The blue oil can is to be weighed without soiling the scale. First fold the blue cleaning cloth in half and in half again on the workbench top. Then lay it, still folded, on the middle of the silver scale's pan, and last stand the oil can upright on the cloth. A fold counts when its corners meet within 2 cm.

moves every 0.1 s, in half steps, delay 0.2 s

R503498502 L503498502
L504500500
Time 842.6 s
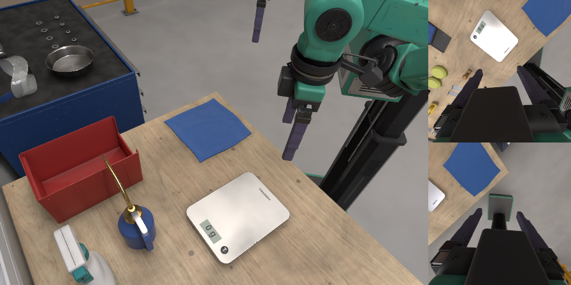C550 R540614444500600500516500599080e580568503 L543608341500600500516500599080e616563345

L503504495502500501500
L503512488504498500500e498516485
L501522479509498501500e494530475
L500536474512498500500e493540470
L499548471513498499500e490552463
L496562473515500498500e484562462
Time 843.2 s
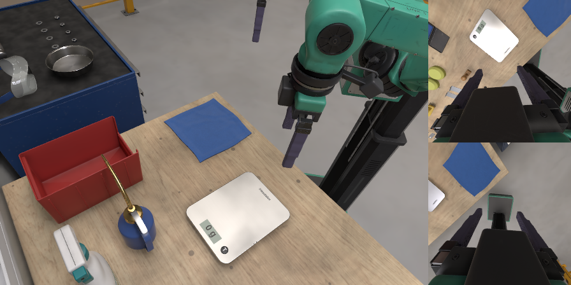C550 R540614444500600500516500599080e580568503 L542612337500600505515495599080e615569340

L490576482517504496500e477572462
L483586494515508495500e468580465
L476594508514510492500e456584472
L468600525513516491500e445586482
L459598543510522492500e434584492
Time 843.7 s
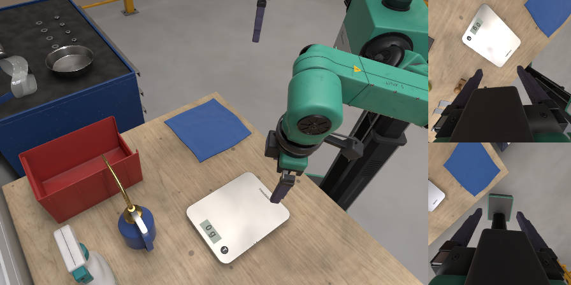C550 R540614444500600500516500599080e580568503 L538636333506597522519477595080e607589331

L453592560505526492500
L447580576501530491500e416572517
L445568586497534493500e411556529
L442552591492538497500e415546541
L443534590486538500500e414536550
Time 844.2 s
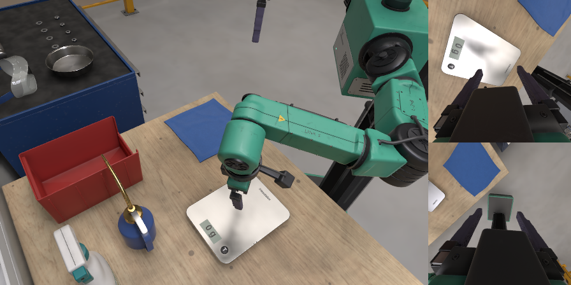C550 R540614444500600500516500599080e580567503 L526659347520595525538469587080e586610334

L449520588485538502500e421520554
L452508583482536505500e430506555
L457498575481532507500e440500554
L461490565480528509500e448496552
L468488553483524508500e456494548
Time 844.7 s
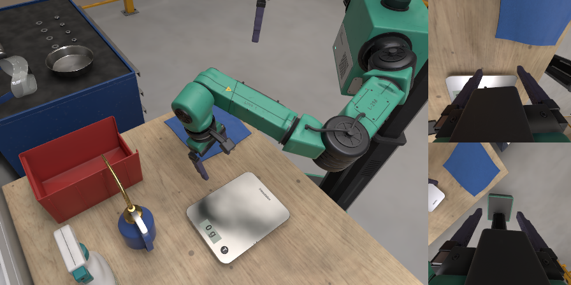C550 R540614444500600500516500599080e580567503 L510666373525597500569482570080e566615349

L476486542486520508500e469494537
L485488531490514505500e480494528
L493492519493506503500
L497496508498502503500
L502498501
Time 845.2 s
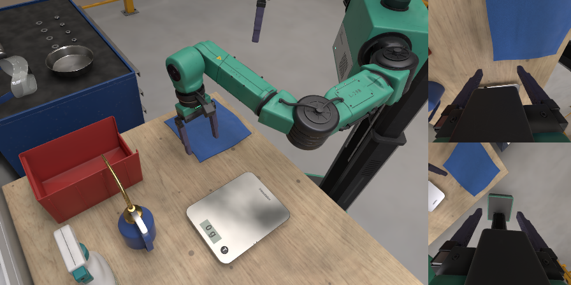C550 R540614444500600500516500599080e580567503 L504663383519597485580494560080e559613358

hold
hold
hold
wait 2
L505496503
hold
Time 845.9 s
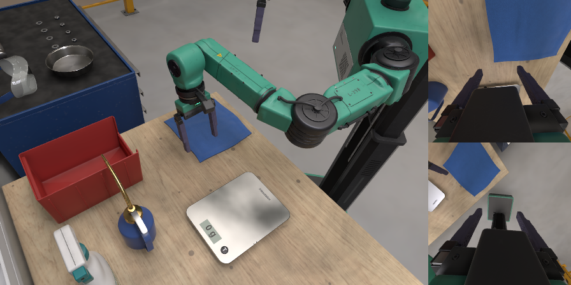C550 R540614444500600500516500599080e580567503 L503663384517597485580495560080e559613358

hold
hold
R508500531 L502512501500500500483e499498502
R515500562 L503530499500500500460e497496501
R522498585 L502538501
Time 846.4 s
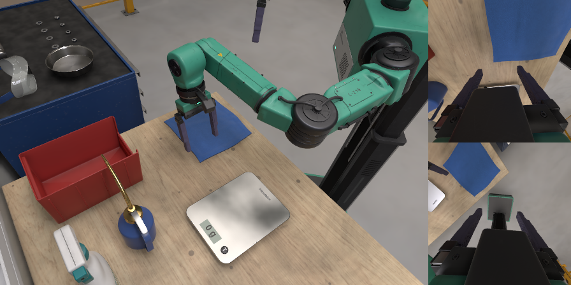C550 R541615448500600500516500599080e581567505 L504665383518597485580495560059e559613358

R525498599 L501542503500500500485
R526498602 L502540501
R526498602e545514571 L503532499
R525498599 L503522499
R524498596 L503514499
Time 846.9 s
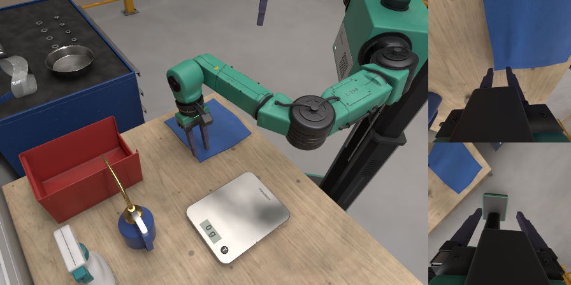C550 R546614472500600499517501599080e591571527 L503675383518597485580494560029e559615358

R521500582 L502510501
R515500562 L502506501
R510498533
L501500498
hold
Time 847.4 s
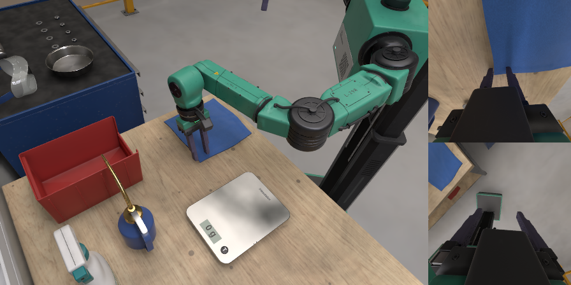C550 R551615491500600499516501599080e601576538 L503678384518597485580494560029e560616358

R501498498
hold
hold
R505498503
hold
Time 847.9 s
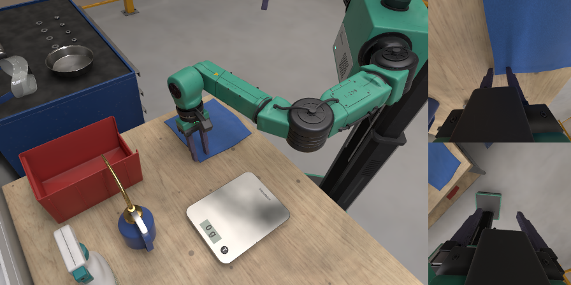C550 R551614490500600500516500599080e601576538 L503678383518597485580494560029e560616358

hold
hold
L503500499
L503502499
L504504500
L504506500
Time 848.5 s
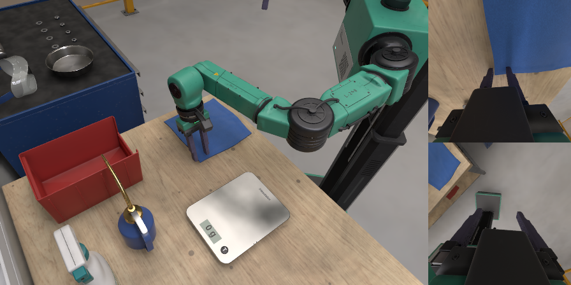C550 R551614491500600500516500599080e601576538 L503678383518597485580494560029e560617358

L504506498
hold
hold
hold
hold
hold
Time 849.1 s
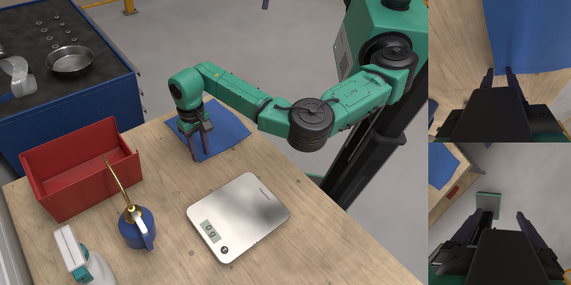C550 R552614491500600500516500599080e601576538 L503679383518597485580494560029e560617358

L504506500500500500495
L508506503
L510504504498500499495
L510504504498500499495
L510504504500500500495
L510504504500500500495
L510504504500500500495
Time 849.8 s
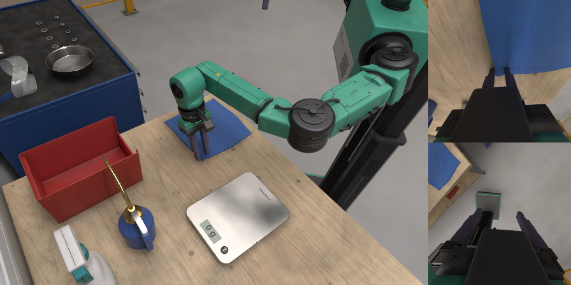C550 R552614491500600500516500599080e601576538 L505679384518597485580494560018e560617358

L510504504500500500495
L508506503500500500496
L506506502501500498497
L504504500501500498497
hold
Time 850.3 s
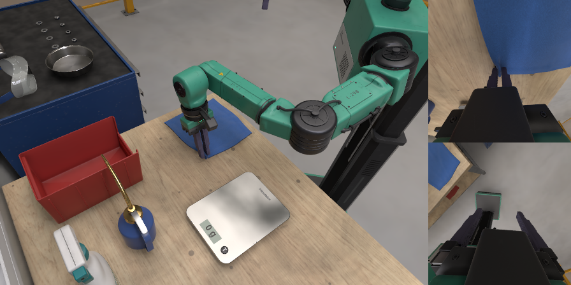C550 R552614491500600500516500599080e601576538 L506679385518597486580494560007e561617357

hold
hold
L506480502496500502497
L511456505495500504500
L519438512494500506500
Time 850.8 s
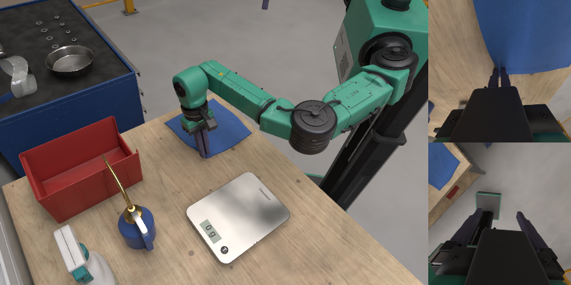C550 R551614491500600500516500599080e601576538 L507677385517597485580495560004e561617356

L529432518493500507500e506474487
L541438526492500509500e508464484
L548448533491500511504e506464487
Re501496498 L555462537491500511500e506468490
L558478539491500511500e504472493
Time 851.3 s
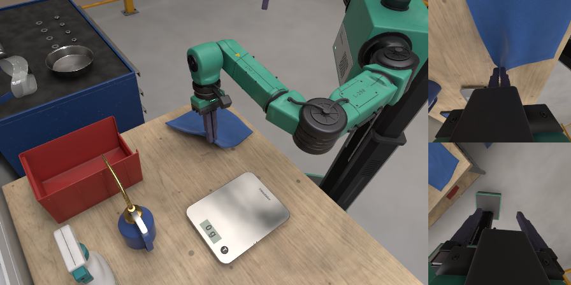C550 R552614491500600500516500599080e601576538 L514663390510597479580505560004e563609352

L560502540490498512500e498484499
L556524538490498512500
L548536533492500509500
L539544525494500506500
L529544518497500505500
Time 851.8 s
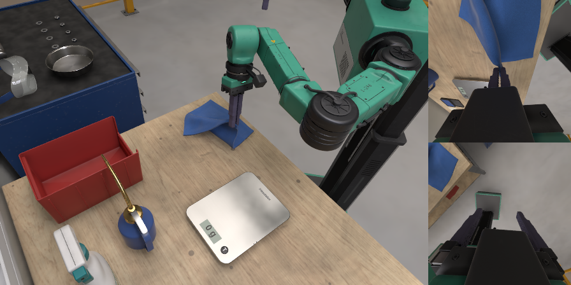C550 R552614491500600500516500599080e601576538 L530664401497595469578521559004e563607351

L520538513498500503500
L512522507
hold
hold
hold
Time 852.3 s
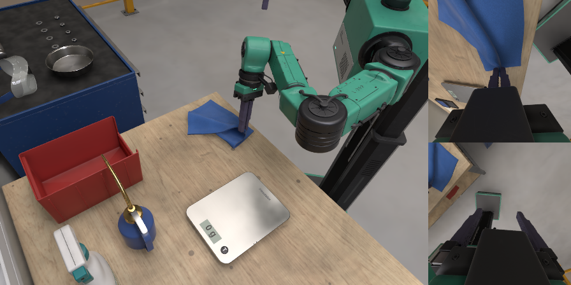C550 R551614491500600500516500599080e601576538 L534672404495594467578524558004e562610353

hold
L501498498
L499498497
hold
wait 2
L515510507
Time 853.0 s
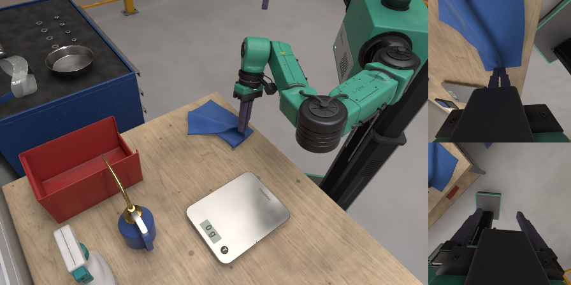C550 R551614491500600500516500599080e601576538 L534672403495594467578524558004e562610353

L525520516501500503500
L528522520
L526520519500500500518
L520508513
L514496509500502500531
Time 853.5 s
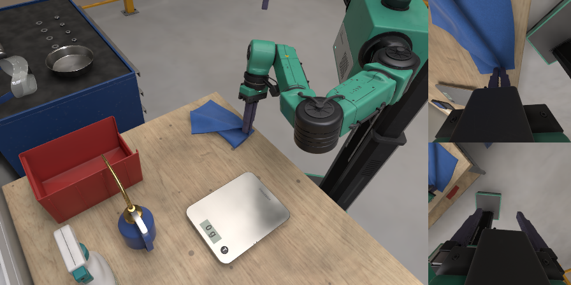C550 R552614491500600500516500599080e601576538 L540677407495594467578525558004e561613355

L512490507
L510484506504500498500
L506472509509498494500
L495462511511496490500
L460470508514492492500
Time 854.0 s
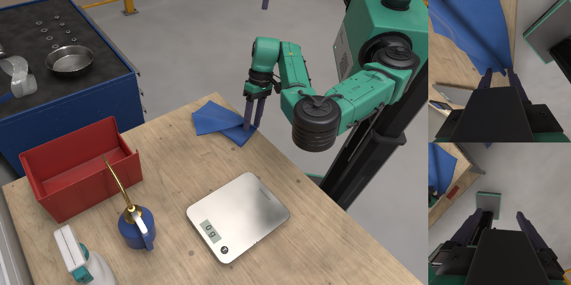C550 R551614491500600500516500599080e601576538 L542673410496595470578521559035e561611355

L424484504517486499500
L409490502518484502500
L407492500518486502500e489490514
L408492499518486502500
L407490500517486504500
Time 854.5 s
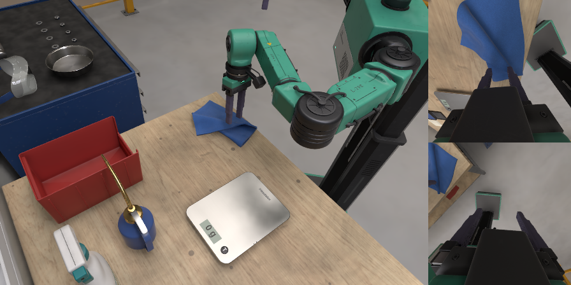C550 R551614491500600500516500599080e601576538 L522668411503599485571508570035e560609356

L409490502517486504500
L412492501517486504500
L426494501514488504500
L446494499510490504500
L472496499
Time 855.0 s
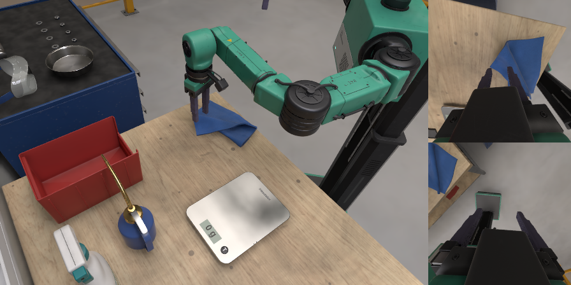C550 R551614491500600500516500599080e602576538 L498666412503600501561497579035e555609365

hold
hold
hold
L515522491502496501500
L529542480502494501500
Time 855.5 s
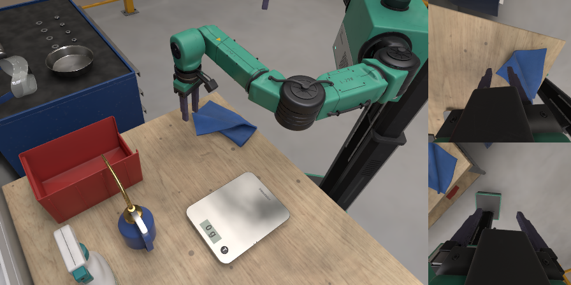C550 R552614491500600500516500599080e602576538 L495665412502600503560496580035e554609367

L531546477500494500500
L528544482501494498500
L518536490
L508526495
L503514499
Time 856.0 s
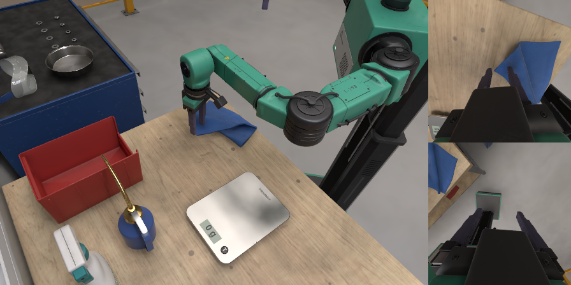C550 R552614490500600500516500599080e602576538 L501677408502600504555495583035e559614359

L502504501500500500497
L503500499500500500509
hold
hold
hold
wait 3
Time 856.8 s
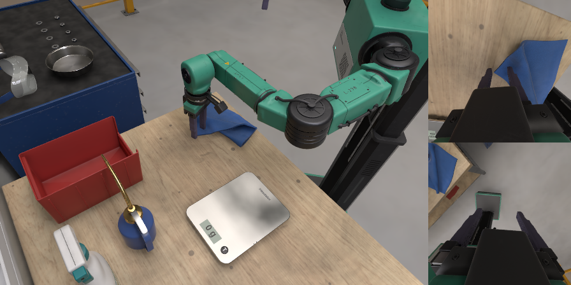C550 R551614491500600500516500599080e602576538 L501679407503600504555495583034e559615359

hold
L502502501
L503504502499500502495
L506502506
L507504507500500500495
L507504507500500500495
L508504510
L506504509500500500495
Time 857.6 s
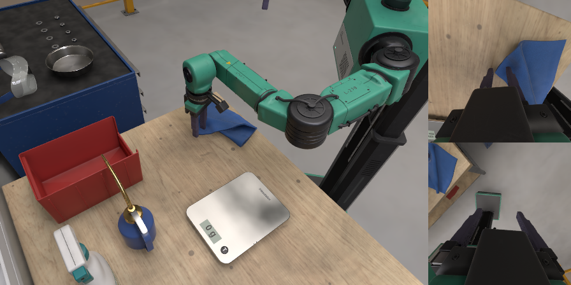C550 R552614491500600500516500599080e601576538 L502679409502600504555495583024e559615359

L507504507
L507504507500500500495
hold
L503504502500500500496
hold
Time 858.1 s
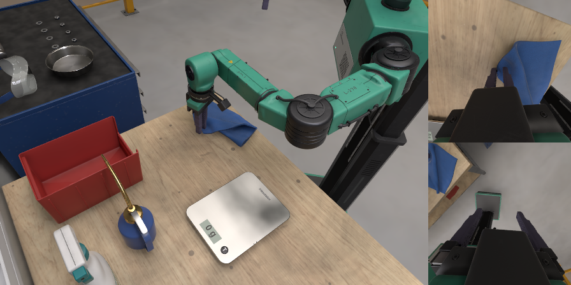C550 R552614491500600500516500599080e601576538 L503679411502600504555495583014e559615359

L503504499498500499497
hold
L501506498500500500497
hold
hold
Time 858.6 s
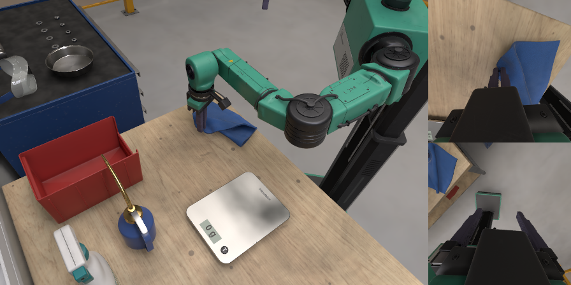C550 R552614491500600500516500599080e601576538 L503679411502600504556495583003e559615360

L502482504494494501500
L506460513491488504500
L508452524487484506504
L514456535483480508500
L514466545480478509500
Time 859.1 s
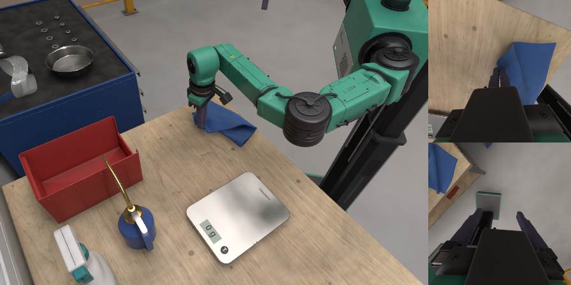C550 R551614491501600500516500599080e601576538 L504674413500600500551500586003e557613361

L514476549480476509500
L512488548480476509500
L514498545480476506500
L515506540481476504500
L512514536482480505500e486496562
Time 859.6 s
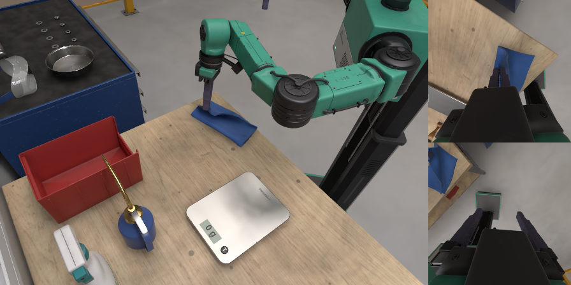C550 R551614491500600500516500599080e602576538 L507668425494598481530520593003e551611376

L512518534485484505500e491490556
L510516530491488504500e493492552
L506510516e496494528
L505504503500498500500
hold
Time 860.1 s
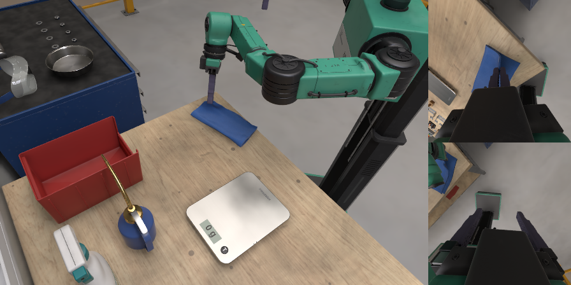C550 R551614491500600500516500599080e602575538 L510672435495594466514534593003e549609389

hold
L501498498
hold
L504508505
L508524514
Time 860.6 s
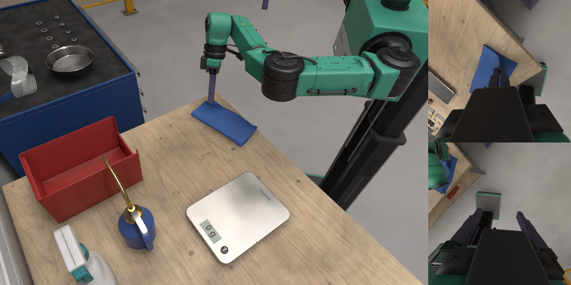C550 R551614491500600500516500599080e602576538 L510672435495594467514534593003e549609389

L508526517499500502511
L506514516
L505502510500500500533
L504494509
L504486509503500499504
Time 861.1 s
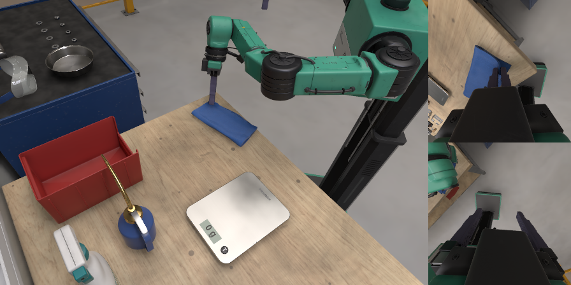C550 R551614491500600500516500599080e602576538 L511677439495594466514534593029e549612393

L504478512509500501500
L503472514514496500500
L499468509517488496500
L496472500515478495500
L494482491511470493500
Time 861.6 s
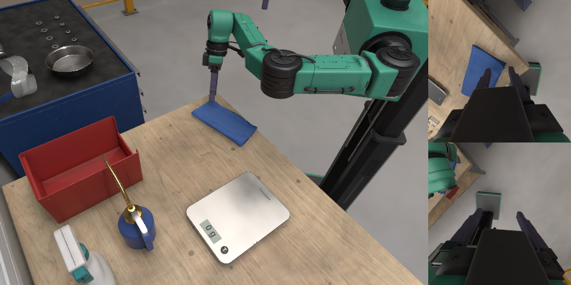C550 R552614491500600500516500599080e602576538 L512671442497596473512527596040e549610392

L493488489507466493496
L492490486507464493500
L492492486507464493495
L492492483506464494500
L491490485506466494500
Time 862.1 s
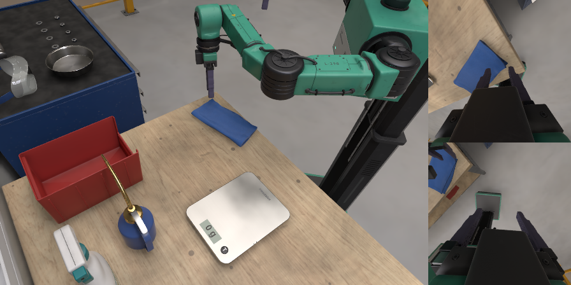C550 R551614491500600500516500599080e602576538 L509667440511598484480518596035e549610391

L491490485506466494500
L492490486506464494497
L492492486509464494500e498490492
L491492485509466494500e501494491
L488488485506466494500e502500497
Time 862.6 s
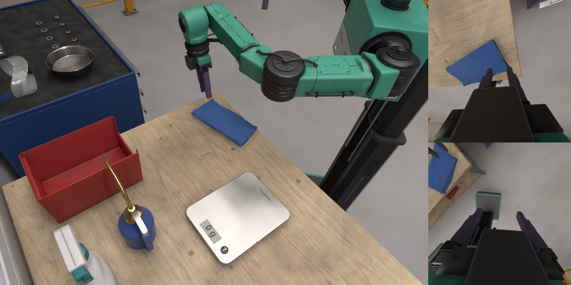C550 R551614491500600500516500599080e602576538 L506665436521598496450515585032e549609388

L491490487506468494500e499496497
L494492491505476496500e502502497
L497494493504484498497e502502497
L502498497501494498497
hold
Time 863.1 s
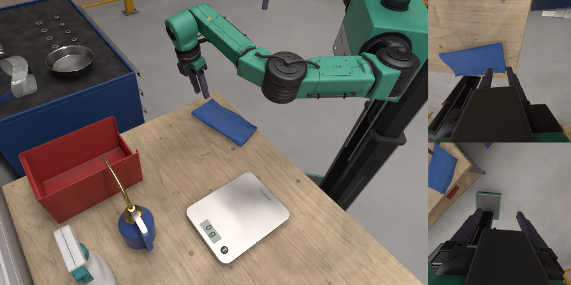C550 R551614491500600500516500599080e602575538 L503663433525597507430513571030e549609386

hold
hold
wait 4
L504500498
hold
L504498498
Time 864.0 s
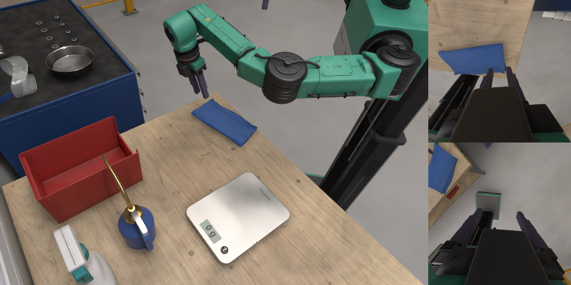C550 R551614491500600500516500599080e602575538 L503663433526596506431514571029e549609386

hold
L503502499502498501500
L507522500507494497500
L513544499511490490500
L513550499512488489500
L510546499510490492500
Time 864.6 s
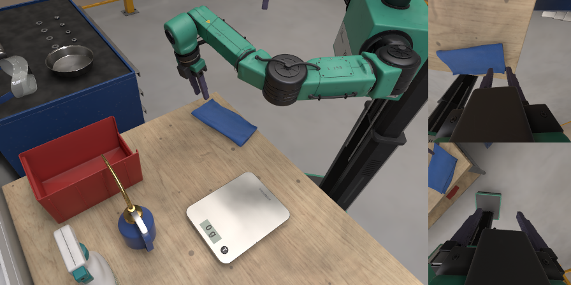C550 R552614491500600500516500599080e602575538 L504667433527596510429513569029e550612385

L506536499
L504526498503498499500
L504514500
hold
hold
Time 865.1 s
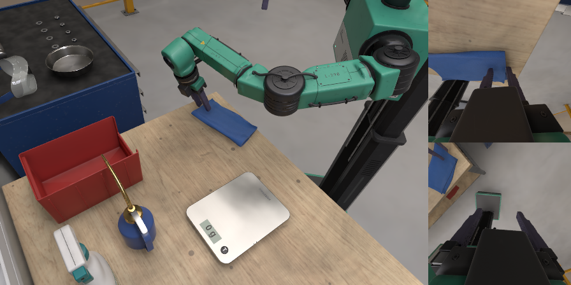C550 R551614491500600500516500599080e602575538 L505677433532593518425513565029e550616384

hold
L504502498
hold
L506504499500500500495
L509504496
L510504495
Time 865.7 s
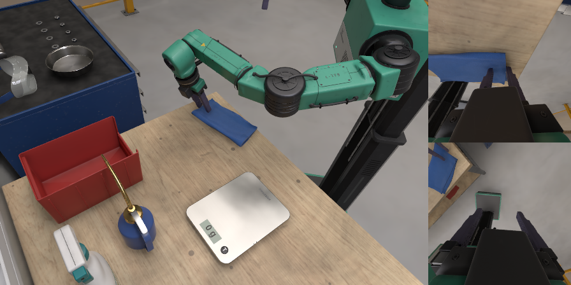C550 R552614491500600500516500599080e602575538 L505678433531593518425513565029e551617383

L510504492500500500495
L510504492
L511504493498500499495
L510504495
L510504495500500500495
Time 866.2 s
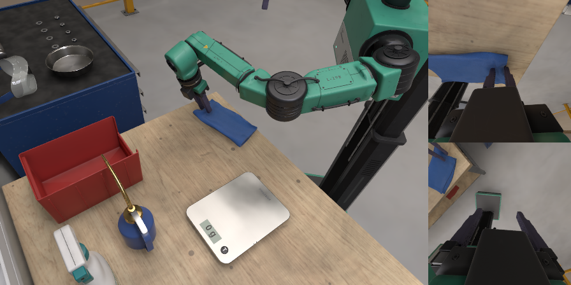C550 R552614491500600500516500599080e602575538 L507678432531593518425513565015e551617380

L508506495
L505506496501500498497
hold
hold
L508478495499502502500
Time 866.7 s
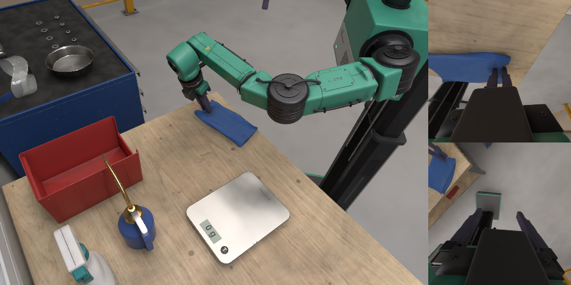C550 R552614491500600500516500599080e602575538 L508678431531593518425512565009e552617379

L514450490502502504497
L521434482506502506500
L529428476506502509500
L542434467510502511500
L550446458511500512500
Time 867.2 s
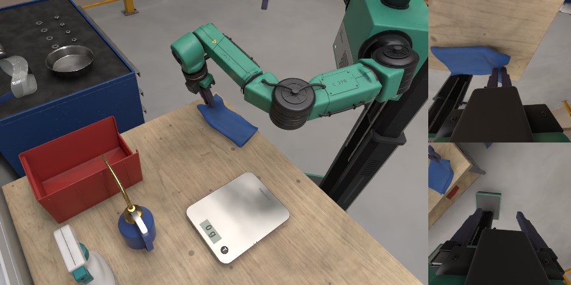C550 R551614491500600500516500599080e602575538 L513664427525594522426505567008e554614368

L553462453513500513500
L557476451513500513500
L558498449513502513500
L556518453515502514500
L551534461514500511500
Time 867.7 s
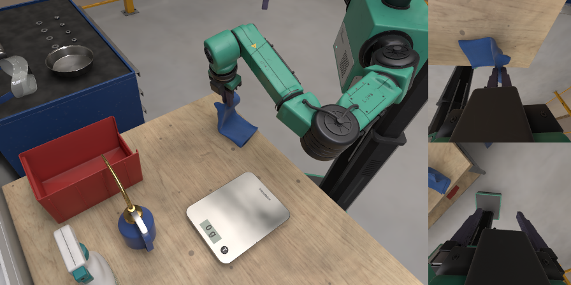C550 R551614491501600500516500599080e602575538 L527658414512594533426486566007e571612344

L542542467509500508500
L532544475506500506500
L522540483
L513522491502502501500
L505506496
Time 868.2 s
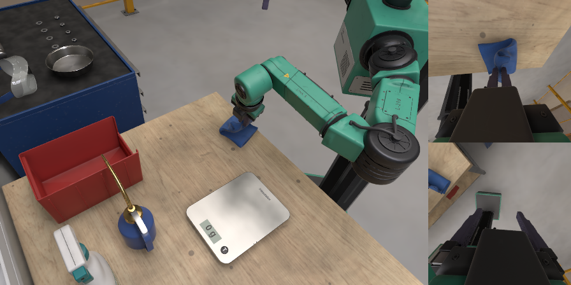C550 R552614491500600500516500599080e601575538 L535668407506592540427477565007e588609334

L503500499500500500500
hold
L504500500
L513512499
L520524494502498501504
L519520493
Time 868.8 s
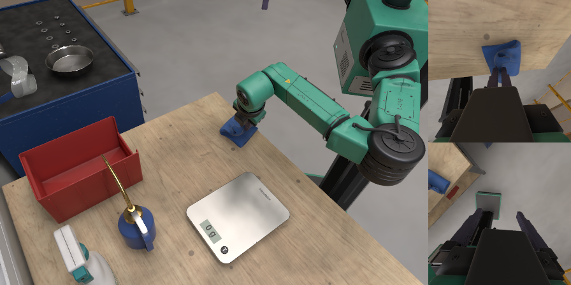C550 R551614491500600500516500599080e601575538 L536670406506591540428477565007e589608333

L516510494502500501525
L511500493
L510492495498500499504
L511482493495500497500
L513472491493500496500
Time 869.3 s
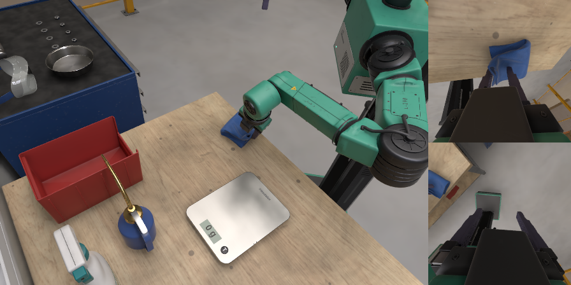C550 R552614491500600500516500599080e601575538 L540673404506591541427476564036e593606332

L508468495487500494500
L499468502479498496500
L487474513473498502500
L479480522470498507503
L474482526469498508500
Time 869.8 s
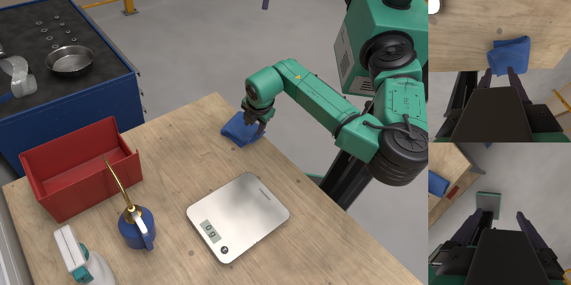C550 R552614490500600500516500599080e601575538 L541666403508596529426486566036e587608334

L474482526470498507504
L478484519475498506500e437508543
L487488513481498507500e460504529
L496492507e479502518
L502496501497500501500
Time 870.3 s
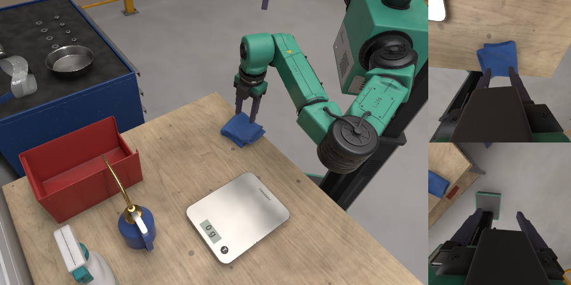C550 R551614491501600500516500599080e601576538 L534661410500600501425499566040e571613345

hold
hold
hold
hold
L502500501
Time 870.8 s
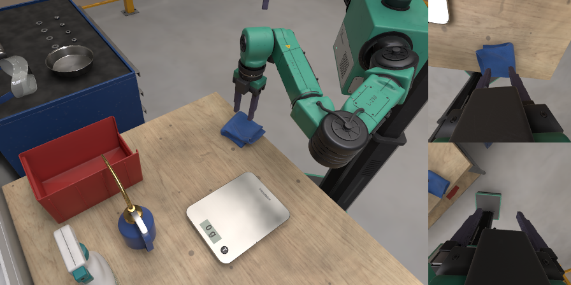C550 R551614491500600500516500599080e601576538 L534661410500600500425500566040e570613345

hold
hold
L500498500
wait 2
L508502495510500504500
L515508488521502504500
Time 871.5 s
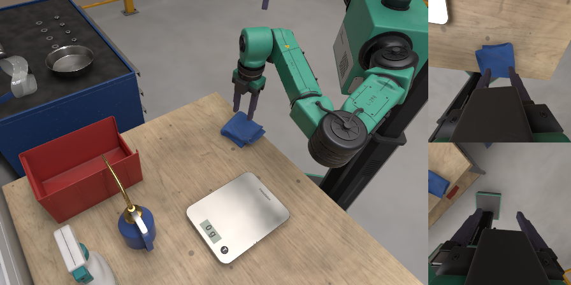C550 R551614491500600500516500599080e601576538 L533661410500600500425500566040e570613346

L521512482528504504500
L522512481533504504500
L522510481535504505500
L522510481535504505500
L522510481535504505500
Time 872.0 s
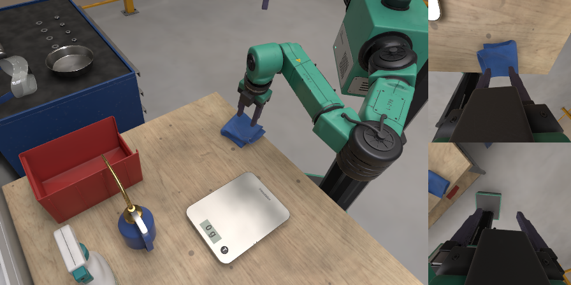C550 R552614490500600500516500599080e601576538 L537664406497597523427482566040e589608333

L521510482535504505500
L521510482535504505500
L518510483535504505500
L513514487527502505500
L508522491517502504500
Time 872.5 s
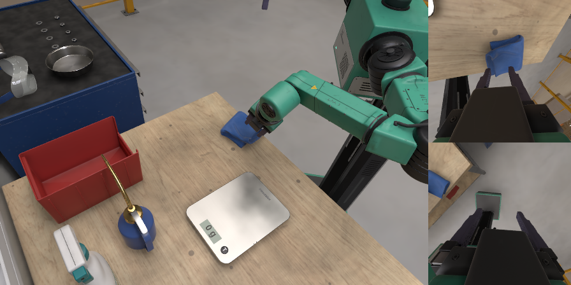C550 R551614491500600500516500599080e601576538 L543667401494584554431458559040e608599329

L500532500509502501500
L492534509
L484522514
L481506514
L488500511
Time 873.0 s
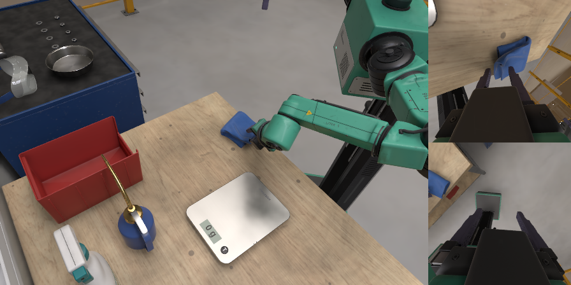C550 R551614491500600500516500599080e601576538 L542675400494577564432450554040e606600329

L496500507500500500495
hold
L501500503499498502495
hold
L503498499500500500495
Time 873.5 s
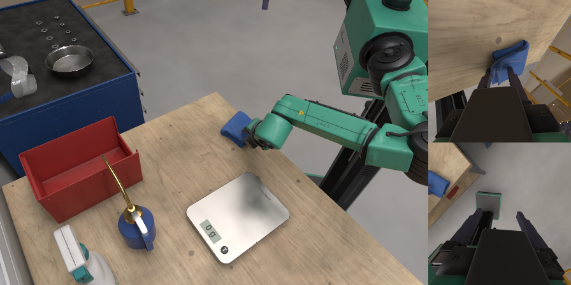C550 R551614491500600500516500599080e601576538 L540675402494577563432450554030e604602329

hold
L503498499500500500495
hold
L502498501500500500495
hold
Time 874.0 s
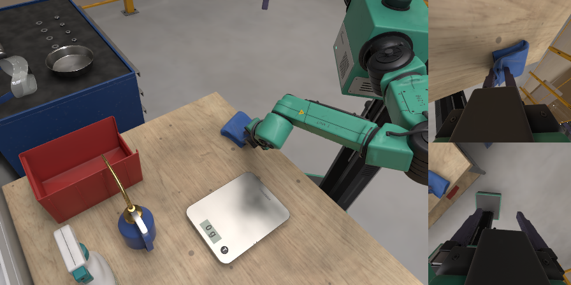C550 R551614491500600500516500599080e601576538 L540675402494577563432450554020e604601329

L502498501501500503495
hold
L503500499500500500497
hold
L502498501500500500497
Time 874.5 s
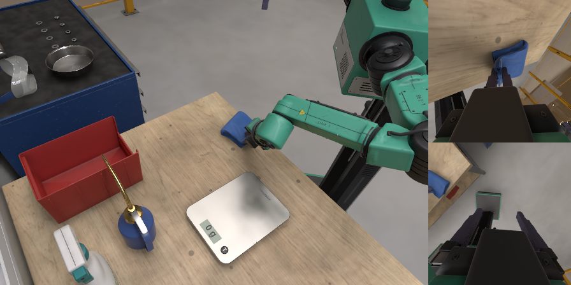C550 R551614491500600500516500599080e601576538 L540675402493577563432449554006e604601329

hold
hold
hold
L497474505498500499500
L487452513498500499504
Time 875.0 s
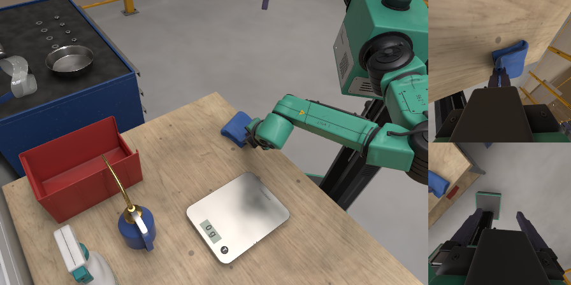C550 R551614491500600500516500599080e601576538 L540675402493577564432450554005e604601329

L473448523
L461454532
L452460538
L455468538
L474482522
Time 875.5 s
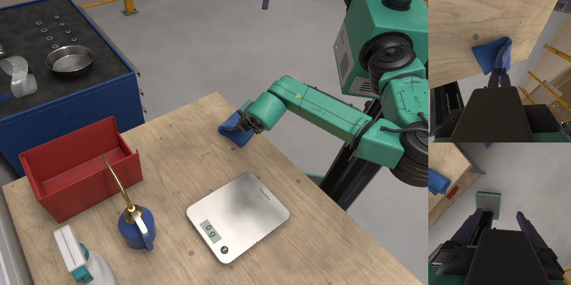C550 R551614491500600500516500599080e601576538 L531663409494578563432451554005e596605331

L498498503
L520512487
L534520479
L524512484
hold
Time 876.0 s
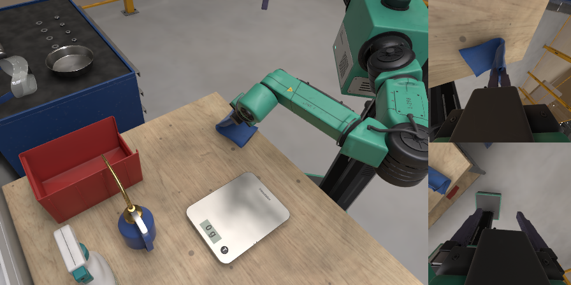C550 R552614491500600500516500599080e601576538 L531664409493577563432450554005e597605331

L502500501
L501500503
hold
hold
L510516495
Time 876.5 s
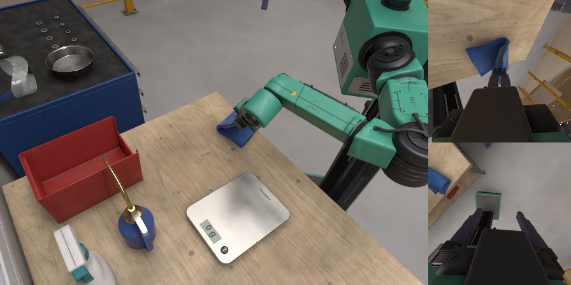C550 R551614491501600500516500599080e601576538 L532664409493577563432450554005e597604330

L516534489
L517540487
L517538487500502500511
L514524490
L511508493500500500533
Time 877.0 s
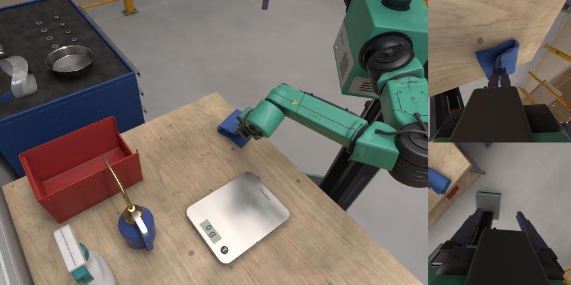C550 R551614491500600500516500599080e601576538 L535673406494577563433450554005e599604330

L510496495
L510490495497500498500
L511482493490498496500
L515476491483496494500
L516472494475494491500
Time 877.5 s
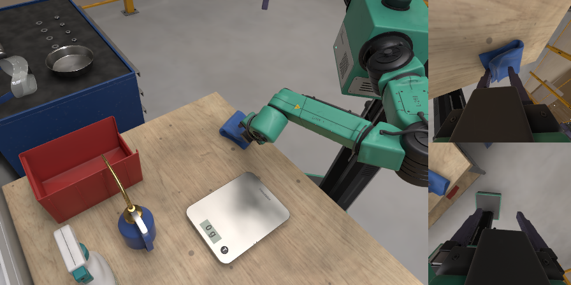C550 R551614491500600500516500599080e601576538 L538671404495580559431454556038e602602330

L511470498469494490500
L502476504466494490500
L495484508465494495500
L491486514465496495500
L489486517465496495500
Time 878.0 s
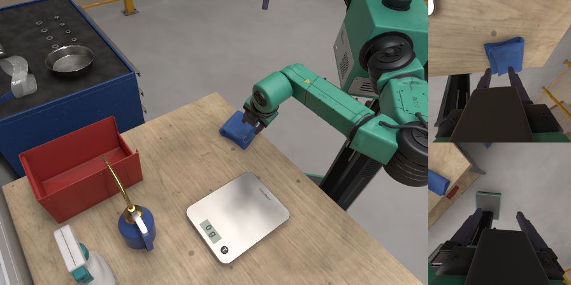C550 R551614491500600500516500599080e601576538 L539665404498594535425475562038e594605331

L489486517466496497500e420530537
L490484515466496497500e424520542
L493486512471496498500e437516540
L496490510479498499500e451506536
L500494504488498500500e474502519
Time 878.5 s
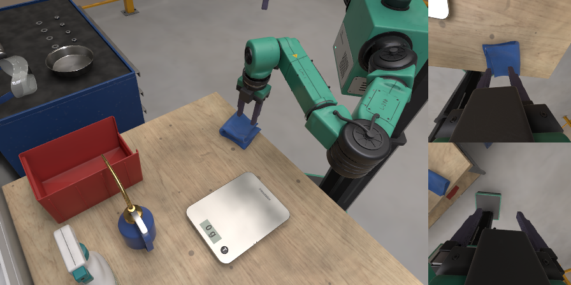C550 R551614491500600500516500599080e601575538 L536662408500600505422497563038e574613342

hold
hold
hold
L513516506501504498495
L523534512501506498500
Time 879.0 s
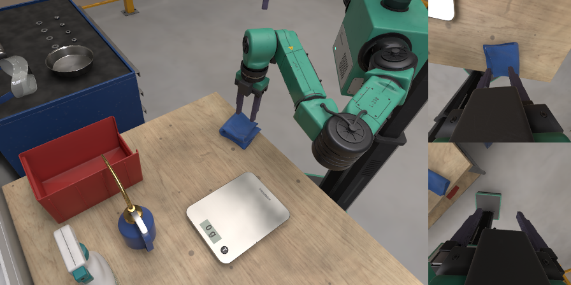C550 R552614491500600500516500599080e601576538 L535661408500600500422500562038e571613344

L526542514502506501495
L526542514502506501495
L520538510502504501495
L511530505500502500495
L506524502500500500495
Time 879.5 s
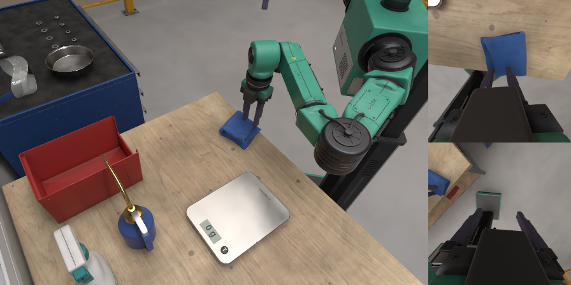C550 R552614491500600500516500599080e601576538 L541673411500600501425500566023e573617344

L503522502500500500495
L504514498500500500495
L506504494500500500495
L505500492500500500495
L505500492500500500496
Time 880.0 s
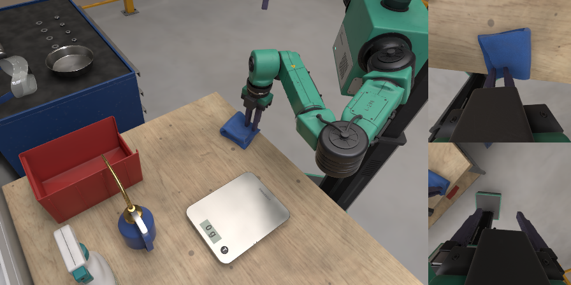C550 R552614491500600500516500599080e601576538 L542676411501600500425500566012e573618343

L504502490500500500497
L504498490500500500497
L503484492
L497468493500500500520
L484458492
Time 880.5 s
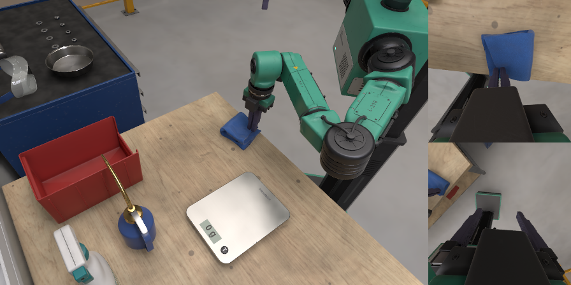C550 R551614491500600500516500599080e601576538 L542675409500600501425500567004e575617342

L473454487500500500537
L470458488
L475466491
L487480494
hold
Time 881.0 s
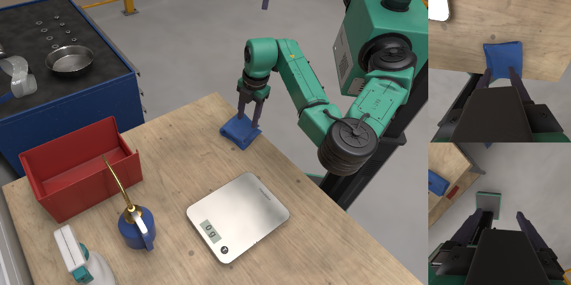C550 R551614491500600500516500599080e601576538 L536664407501600501425500567041e573614342

hold
hold
L508520498497508501500
L514540497497514501500
L512542496499510502500
L507538497499506502500
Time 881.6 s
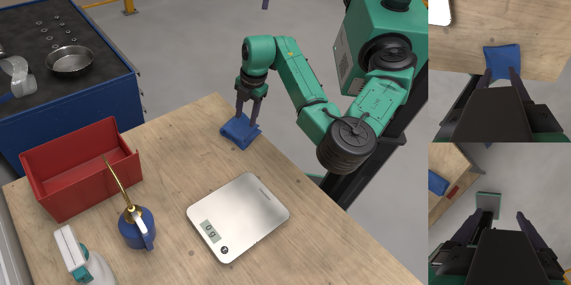C550 R551614491500600500516500599080e601576538 L536667406500600500428501570041e574615342

L504534498
L503528499
L503516499
L502504501
hold
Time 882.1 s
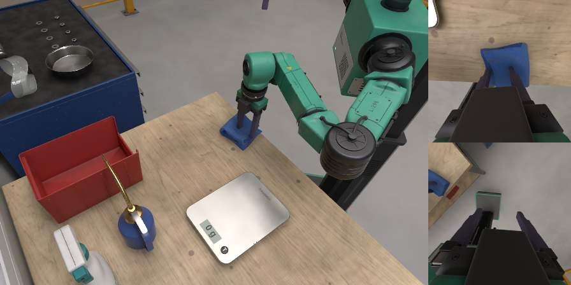C550 R551614491500600500516500599080e601576538 L537676406500600499431500572041e575617342

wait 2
L503502499
L503504499500500500495
L503504499
hold
L503504499
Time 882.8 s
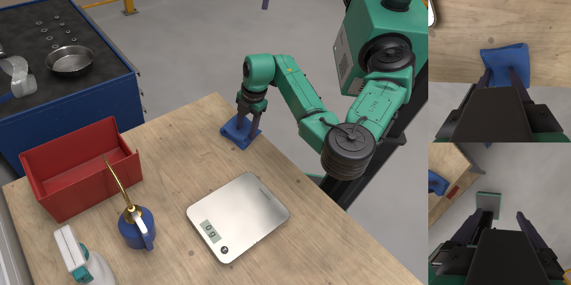C550 R552614491500600500516500599080e601576538 L537677406499600499431500572041e575617342

L503504499501500498497
hold
L504504498498500499495
hold
L504506498500500500495
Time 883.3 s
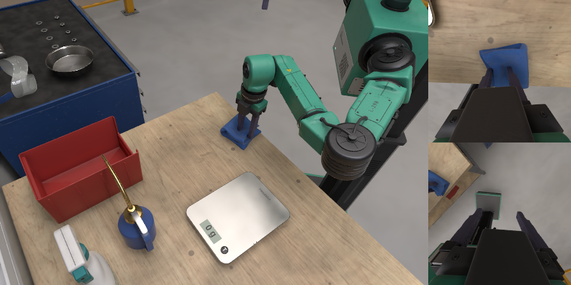C550 R552614491500600500516500599080e601576538 L537677406499600500431500573029e575618342

hold
L504504498499500497495
L504504498
L504504498498498499496
hold
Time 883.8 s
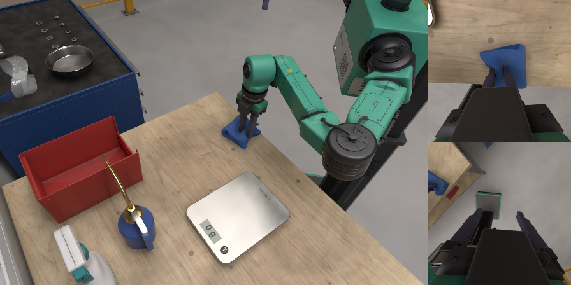C550 R552614491500600500516500599080e601576538 L537677406499600500431500573021e575618342

L504504498501500498495
hold
L504506498498500499495
L504504498498500499500
L504504498500500500496
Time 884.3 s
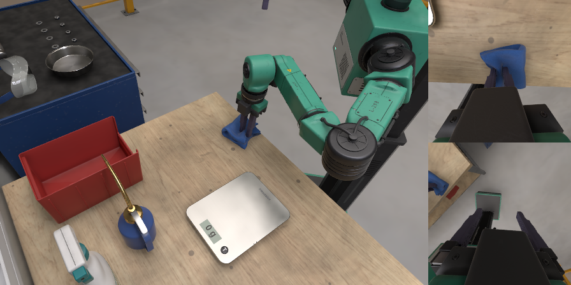C550 R552614491500600500516500599080e601576538 L537677406499600500431500572014e575618342

hold
L504504498499500497496
hold
L504506498500500500504
L504506498500500500500
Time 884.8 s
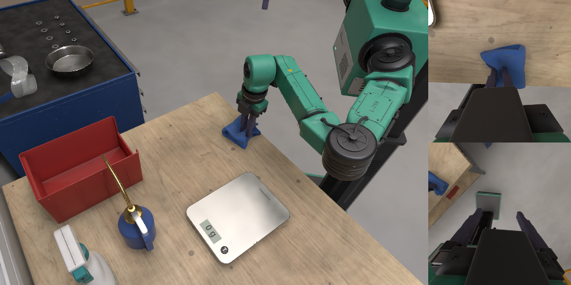C550 R552614491500600500516500599080e601576538 L537677406500600500431500572012e575617342

hold
hold
L503478492
L501450487
L501430479
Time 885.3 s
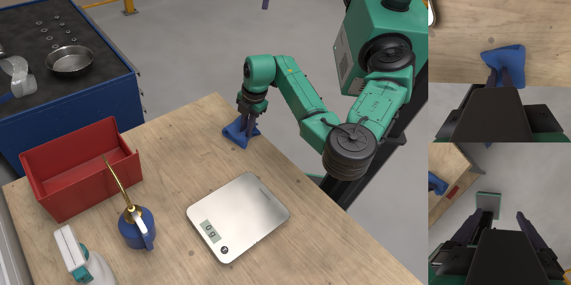C550 R551614491500600500516500599080e601576538 L537675405499600500431500572012e576617341

L499420468
L497436446498502499500
L493458425499506497500
L490480411501508498500
L491494406500508500500
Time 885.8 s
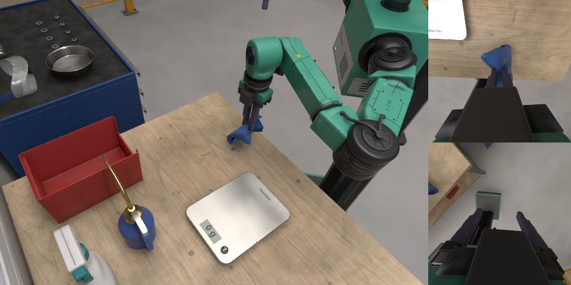C550 R552614491500600500516500599080e601576538 L536659393500600500433500574011e583610336

L491500406498506499500
L491500406498506499500
L490500408497508501500
L490498408497508501500
L492498408498508499500
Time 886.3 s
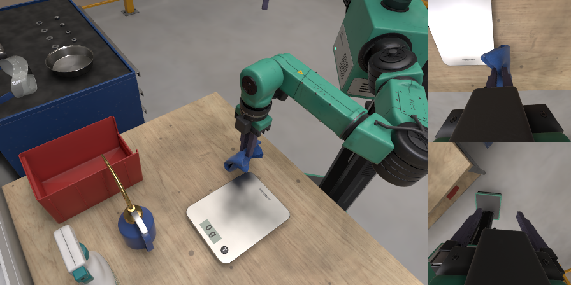C550 R551614491500600500516500599080e601576538 L532658367501600500438500578011e596604331

L492500412500508500500
L494500427499506502500
L495500447497504501500
L498498473
L502498494499502502500
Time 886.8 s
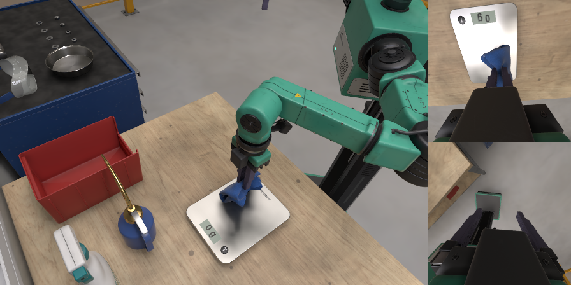C550 R551614490500600500516500599080e601576538 L529659345501600500442501582011e601602330

L503498502499502502504
hold
hold
L501498503
hold
hold
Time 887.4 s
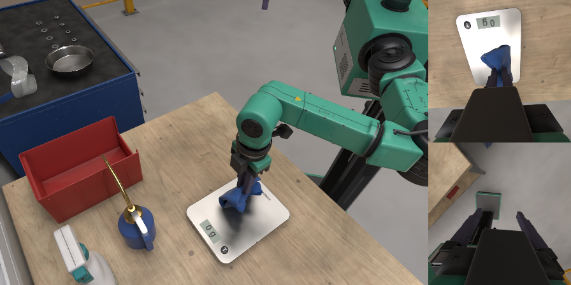C550 R551614490500600500516500599080e601576538 L529659344501600499443501582011e601602330

hold
hold
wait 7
L517506487502500501500
L533514474
L538516467502498501500
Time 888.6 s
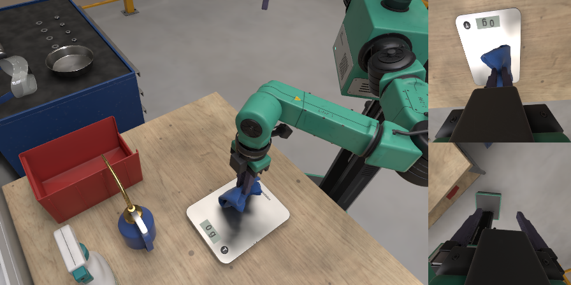C550 R551614491501600500516500599080e601576538 L531660342501600500443500582011e603602329

L534516465
L528520471
L519522477
L506526494
L496528510
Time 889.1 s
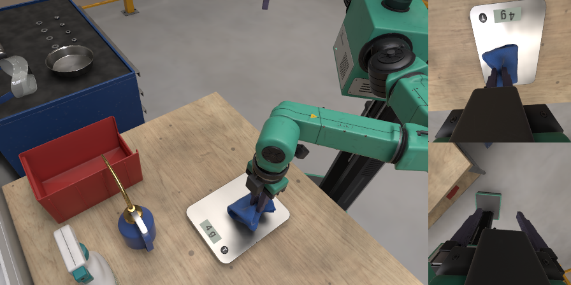C550 R552614490500600500516500599080e601576538 L537665335500600501442500581011e611598329

L493526515
L494520513499500502511
L496510510
L500500504500500500530
hold
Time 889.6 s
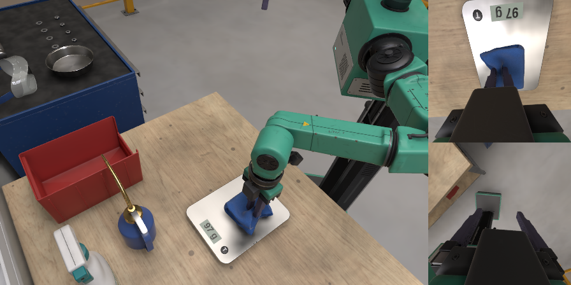C550 R551614491500600500516500599080e601576538 L536671337500600500442500581037e609599329

hold
L502498501
hold
hold
L503468499500500500503
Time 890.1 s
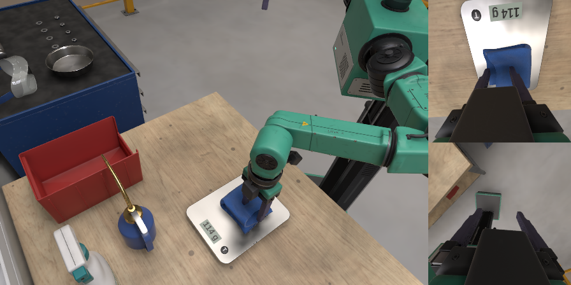C550 R551614491500600500516500599080e601576538 L535671337500600500442500581044e609599329

L497442498498502503497
L475440491494502510495
L453452484487500518500
L433468479482500524495
L422478477479502529500
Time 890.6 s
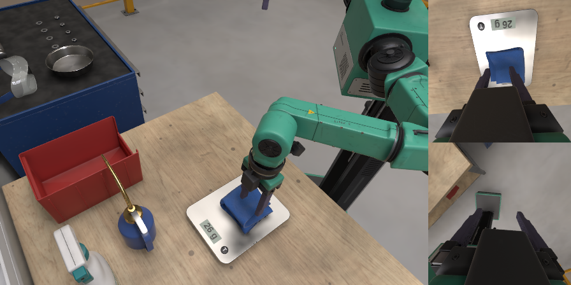C550 R552614491500600500516500599080e601576538 L530660335493600495442500582042e608599329

L419482475478502531500
L419482475478502531495
L419480475478500531500
L419478475478500531495
L421478476478502531500
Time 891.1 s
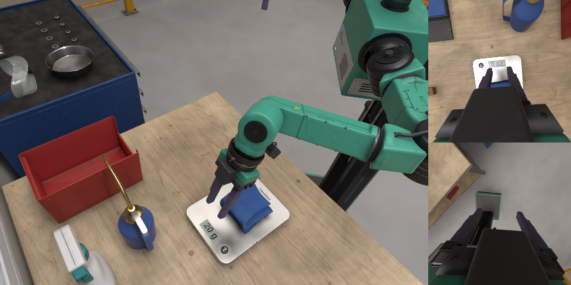C550 R551614490500600500516500599080e601576538 L505654328464590475443500582028e601602330

L422480477478502531495
L436482481481502526500
L454486487485502519494
L478492493
L496496500497500505500
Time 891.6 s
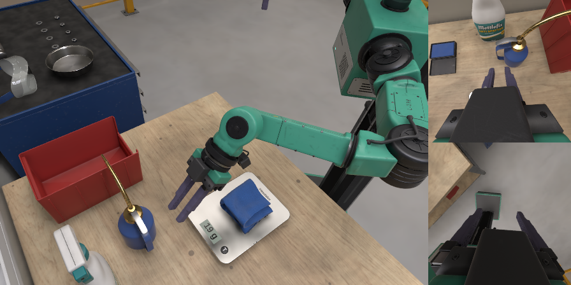C550 R551614490500600500516500599080e601576538 L488650323446576464444500583017e594607331

hold
hold
L489518484500498500500
L473540468500494500500
L466550464500492500500
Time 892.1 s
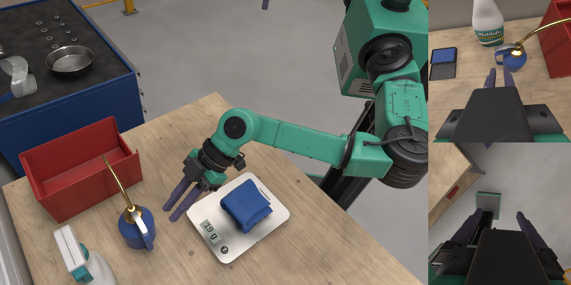C550 R552614491500600500516500599080e601576538 L486651321445574462444500583017e593608332

L467550462499492502500
L473542471
L480532480
L484526485
L486522489
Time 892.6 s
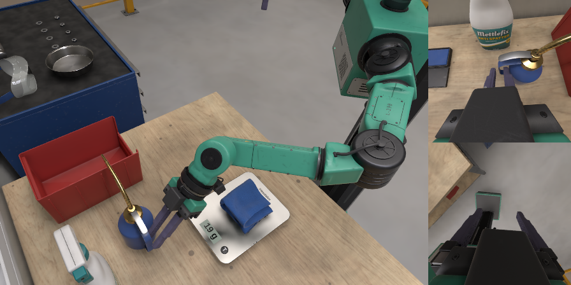C550 R551614490500600500516500599080e601576538 L477664312447574460440500580017e584615336

L492514495
hold
hold
L503496499500500500483
hold
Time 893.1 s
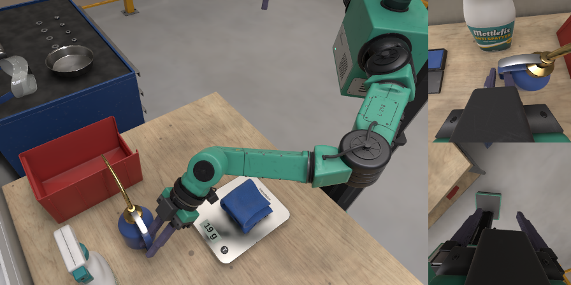C550 R551614490500600500516500599080e601576538 L475668311446574460440500580017e581617338

hold
hold
hold
hold
L508472503
L514448504
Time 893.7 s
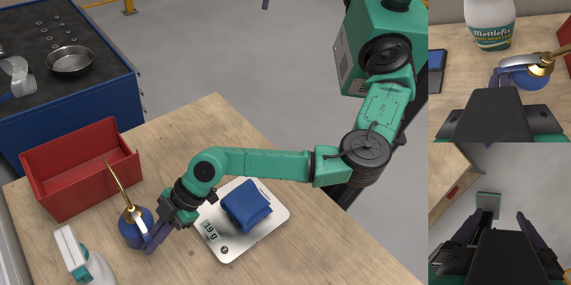C550 R551614490500600500516500599080e601576538 L475667311446574460440500580003e581617338

L522438509
L533440511501504503500
L543450515501518503500
L549466519502528501500
L555476521502532501500
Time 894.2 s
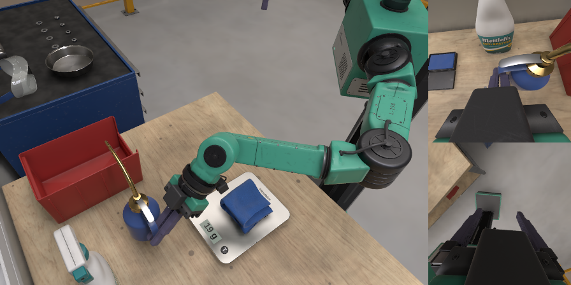C550 R551614490501600500516500599080e602576538 L483654313443574464448501585003e590610333

L562482522502534501500
L563484524502534501500
L563482524502534501500e570456502
L562482525502534501500e565468506
L560484524502534501500e557468510
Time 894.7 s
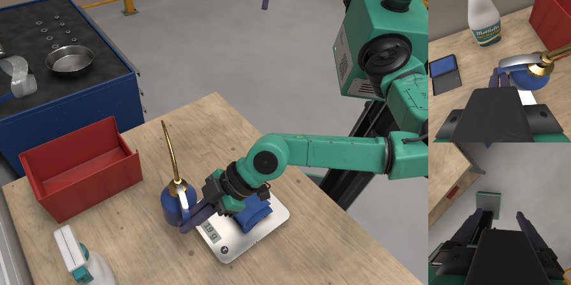C550 R551614490501600500516500599080e601576538 L499650318434574485478500597003e611596330

L560488521500530500500e554472513
L563492521500528500500
L570496523503526499500
L577500525503522499500
L569502522502518501500
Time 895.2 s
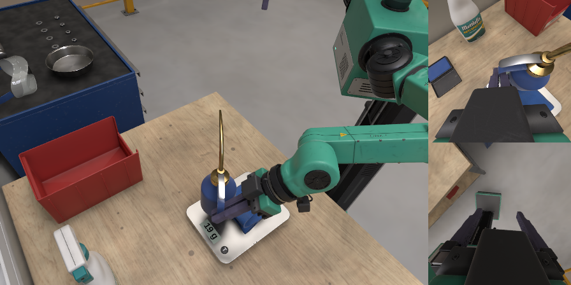C550 R551614490501600500516500599080e601576538 L515649323433574502503501600003e627589333

L554502520502514501500
L530500512501508498500
hold
hold
L501496503502500501500
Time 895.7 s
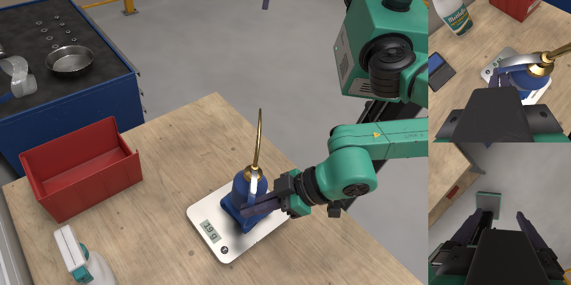C550 R552614490500600500516500599080e601576538 L526650326434575508513501599003e637588337

L505498503
L507510504503500502500
L504524505503502502500
L502524504
L503518502
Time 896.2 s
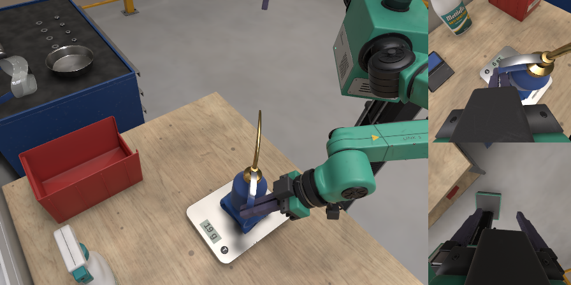C550 R552614490500600500516500599080e601576538 L526654326433574510514500599003e636589336

L503514502
L504512505
L504504505
hold
L503498502
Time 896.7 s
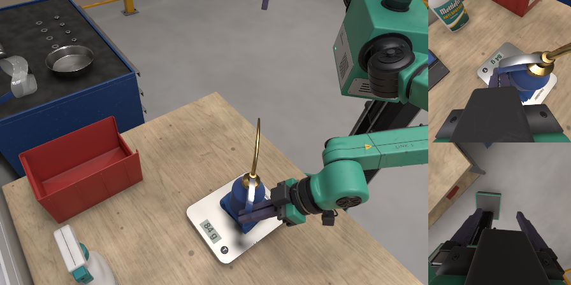C550 R551614490500600500516500599080e601576538 L526658326433574510514499599003e635589336

hold
L501500503500500500514
hold
L503498502
hold
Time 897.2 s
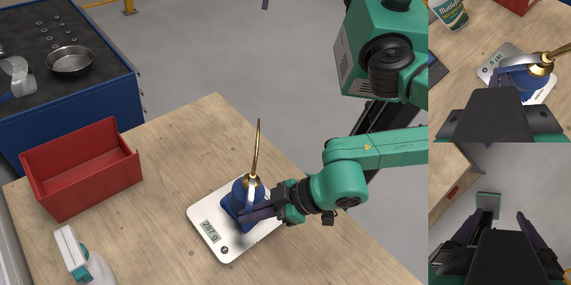C550 R551614490500600500516500599080e601576538 L526659326433574510514499599017e635589336

L504494500
L517480499
L532466499498500499504
L535454496
L534446498500500500518
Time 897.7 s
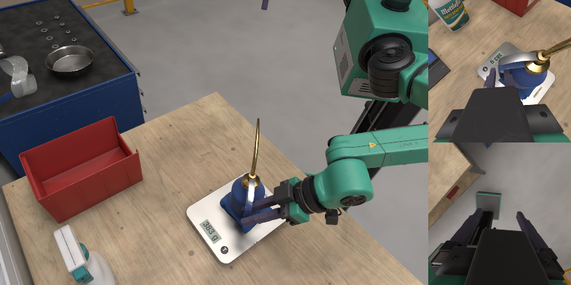C550 R551614490501600500516500599080e601576538 L530654326434574509514500599021e639588338

L526426500
L519412500501500498511
L514422500
L512440500
L507464500
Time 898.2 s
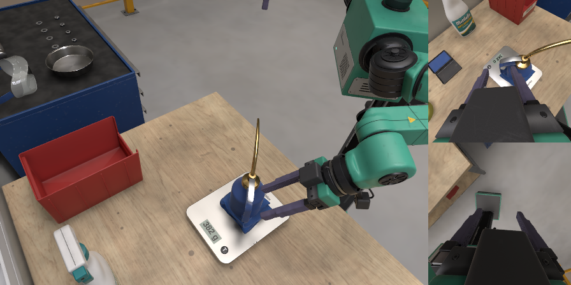C550 R551614491500600500516500599080e601576538 L536634325434574509513500599050e646588342

hold
hold
hold
hold
hold
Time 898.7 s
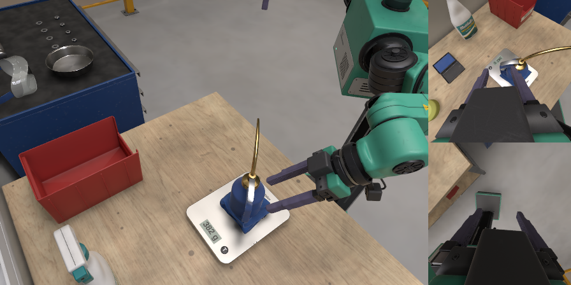C550 R551614490500600500516500599080e601576538 L536631325434575509514500599050e647589342

hold
hold
hold
hold
hold
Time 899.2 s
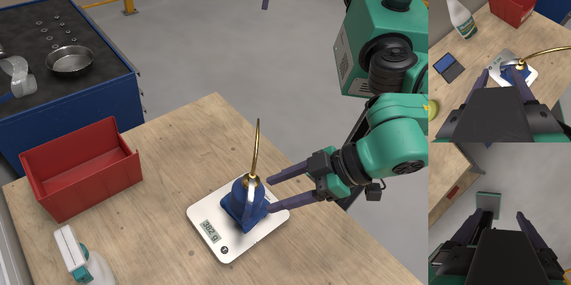C550 R551614490500600500516500599080e601576538 L536631325434574509514500599050e647589342

hold
hold
hold
hold
hold
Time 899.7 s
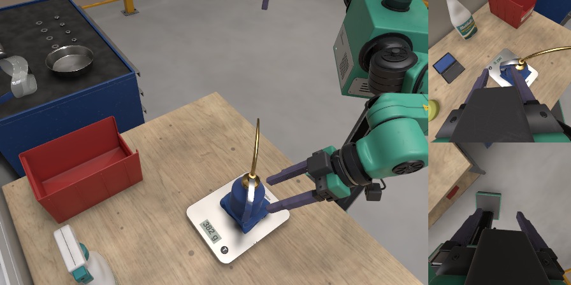C550 R551614490500600500516500599080e601576538 L536631325434574509514500599050e647589342

done
